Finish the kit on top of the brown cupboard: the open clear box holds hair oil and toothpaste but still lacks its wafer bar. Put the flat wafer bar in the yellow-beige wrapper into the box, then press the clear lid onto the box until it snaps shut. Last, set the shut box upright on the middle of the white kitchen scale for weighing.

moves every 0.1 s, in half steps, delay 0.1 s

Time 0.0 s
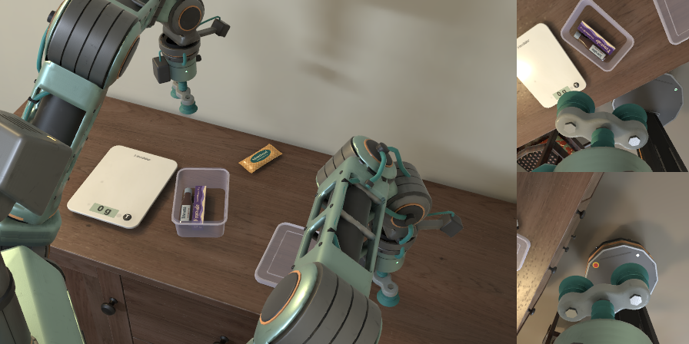C544 R548713414501600501541500409040e516643349 L469703507500600499542500409040e451623437

hold
L504506505500504500500
L511518514500510500500
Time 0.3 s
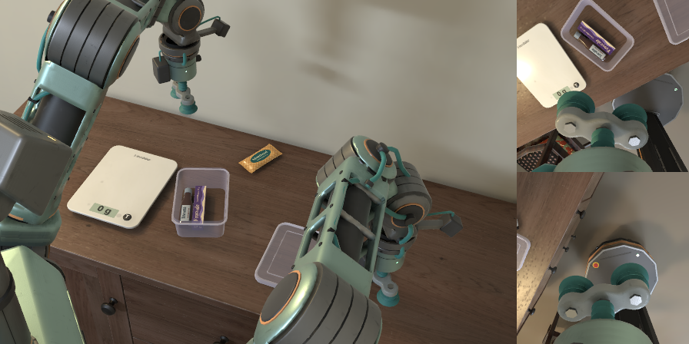C544 R548713414501600501541500409040e516643349 L469704508500600500541500409040e452623438

L519536528500520500500
L528552541500530500500
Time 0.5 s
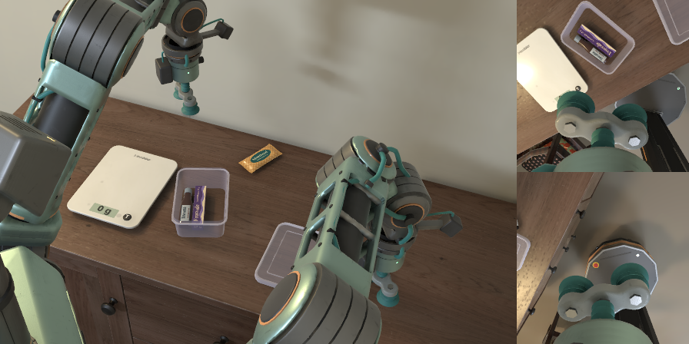C544 R548713414501600501541500409040e516643349 L471707510500600499534499406040e454625441

L534562549502534499500
L535566554502538499500
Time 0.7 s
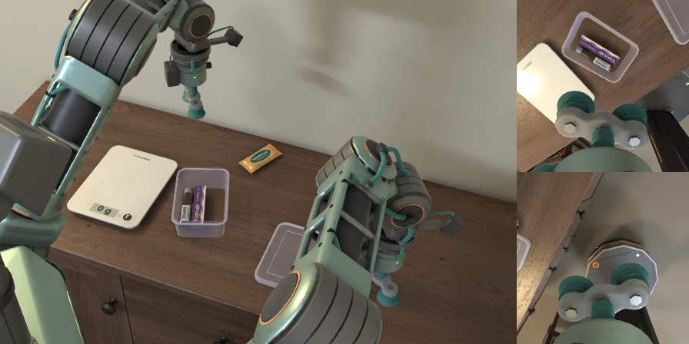C544 R549713414501600501541500409040e517643349 L475714516500600499522499403040e458629448

L536568555502540499500
L538568554501538502500
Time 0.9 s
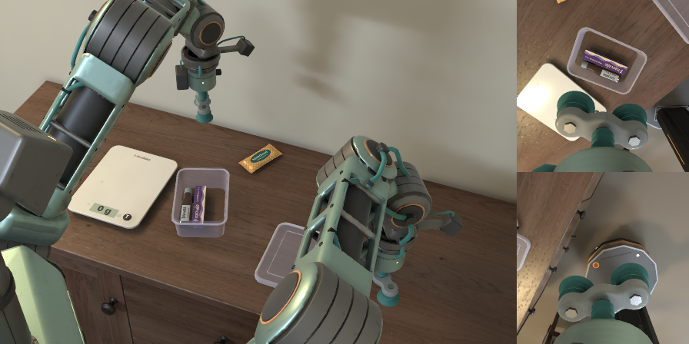C544 R549713414501600501541500409040e517643349 L479721522500600499508499400040e461635455

L538568554501538502500
L538568554502540499500
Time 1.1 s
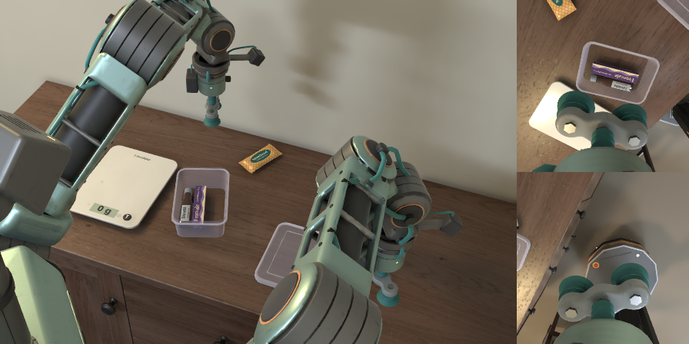C544 R548713414501600501541500409040e517643349 L483728527499600499494499400040e464642461

L538570554502540499500
L538568554502540499500
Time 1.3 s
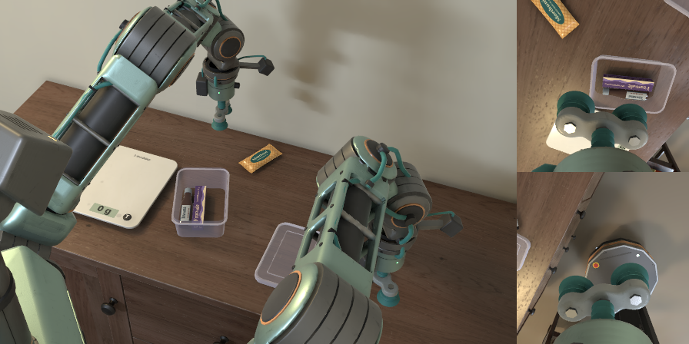C544 R549713414501600501541500409040e517643349 L487736533499600499479499402040e466649468

L538568554502540499500
L538568554502540499500
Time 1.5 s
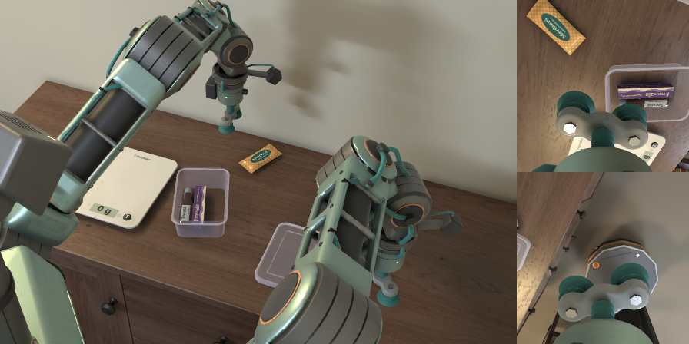C544 R548713414501600501541500409040e517643349 L491743539499600500465499406040e467657475

L536568555502538499500
L538570554500538500500
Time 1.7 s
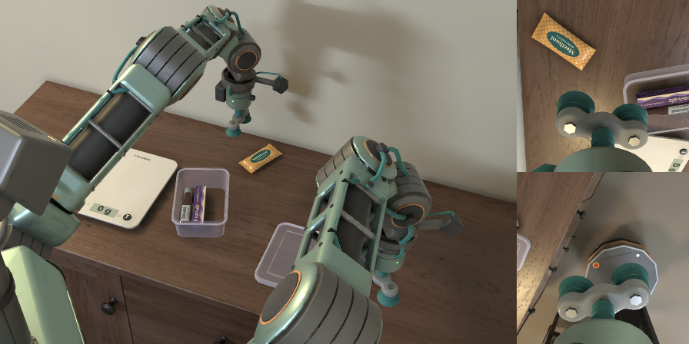C544 R549713414501600501541500409040e517643349 L495750545499600500452499412040e467666481

L538568551500540500500
L537566550502538499500
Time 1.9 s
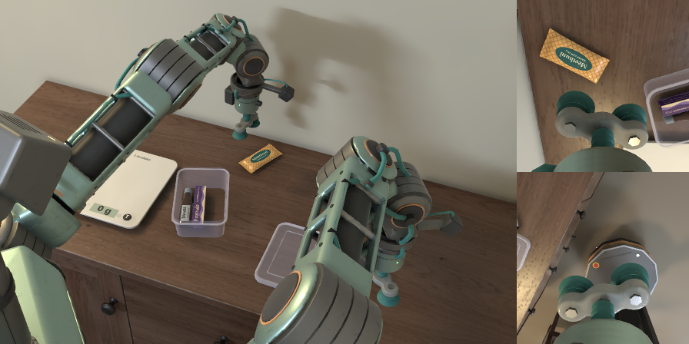C544 R549713414501600501541500409040e517643349 L499758550499600499440499420040e464678488

L528552541500530497500
L518536531500520497500
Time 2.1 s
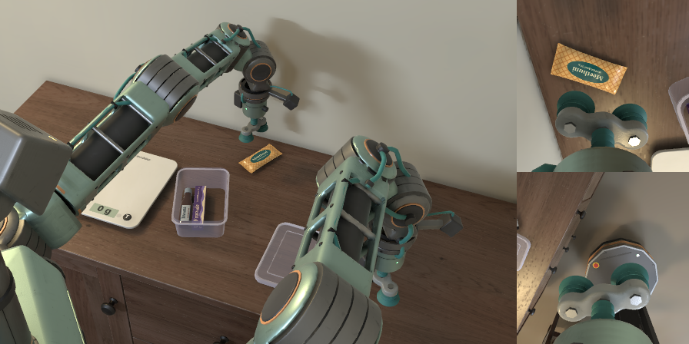C544 R549713414501600501541500409040e517643349 L502764555499600499431499428040e461690494

L510518517502512499500
L505506506
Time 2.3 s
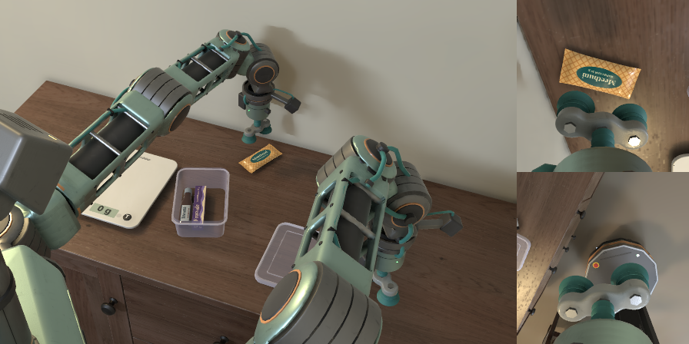C544 R548713414501600500541500409040e516643349 L503766557499600499427499431040e459696496

hold
hold
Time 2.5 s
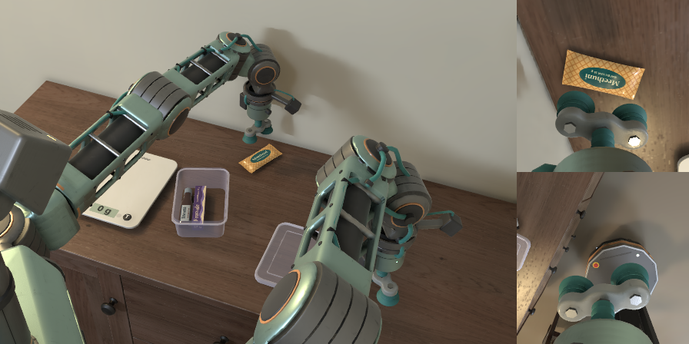C544 R549713414501600501541500409040e516643349 L503766558499600500427499432040e458696496

L500502500502500499460
L502514499
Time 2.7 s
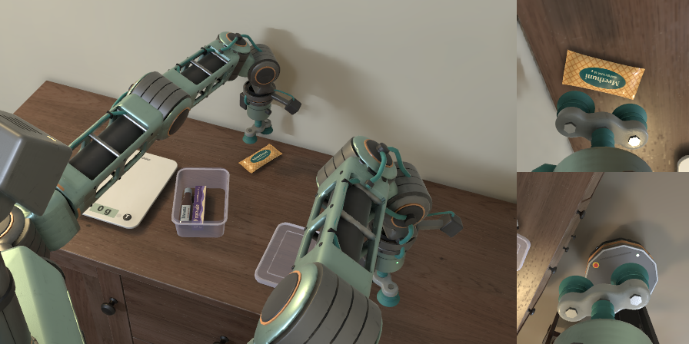C544 R548713414501600501541500409040e516643349 L503766558500600500427500432040e459696496

L503528498
L504544495
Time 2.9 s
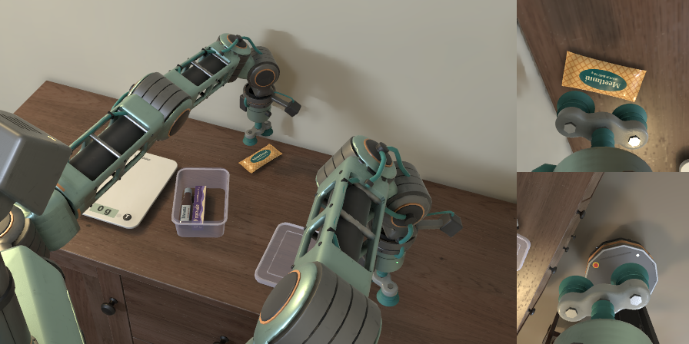C544 R548713414501600501541500409040e516643349 L503769557500600500427500432040e459698496

L504550495
L503544498
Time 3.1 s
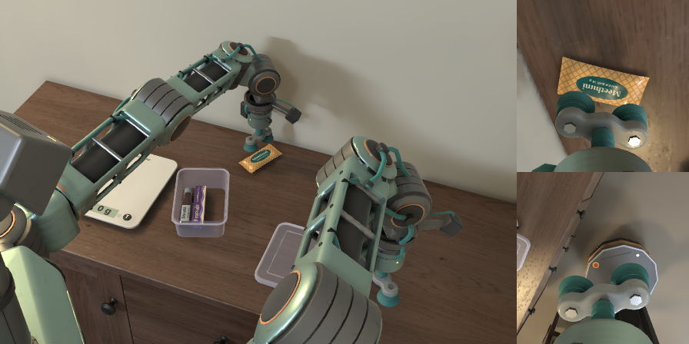C544 R549713414501600501541500409040e516643349 L504775557500600500427500432040e459701496

L502532499
L500522500
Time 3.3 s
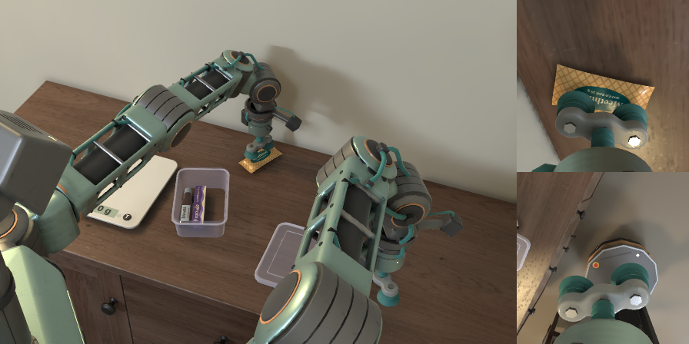C544 R549713414501600500541500409040e516643349 L504779557500600500427500432000e459704496

L500518500
L500512500
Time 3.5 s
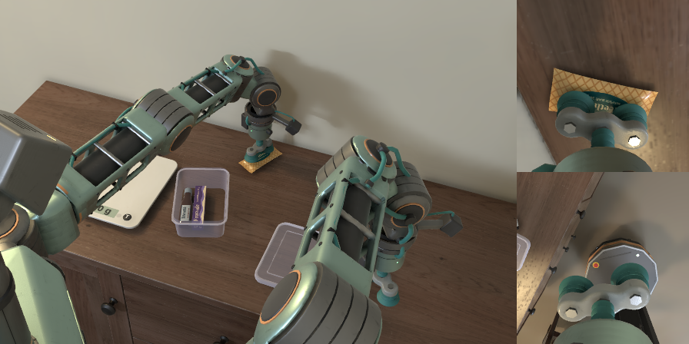C544 R548713414501600501541500409040e516643349 L504781557500600500427500432000e459706496

hold
hold
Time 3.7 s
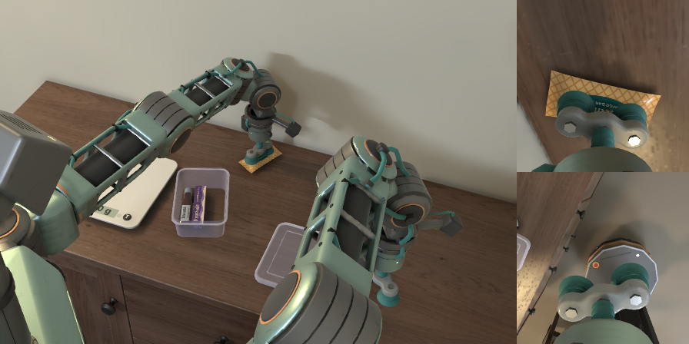C544 R549713414501600501541500409040e516643349 L504781557500600500427500431000e459707496

hold
L500482500
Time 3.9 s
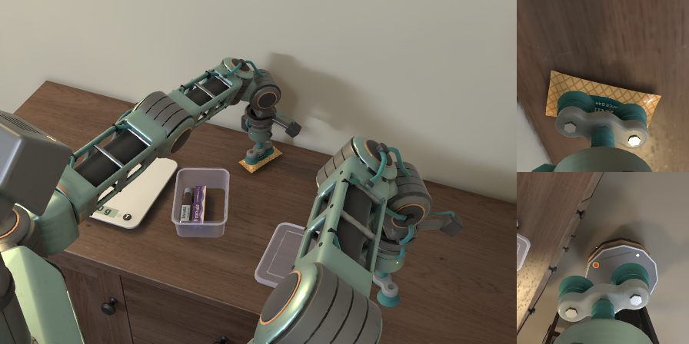C544 R549713414501600501541500409040e516643349 L504781557500600501427500432000e459707496

L500462500500498500500
L499434498500488500500
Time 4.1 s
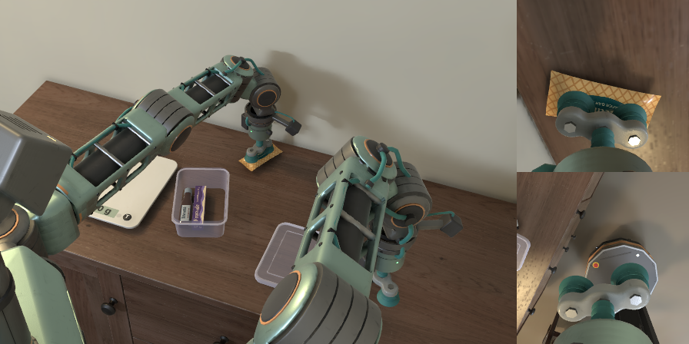C544 R549713414501600500541500409040e516643349 L504777557500600501428501431000e460703496

L496416495498476501500
L487416482498468501500
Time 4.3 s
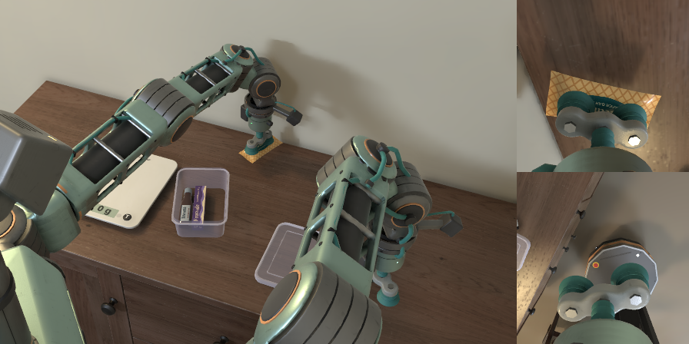C544 R549713414501600500541500409040e516643349 L504771557500600501431501427000e460699495

L474430469500464500500
L457452450500462500500
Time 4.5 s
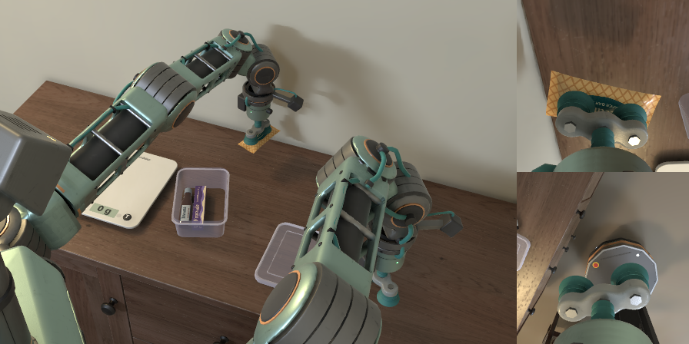C544 R548713414501600500541500409040e516643349 L501761553500600501444501417000e463683491

L442474433498462501500
L432488423498462501500
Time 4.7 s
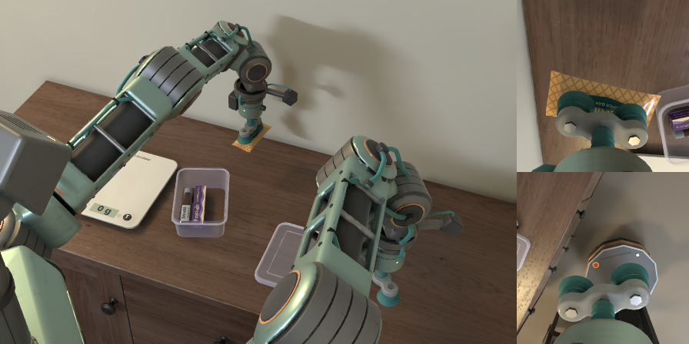C544 R549713414500600500541500409040e516643349 L496758546501600501456501410000e468672483

L430496420498464501500
L429500418498464501500
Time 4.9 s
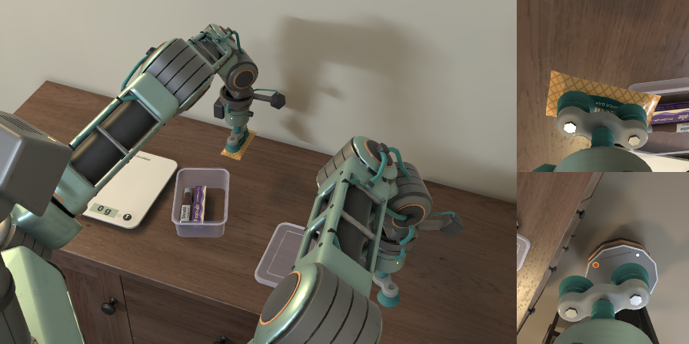C544 R549713414500600500541500409040e516643349 L488757538501600501469501405000e471664475

L429500418498464501500e523456438
L431500422498466501500
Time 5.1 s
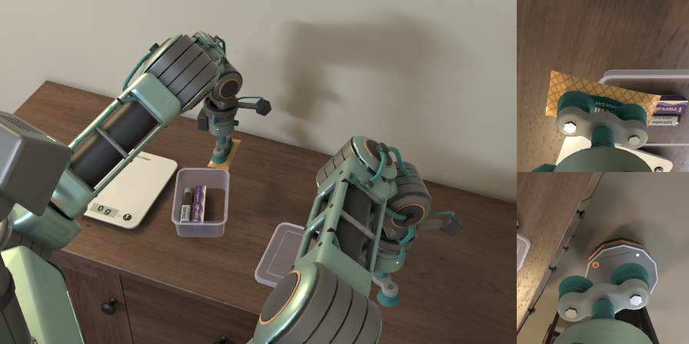C544 R548713414501600500541500409040e516643349 L480757529501600501482501402000e474659468

L439502428498470501500
L454504445498476501500
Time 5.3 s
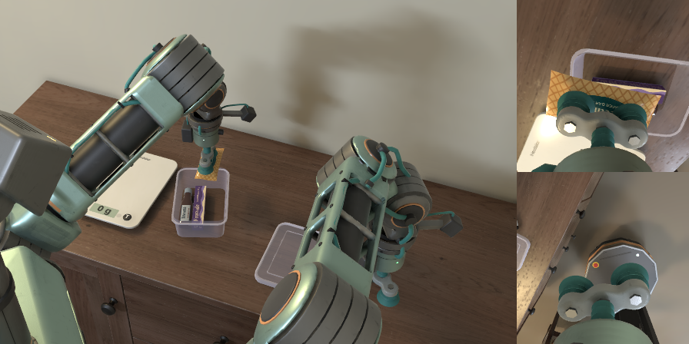C544 R549713414500600500541500409040e516643349 L475757523501600501491501400000e475657466

L470504463498484501500
L484502482
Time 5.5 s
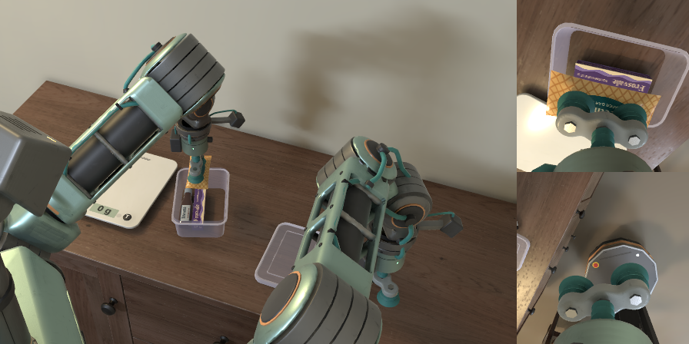C544 R548713414501600501541500409040e516643349 L470757517501600500500500400000e475653461

L495502496498498501500
hold
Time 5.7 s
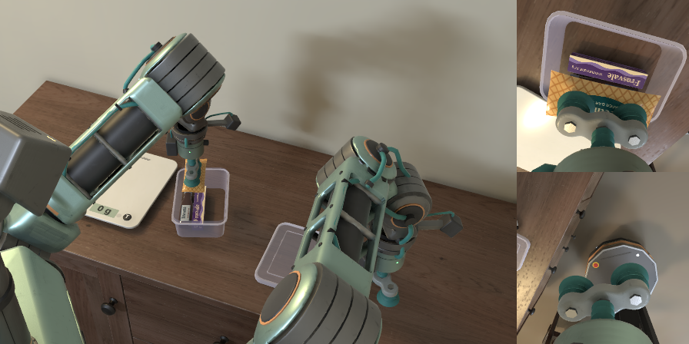C544 R549713414501600501541500409040e516643349 L470757516500600500501500400000e475653461

hold
L501516494
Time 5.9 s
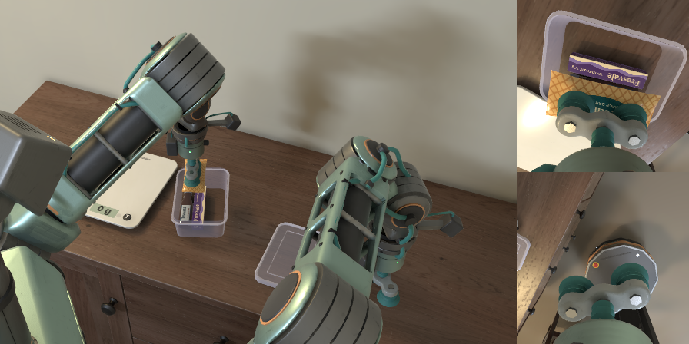C544 R549713414501600501541500409040e516643349 L470757516500600500501500400000e475653461

L501534492
L502556493
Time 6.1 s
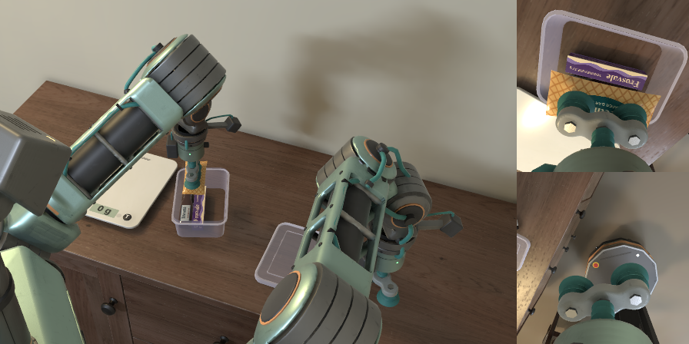C544 R548713414501600501541500409040e516643349 L470761515500600500501500400000e476655462

L504568495
L500562497
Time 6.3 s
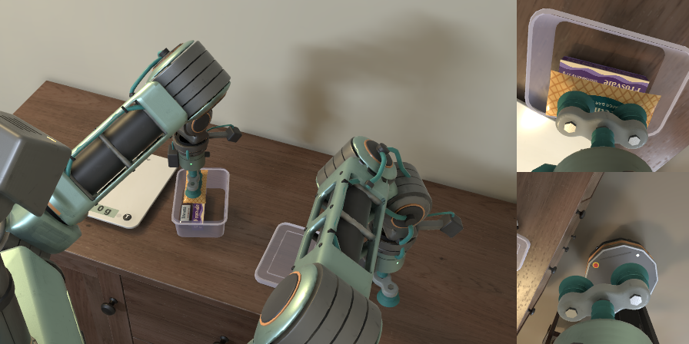C544 R549713414501600501541500409040e517643349 L470768515500600499501499400000e478660464

L499544498
L499530498
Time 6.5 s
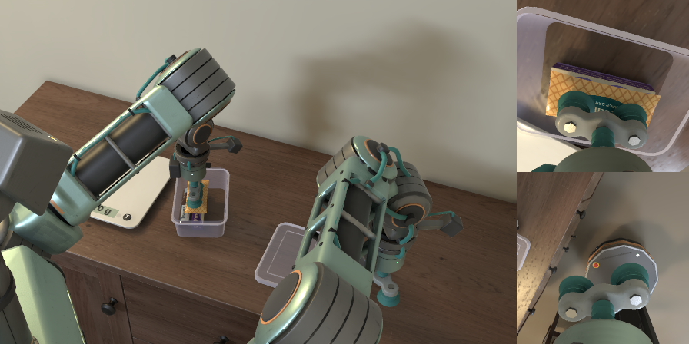C544 R549713414501600501541500409040e516643349 L470773514500600500501500400000e479663465

L500524500500500500530
hold
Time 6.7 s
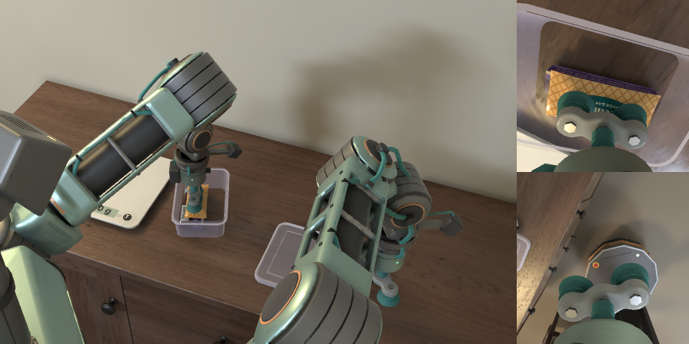C544 R548713414501600501541500409040e516643349 L470776514500600500501500400000e479665466

L500504500
hold
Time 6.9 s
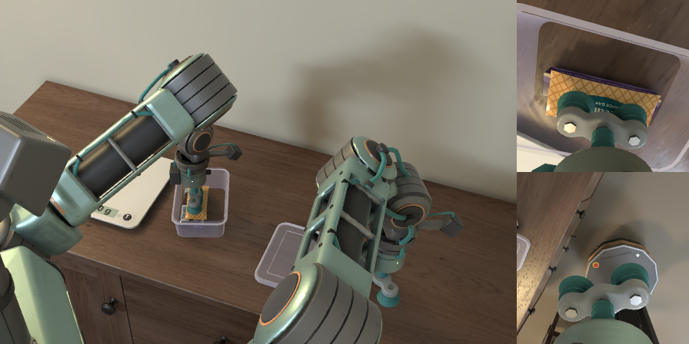C544 R548713414501600501541500409040e517643349 L470776514500600499501499400040e479666466

hold
L500500500
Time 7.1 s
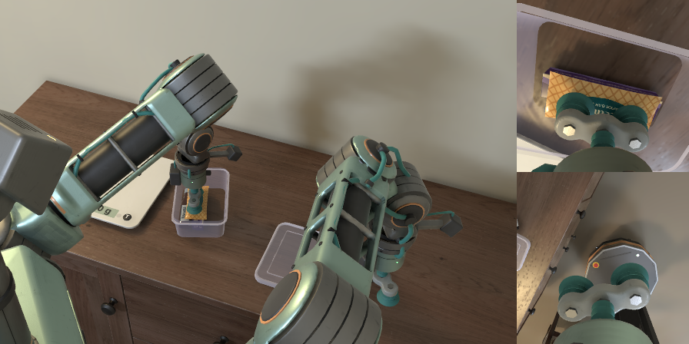C544 R548713414501600500541500409040e516643349 L470776514500600499501499400040e479666466

hold
hold
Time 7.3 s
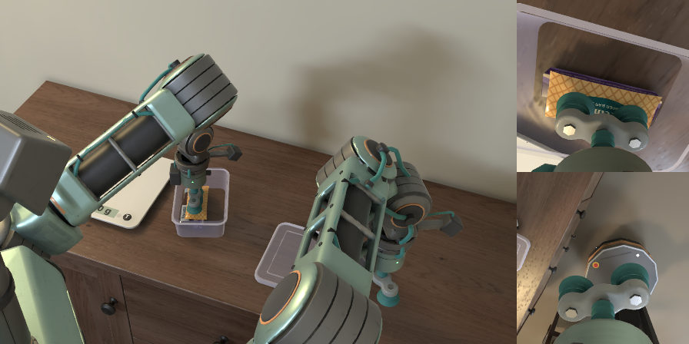C544 R548713414501600501541500409040e516643349 L470776514500600500501500400040e479666466

hold
L500484500
L502464499502502499500
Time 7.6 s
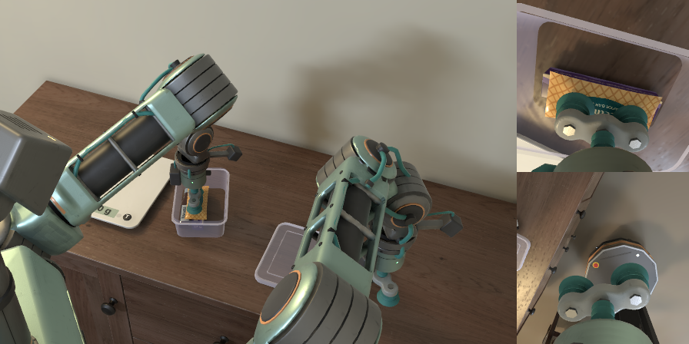C544 R549713414501600500541500409040e516643349 L470775514500600499501499400040e479665466

L508440494502508499500
L520428487500512500500
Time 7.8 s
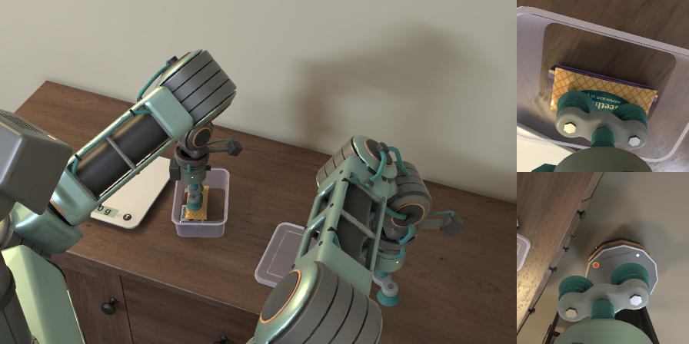C544 R548713414501600500541500409040e516643349 L471769514501600500498500400040e479660463

L547444470498516501500
L574472455498518501500
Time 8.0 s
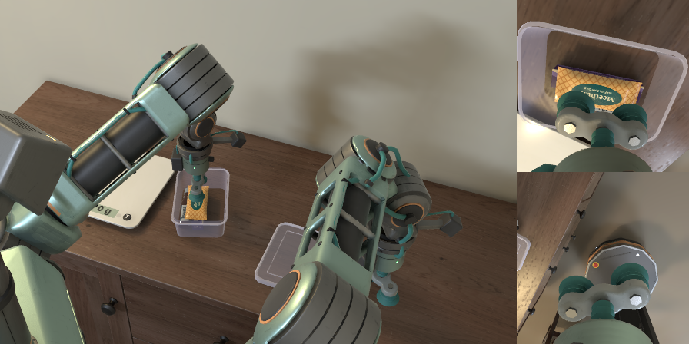C544 R548712414501600500541500409040e516643349 L475763511500600500492500400040e479656458

L587496450500516500500e531506442
L590508447500514500500
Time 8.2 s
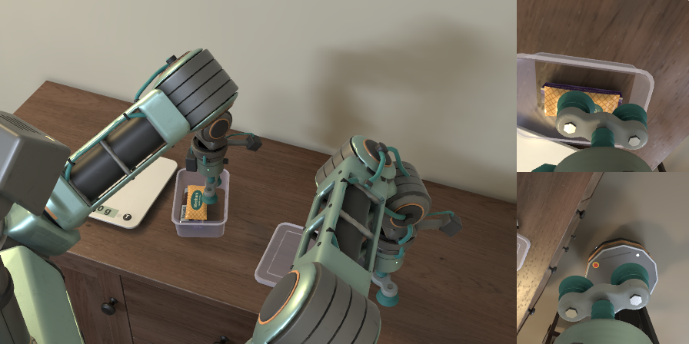C544 R548713414501600500541500409040e516643349 L484762506500600500486500401040e482656452

L589512446500514500500
L589512446500516500500
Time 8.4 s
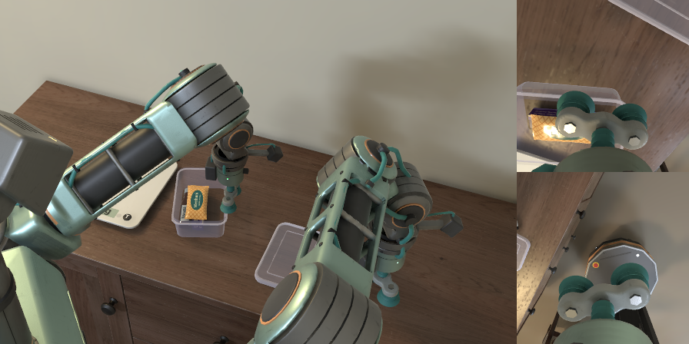C544 R549713414501600500541500409040e516643349 L494763500500600500481500402040e485658446

L588512447500516500500
L588512447499514498500
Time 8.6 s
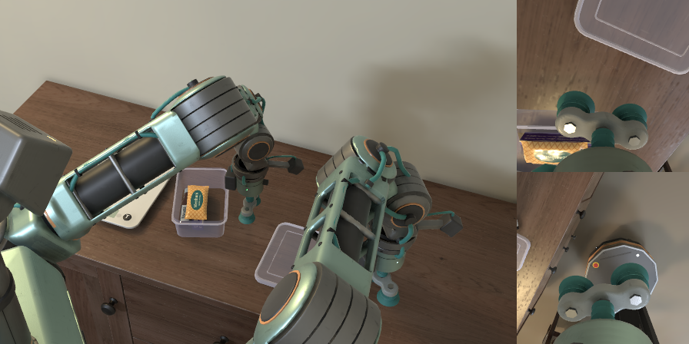C544 R548713414501600500541500409040e516643349 L504765494499600500475500403040e488660442

L583512450499514498500
L574512455500512500500
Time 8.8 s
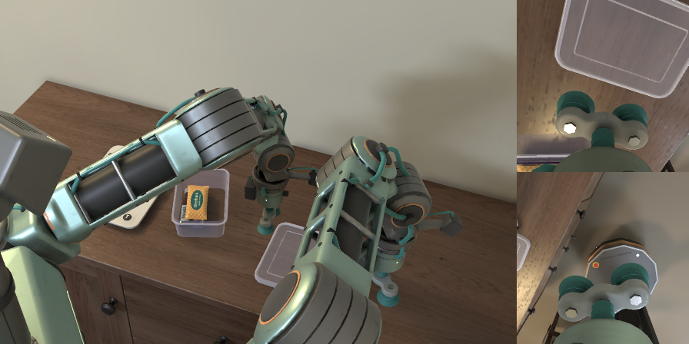C544 R549713414501600501541500409040e516643349 L513766489500600500470500405040e489661439

L556508465502510499500e504504492
L536504478
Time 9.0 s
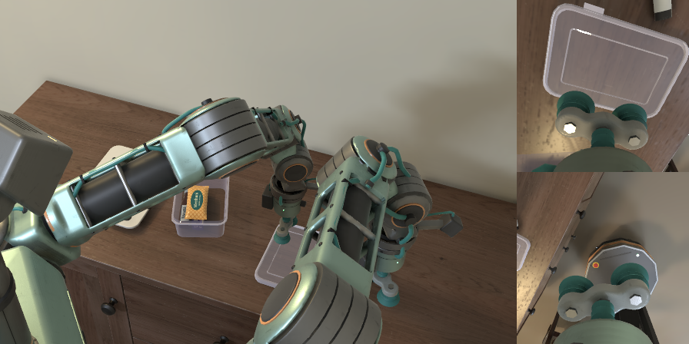C544 R549713414501600501541500409040e516643349 L519767485499600500467500406040e490662437

L518500491499504498500
hold
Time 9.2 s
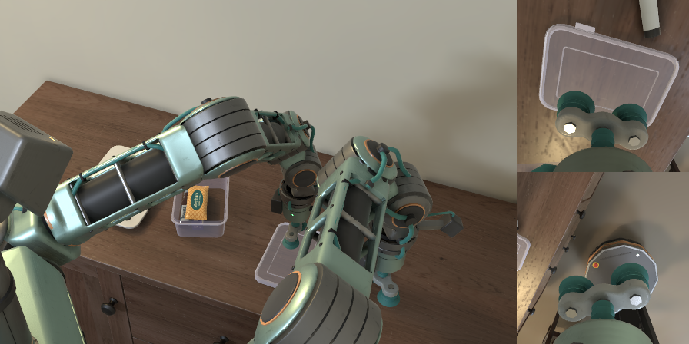C544 R548713414501600501541500409040e516643349 L522767484500600500465500406040e490662437

L500500500500500500500
hold
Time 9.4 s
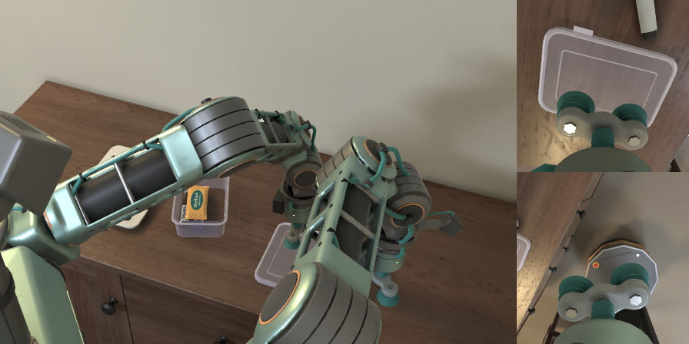C544 R548713414501600500541500409040e516643349 L522767484500600500465500406040e490662437

L499502498500500500460
L497516500
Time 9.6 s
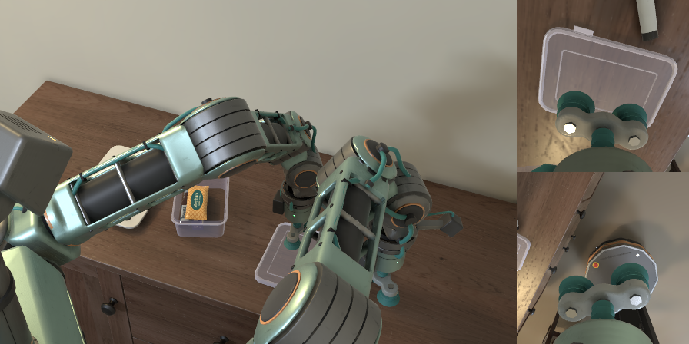C544 R549713414501600501541500409040e516643349 L522767484500600500465500406040e490662437

L497532500
L497548500
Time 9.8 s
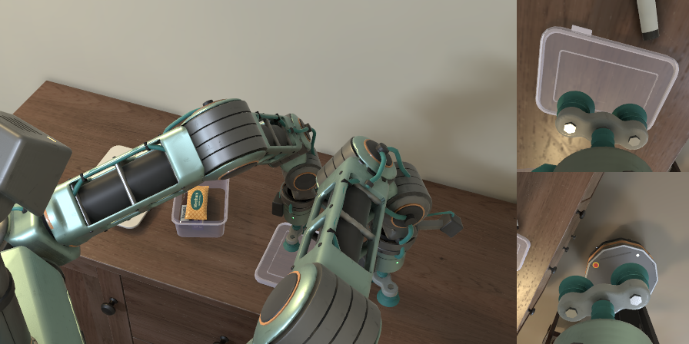C544 R548713414501600501541500409040e516643349 L521771484500600500465500406000e491664438

L498558497
L498550497
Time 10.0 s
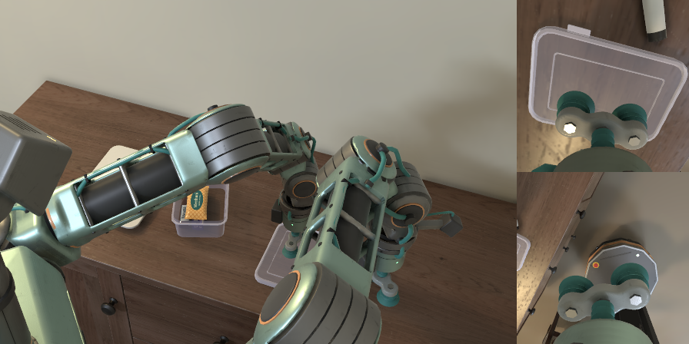C544 R548713414501600501541500409040e516643349 L521775484500600500465500406000e492666438

L499536498
L499528498
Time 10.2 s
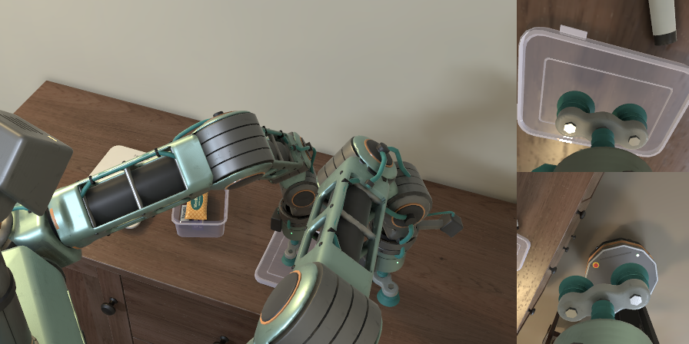C544 R549713414501600501541500409040e516643349 L521781483499600500465500406000e493671440

L500522500
L500512500
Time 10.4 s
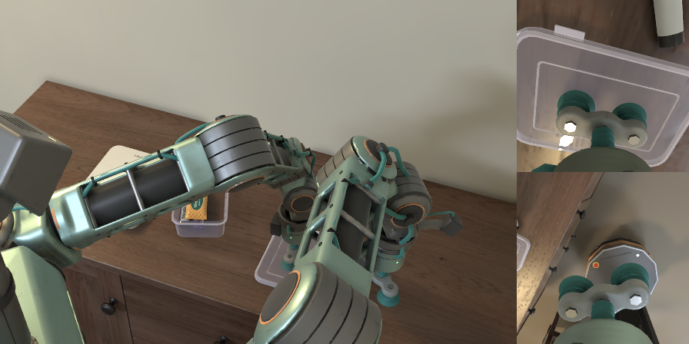C544 R548712414501600501541500409040e516643349 L521783483500600500465500406000e494673440

hold
hold
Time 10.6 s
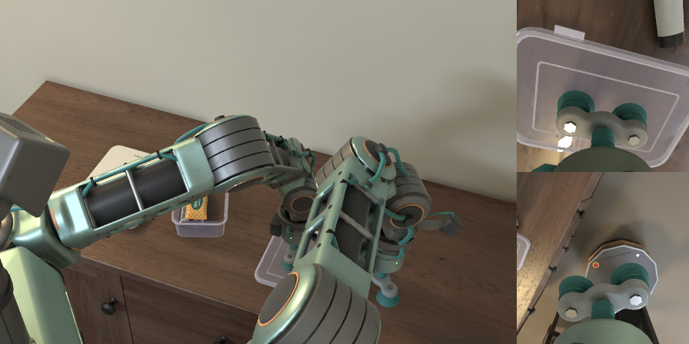C544 R548712413501600501541500409040e516643349 L521783483500600499465499406000e494673441

L500492500
L500470500
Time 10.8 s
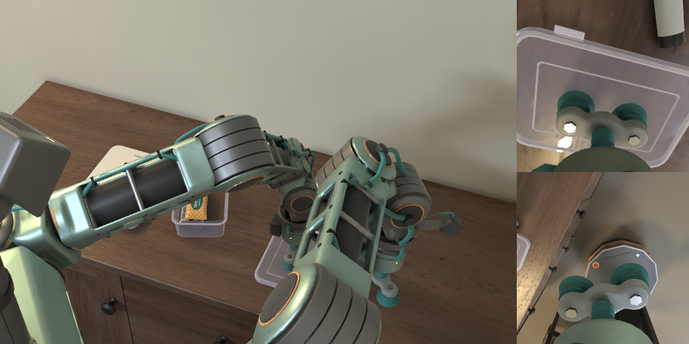C544 R548713414501600501541500409040e516644349 L521782483500600500465500406000e494672440

L500434500502496499500
L494410502500490500500
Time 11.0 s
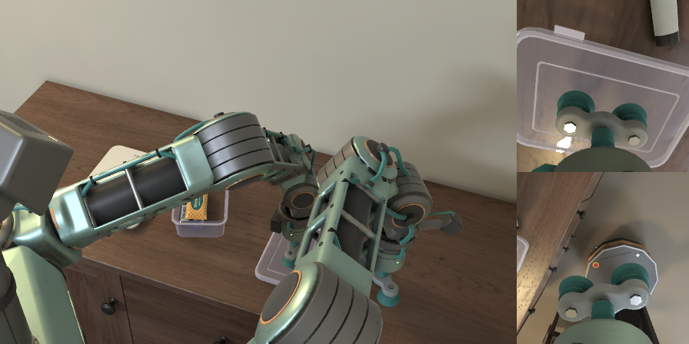C544 R549713414500600500541500409040e516644349 L521776483500600500466500406000e492668438

L475406514500484500500
L456420531498480501500
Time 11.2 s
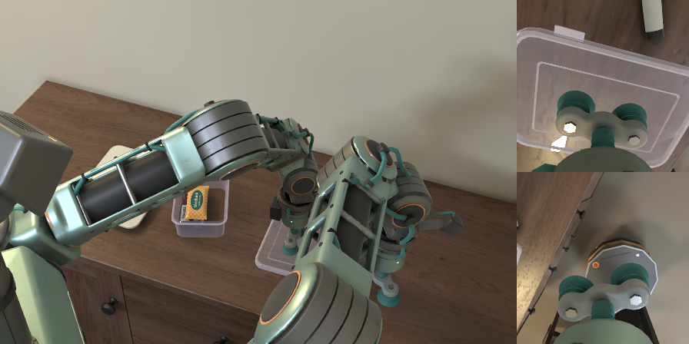C544 R548712413501600501541500409040e516643349 L519766484500600501471501404000e489660437

L433452548498480501500
L416482558498482501500
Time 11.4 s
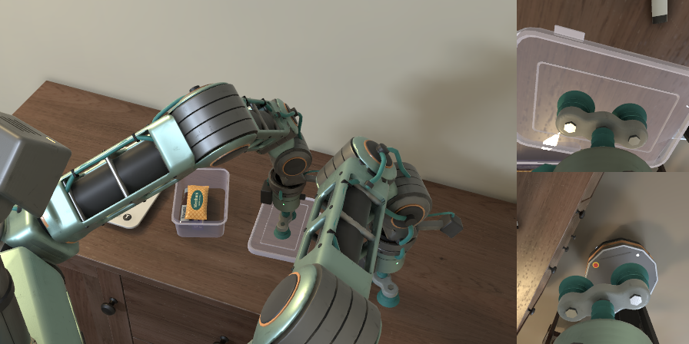C544 R548713414501600501541500409040e516643349 L512760489500600500479500402000e486655439

L410500563500484500500
L408504564500486500500
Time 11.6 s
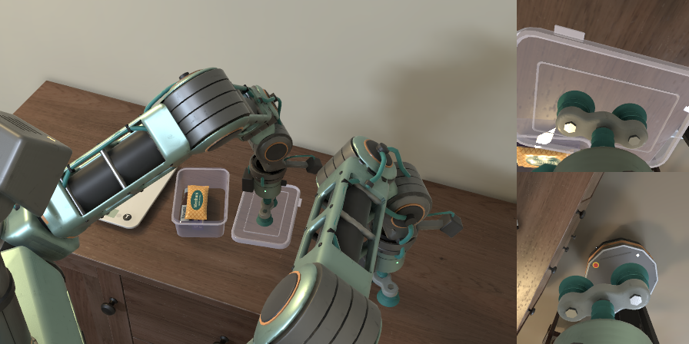C544 R549713414501600501541500409040e516643349 L502760496500600500485500401000e483653444

L407504562501486502500e482500549
L408504561501484502500e480502550
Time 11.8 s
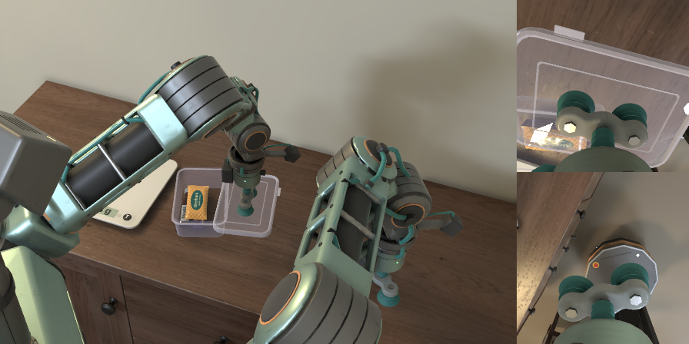C544 R549713414501600501541500409040e516643349 L492760502500600500490500401000e481653450

L413506558500486500500e478504551
L421506554500488500500
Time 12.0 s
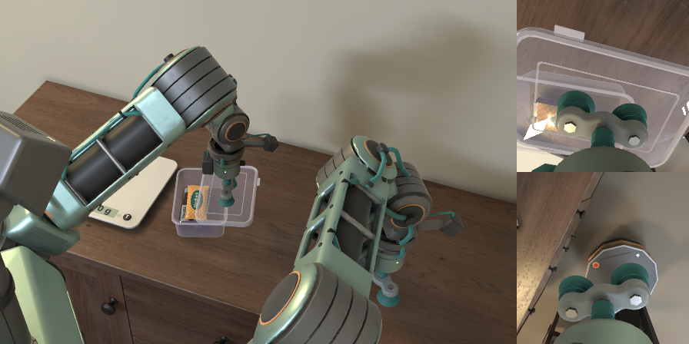C544 R549713414501600501541500409040e516643349 L483761508501600500495500400000e478653455

L440504543501490502500
L460502527501492502500
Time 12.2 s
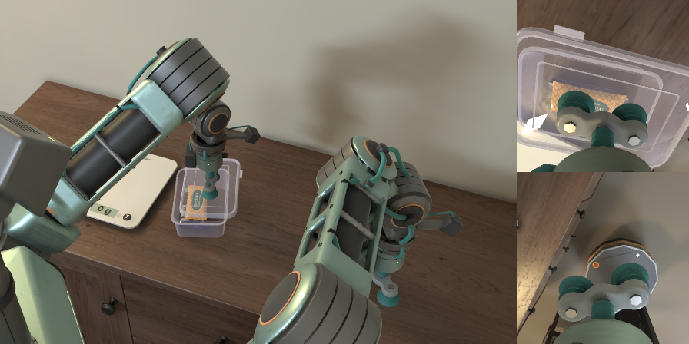C544 R548713414501600501541500409040e516643349 L476761513500600500499500400000e476654460

L481500512
hold
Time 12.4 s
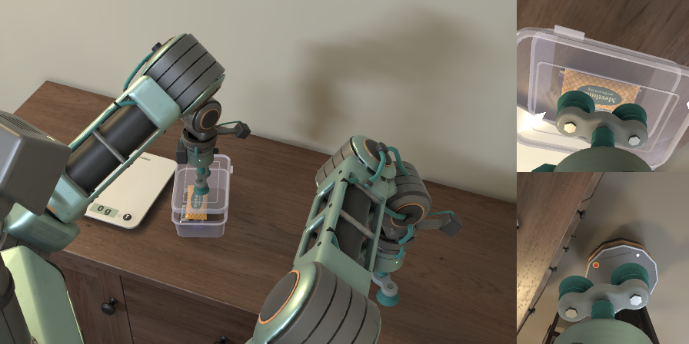C544 R548713414501600501541500409040e516643349 L474761515500600500501500400000e475654461

hold
L500500500
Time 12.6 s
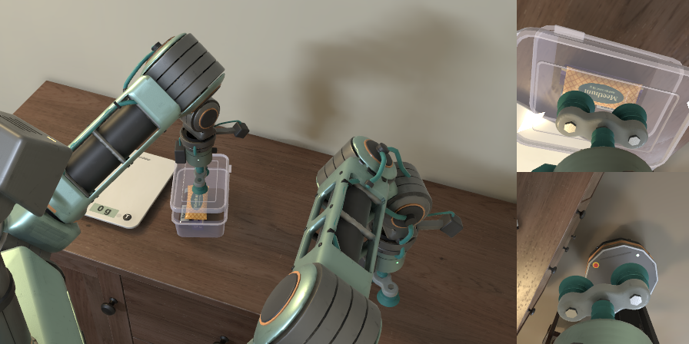C544 R549713414501600501541500409040e516643349 L474761515500600500501500400000e475654461

L500502500
L499514498
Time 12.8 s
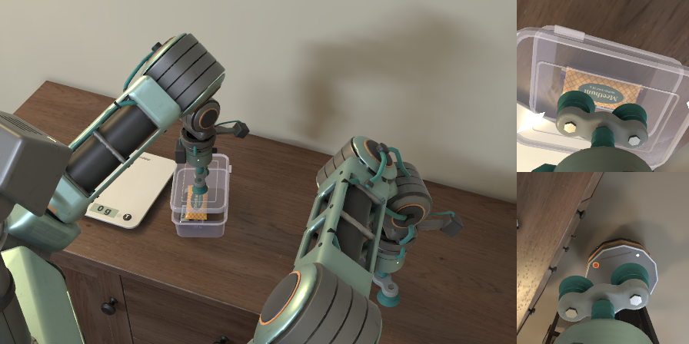C544 R548713414501600501541500409040e516643349 L474761515500600500501500400000e475654461

L498524497
L498528497
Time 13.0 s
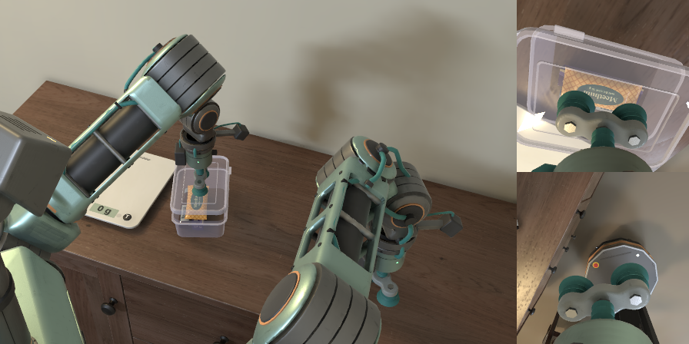C544 R548713414501600501541500409040e516643349 L473764514500600500501500400000e476655462

L499526498
L500522500
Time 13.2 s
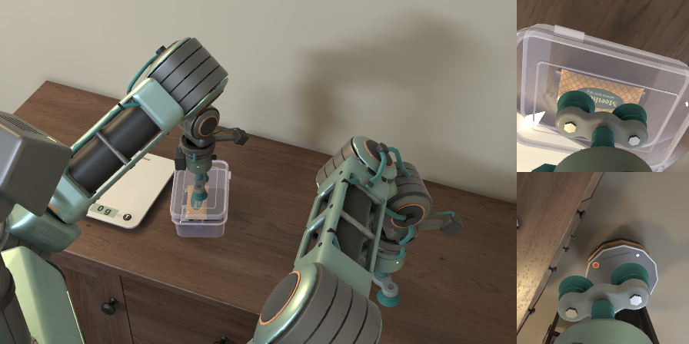C544 R549713414501600501541500409040e516643349 L473766514500600500501500400000e476656463

L500522500
L500522500
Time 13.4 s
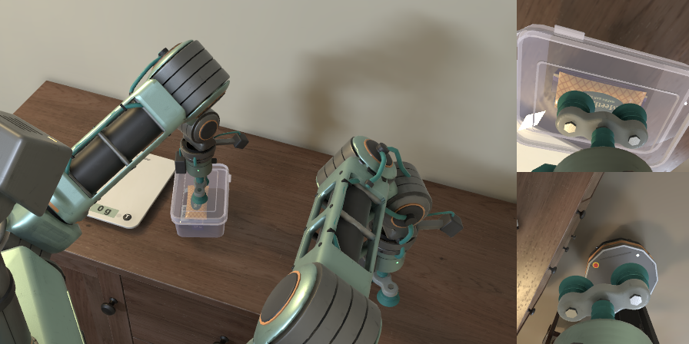C544 R548713414501600501541500409040e516643349 L473769514500600500501500400000e477659464

L500522500
L500530500
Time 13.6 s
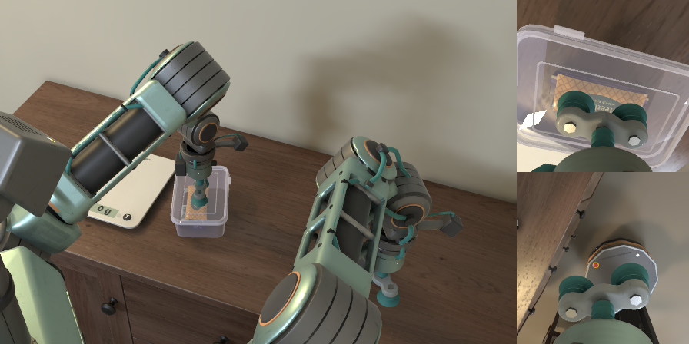C544 R548712413501600501541500409040e516643349 L473769514500600500501500400000e477659464

L501534502
L501534502
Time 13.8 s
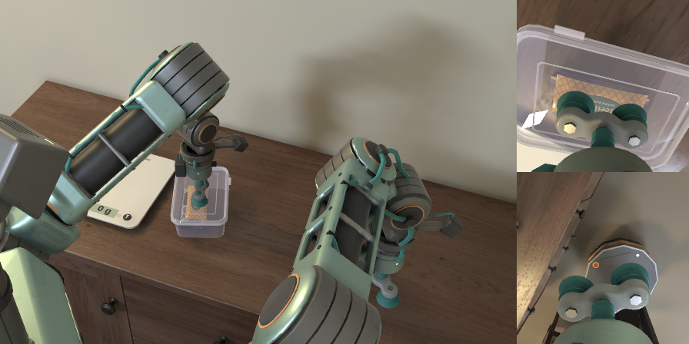C544 R548712413501600501541501409040e517643349 L473770514500600500501500400000e477660465

L501532502
L500518503
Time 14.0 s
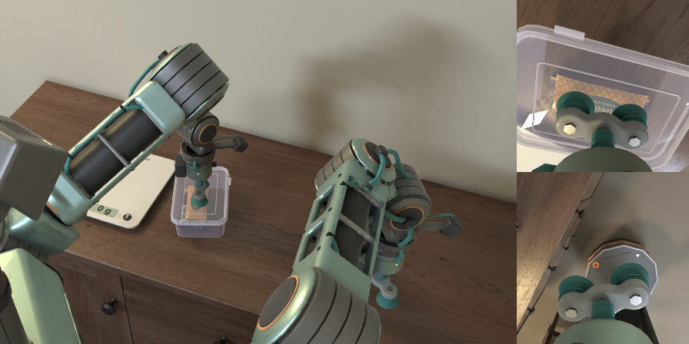C544 R548712413501600501541501409040e517643349 L473770514500600500501500400000e477660465

L498502501
L500482500
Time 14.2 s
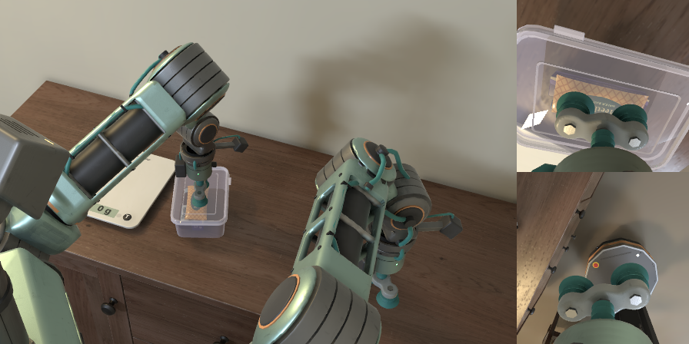C544 R549713413501600501541500409040e516644349 L473770514500600500501500400000e477659465

L500462500
L500454500
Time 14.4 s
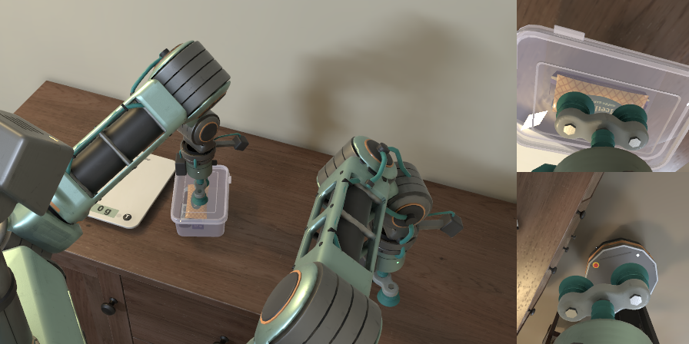C544 R549713414500600500541500409040e516644349 L474768514500600500501500400000e477658464

L499460498
L500478500
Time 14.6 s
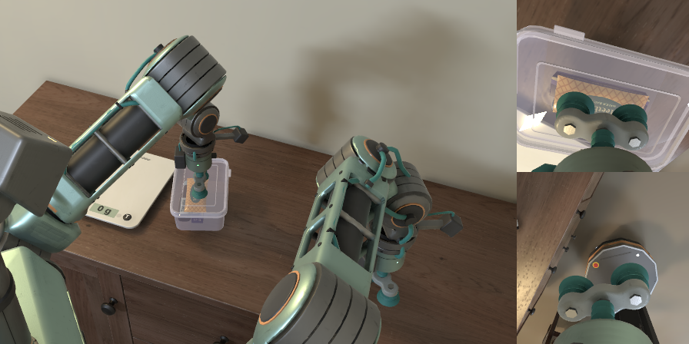C544 R548712414501600501541500409040e516644349 L473763514500600500501500400000e476655462

hold
hold
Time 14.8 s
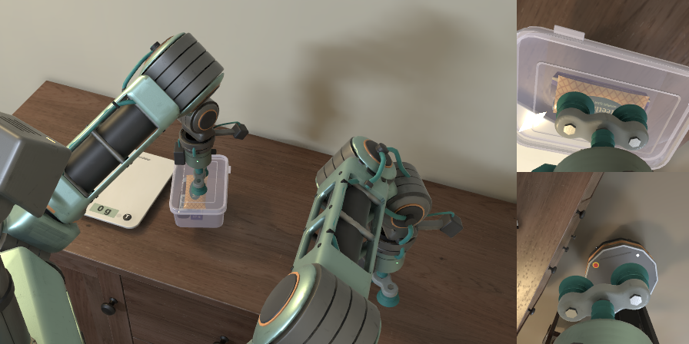C544 R548713414501600501541500409040e516643349 L473761514500600500501500400000e475653461

hold
hold
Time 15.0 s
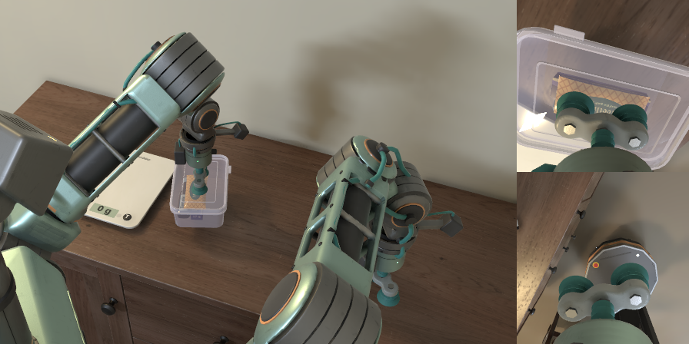C544 R549713414501600500541500409040e516643349 L473762514500600500501500400000e475653461

L486488505500504500500
L471478514500508500500
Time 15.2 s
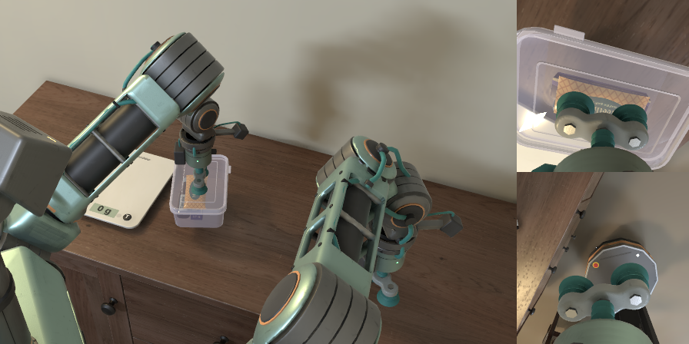C544 R549713414501600501541500409040e516643349 L472761515500600500500500400000e474653461

L445480526500514500500
L422486539500518500500
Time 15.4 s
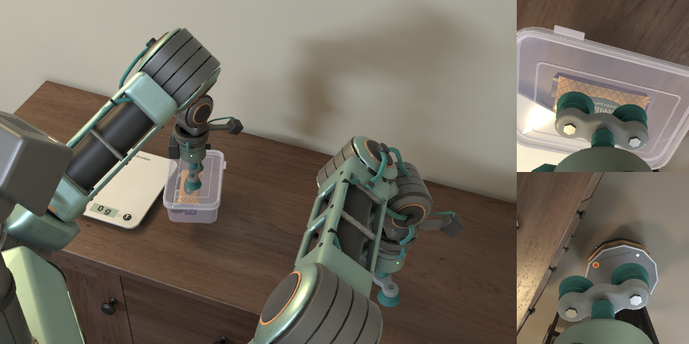C544 R549713414501600501541500409040e516643349 L467758517500600500495500400000e472652463

L406494545498520501500
L400498547498520501500
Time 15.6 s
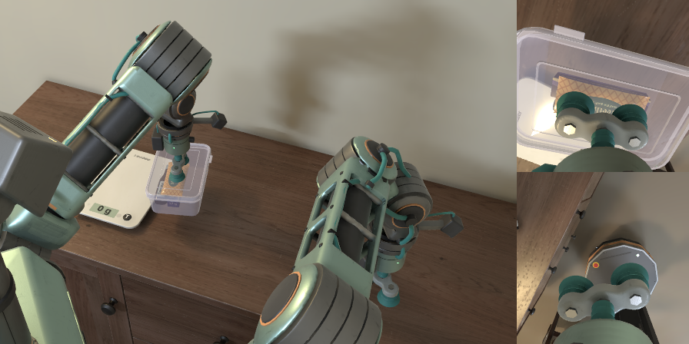C544 R549713414501600501541500409040e516643349 L457757522500600500488500401000e468652468

L400500547500520500500
L403502548501520502500
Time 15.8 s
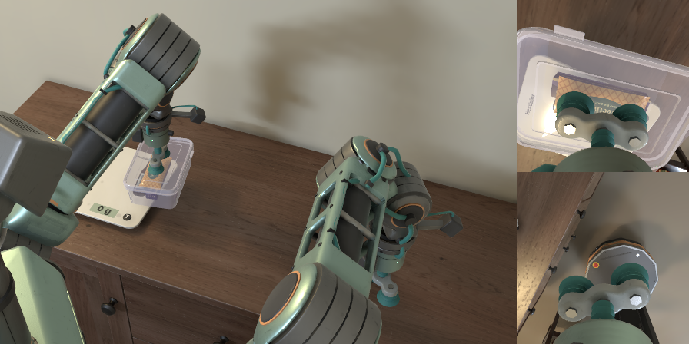C544 R549713414501600501541500409040e516643349 L447757527500600500480500402000e463653474

L411508542501520502500
L425516534500520500500
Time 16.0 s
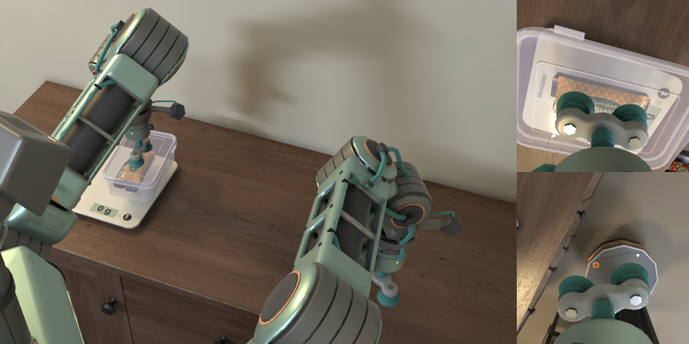C544 R548713414501600501541500409040e516643349 L437758532500600500473500404000e459655480

L454526522500514500500e486532535
L483532510501508502500e503530520
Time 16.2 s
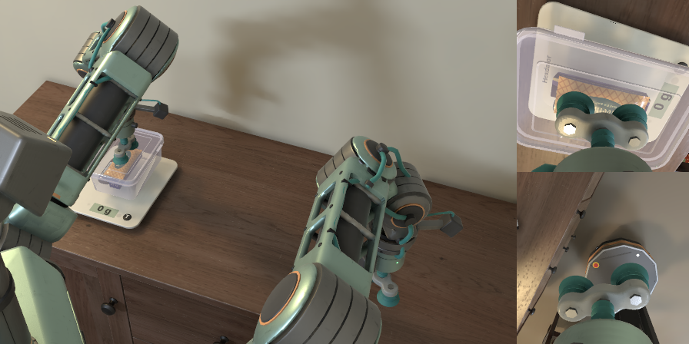C544 R548712414501600501541500409040e516643349 L431761534501600499467500406000e457658484

L498528501e506522511
L502520499
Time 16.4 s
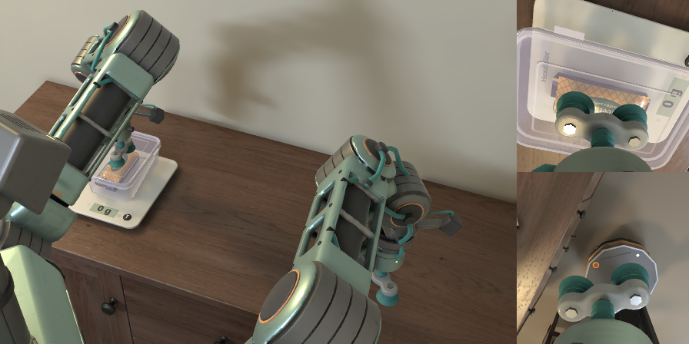C544 R548713414501600500541500409040e517643349 L431764535500600500466500406000e457659485

L499512498
hold
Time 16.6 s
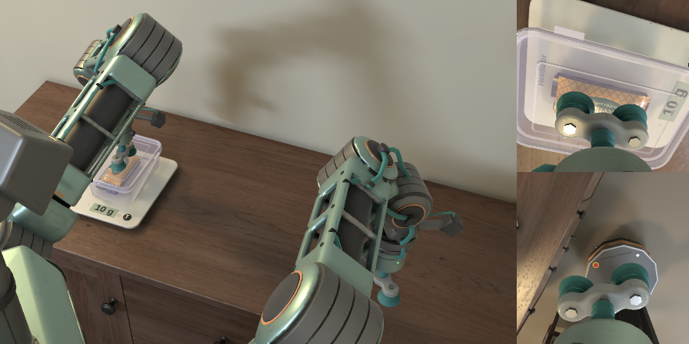C544 R549713414501600501541500409040e517643349 L431765534500600500466500406000e457661486

hold
hold
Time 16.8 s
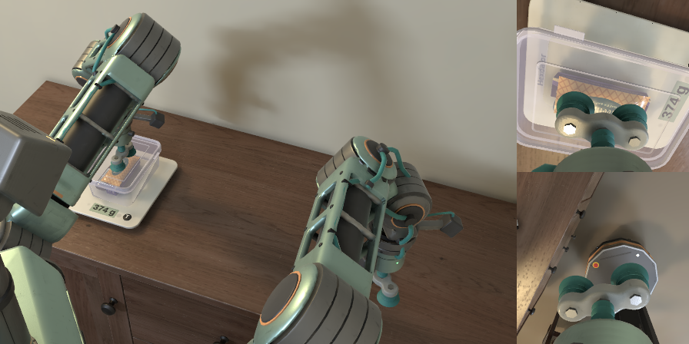C544 R548712414501600501541500409040e517643349 L431765534500600500466500406000e457661486

L500502500500500500530
hold
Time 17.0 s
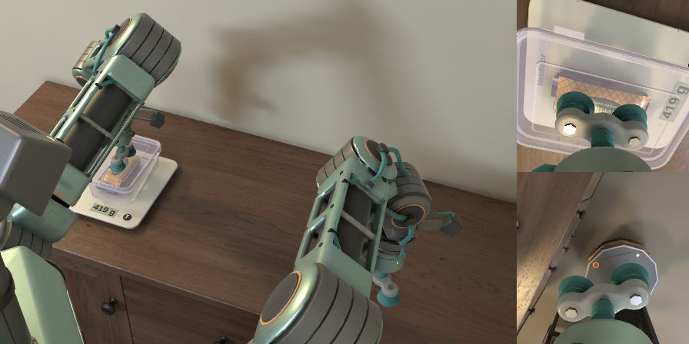C544 R549713414501600501541500409040e517643349 L431765534501600500466500406000e457661486

hold
hold
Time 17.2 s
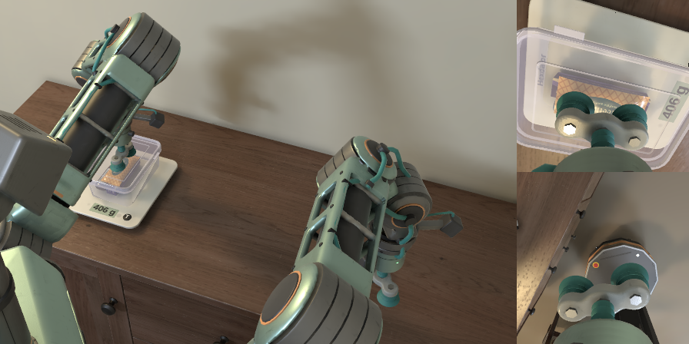C544 R548713414501600501541500409040e517643349 L431765534501600500466500406040e457661486

hold
hold
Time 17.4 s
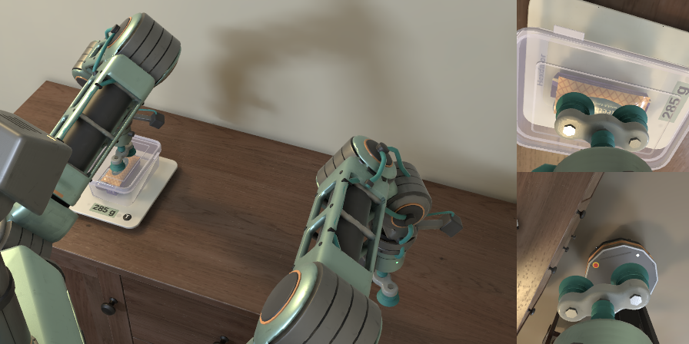C544 R548713414501600500541500409040e516643349 L431766534500600500466500406040e457661486

hold
hold
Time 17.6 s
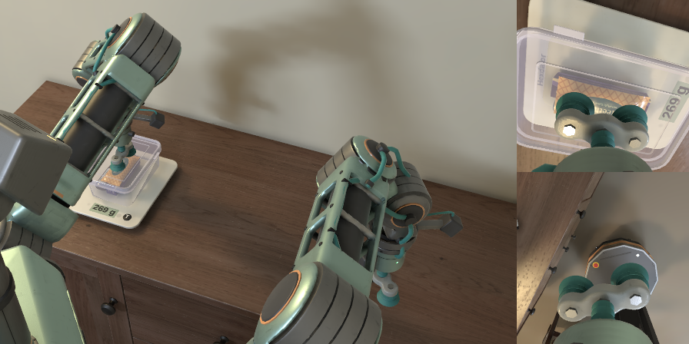C544 R548713414501600501541500409040e516643349 L431766534500600500466500406040e457661486

L500498500
L500486500
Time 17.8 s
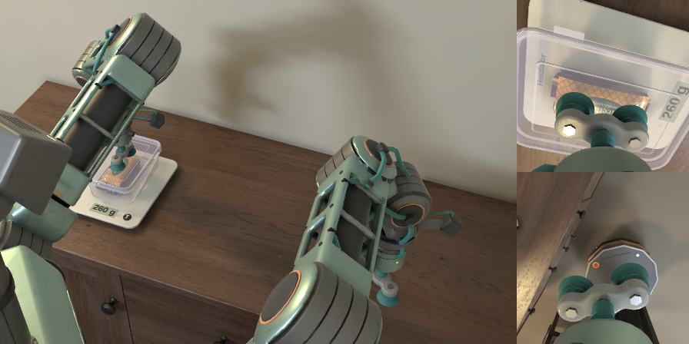C544 R548713414501600501541500409040e516643349 L431765534500600500466500406040e457661486

L500470500
L499448496
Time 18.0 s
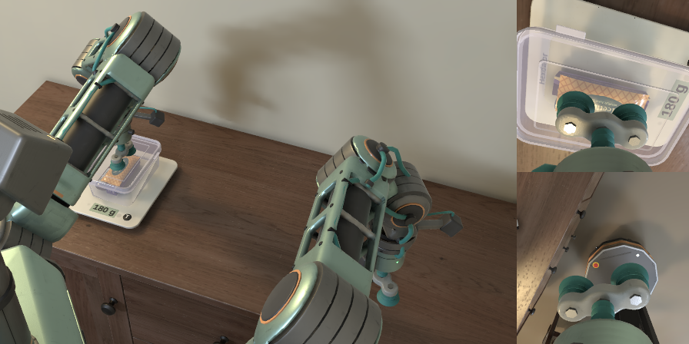C544 R549713414501600500541500409040e517643349 L431763534500600500466500406040e457659485

L499428488
L497420472
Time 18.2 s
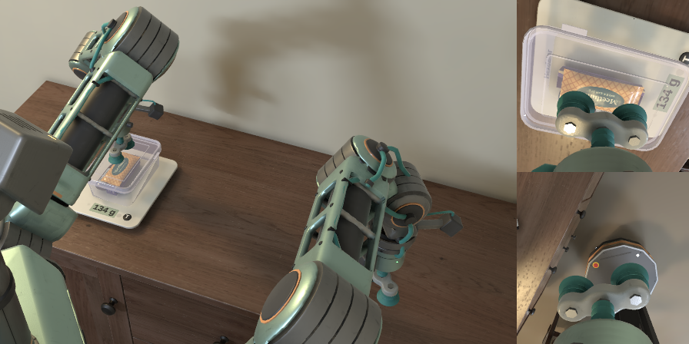C544 R548713414501600500541500409040e516643349 L431755534500600500466501406040e457654482

L492420456
L490432447
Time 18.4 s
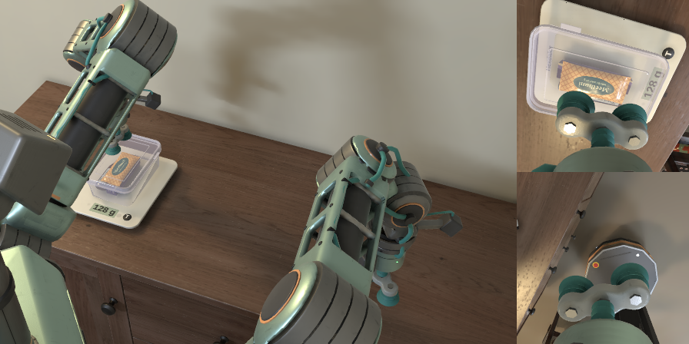C544 R548713414501600500541500409040e516643349 L430747529500600501466501406040e457648476

L490444447
L493460458
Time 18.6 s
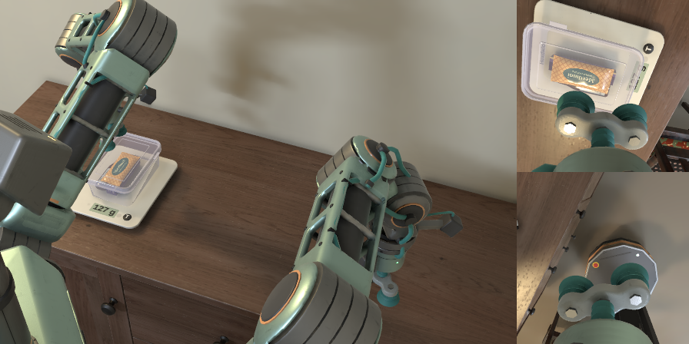C544 R549713414501600500541500409040e516643349 L429740523500600501466501406040e458643470

L495476474
L498490487
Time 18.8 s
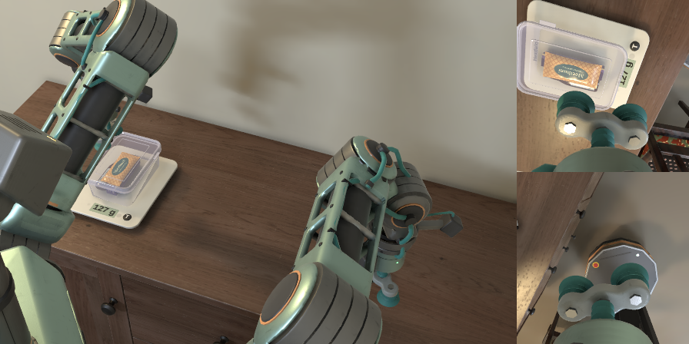C544 R548713414501600501541500409040e516643349 L429737520500600501466501406040e459641467

hold
L500500500
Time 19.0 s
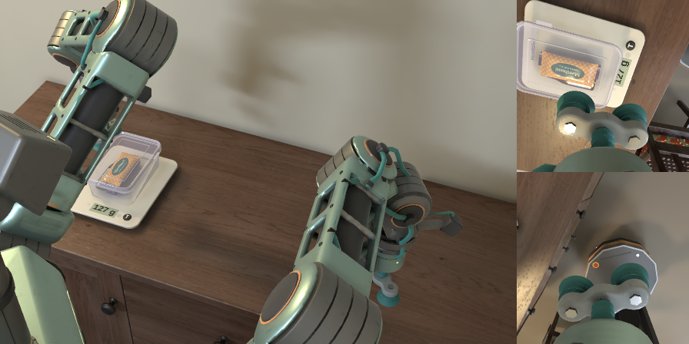C544 R548713414501600500541500409040e516643349 L428737520500600500466501406040e459641466

hold
hold
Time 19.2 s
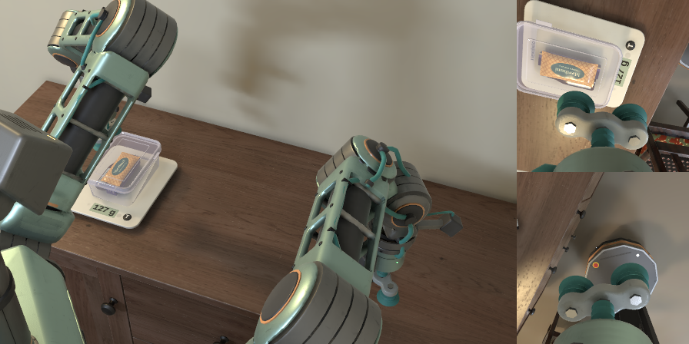C544 R548713414501600500541500409040e516643349 L429737520500600500466500406040e459641466

hold
hold
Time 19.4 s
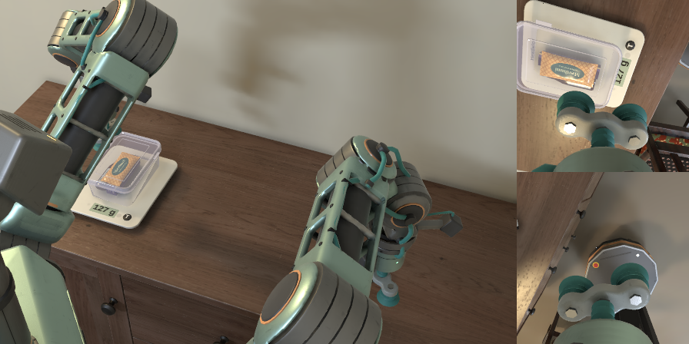C544 R548713414501600501541500409040e517643349 L429737520500600500466500406040e459641466

hold
hold
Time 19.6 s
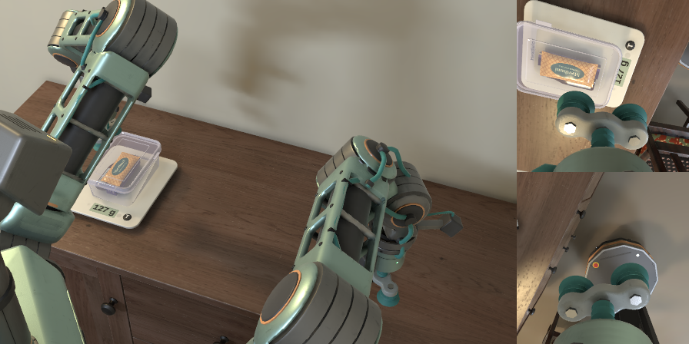C544 R548713414501600501541500409040e517643349 L429737520500600500466500406040e459641466

hold
hold
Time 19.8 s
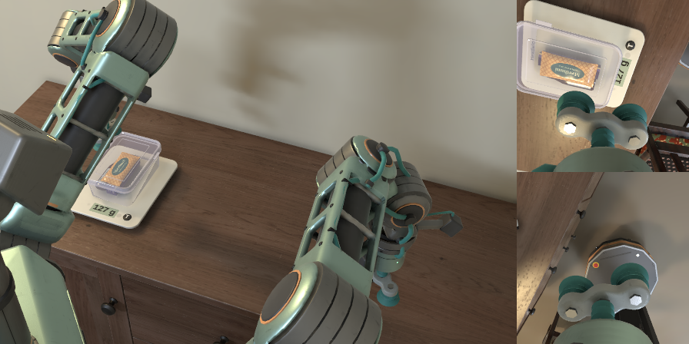C544 R548713414501600501541500409040e517643349 L429737520500600500466500406040e459641466

done
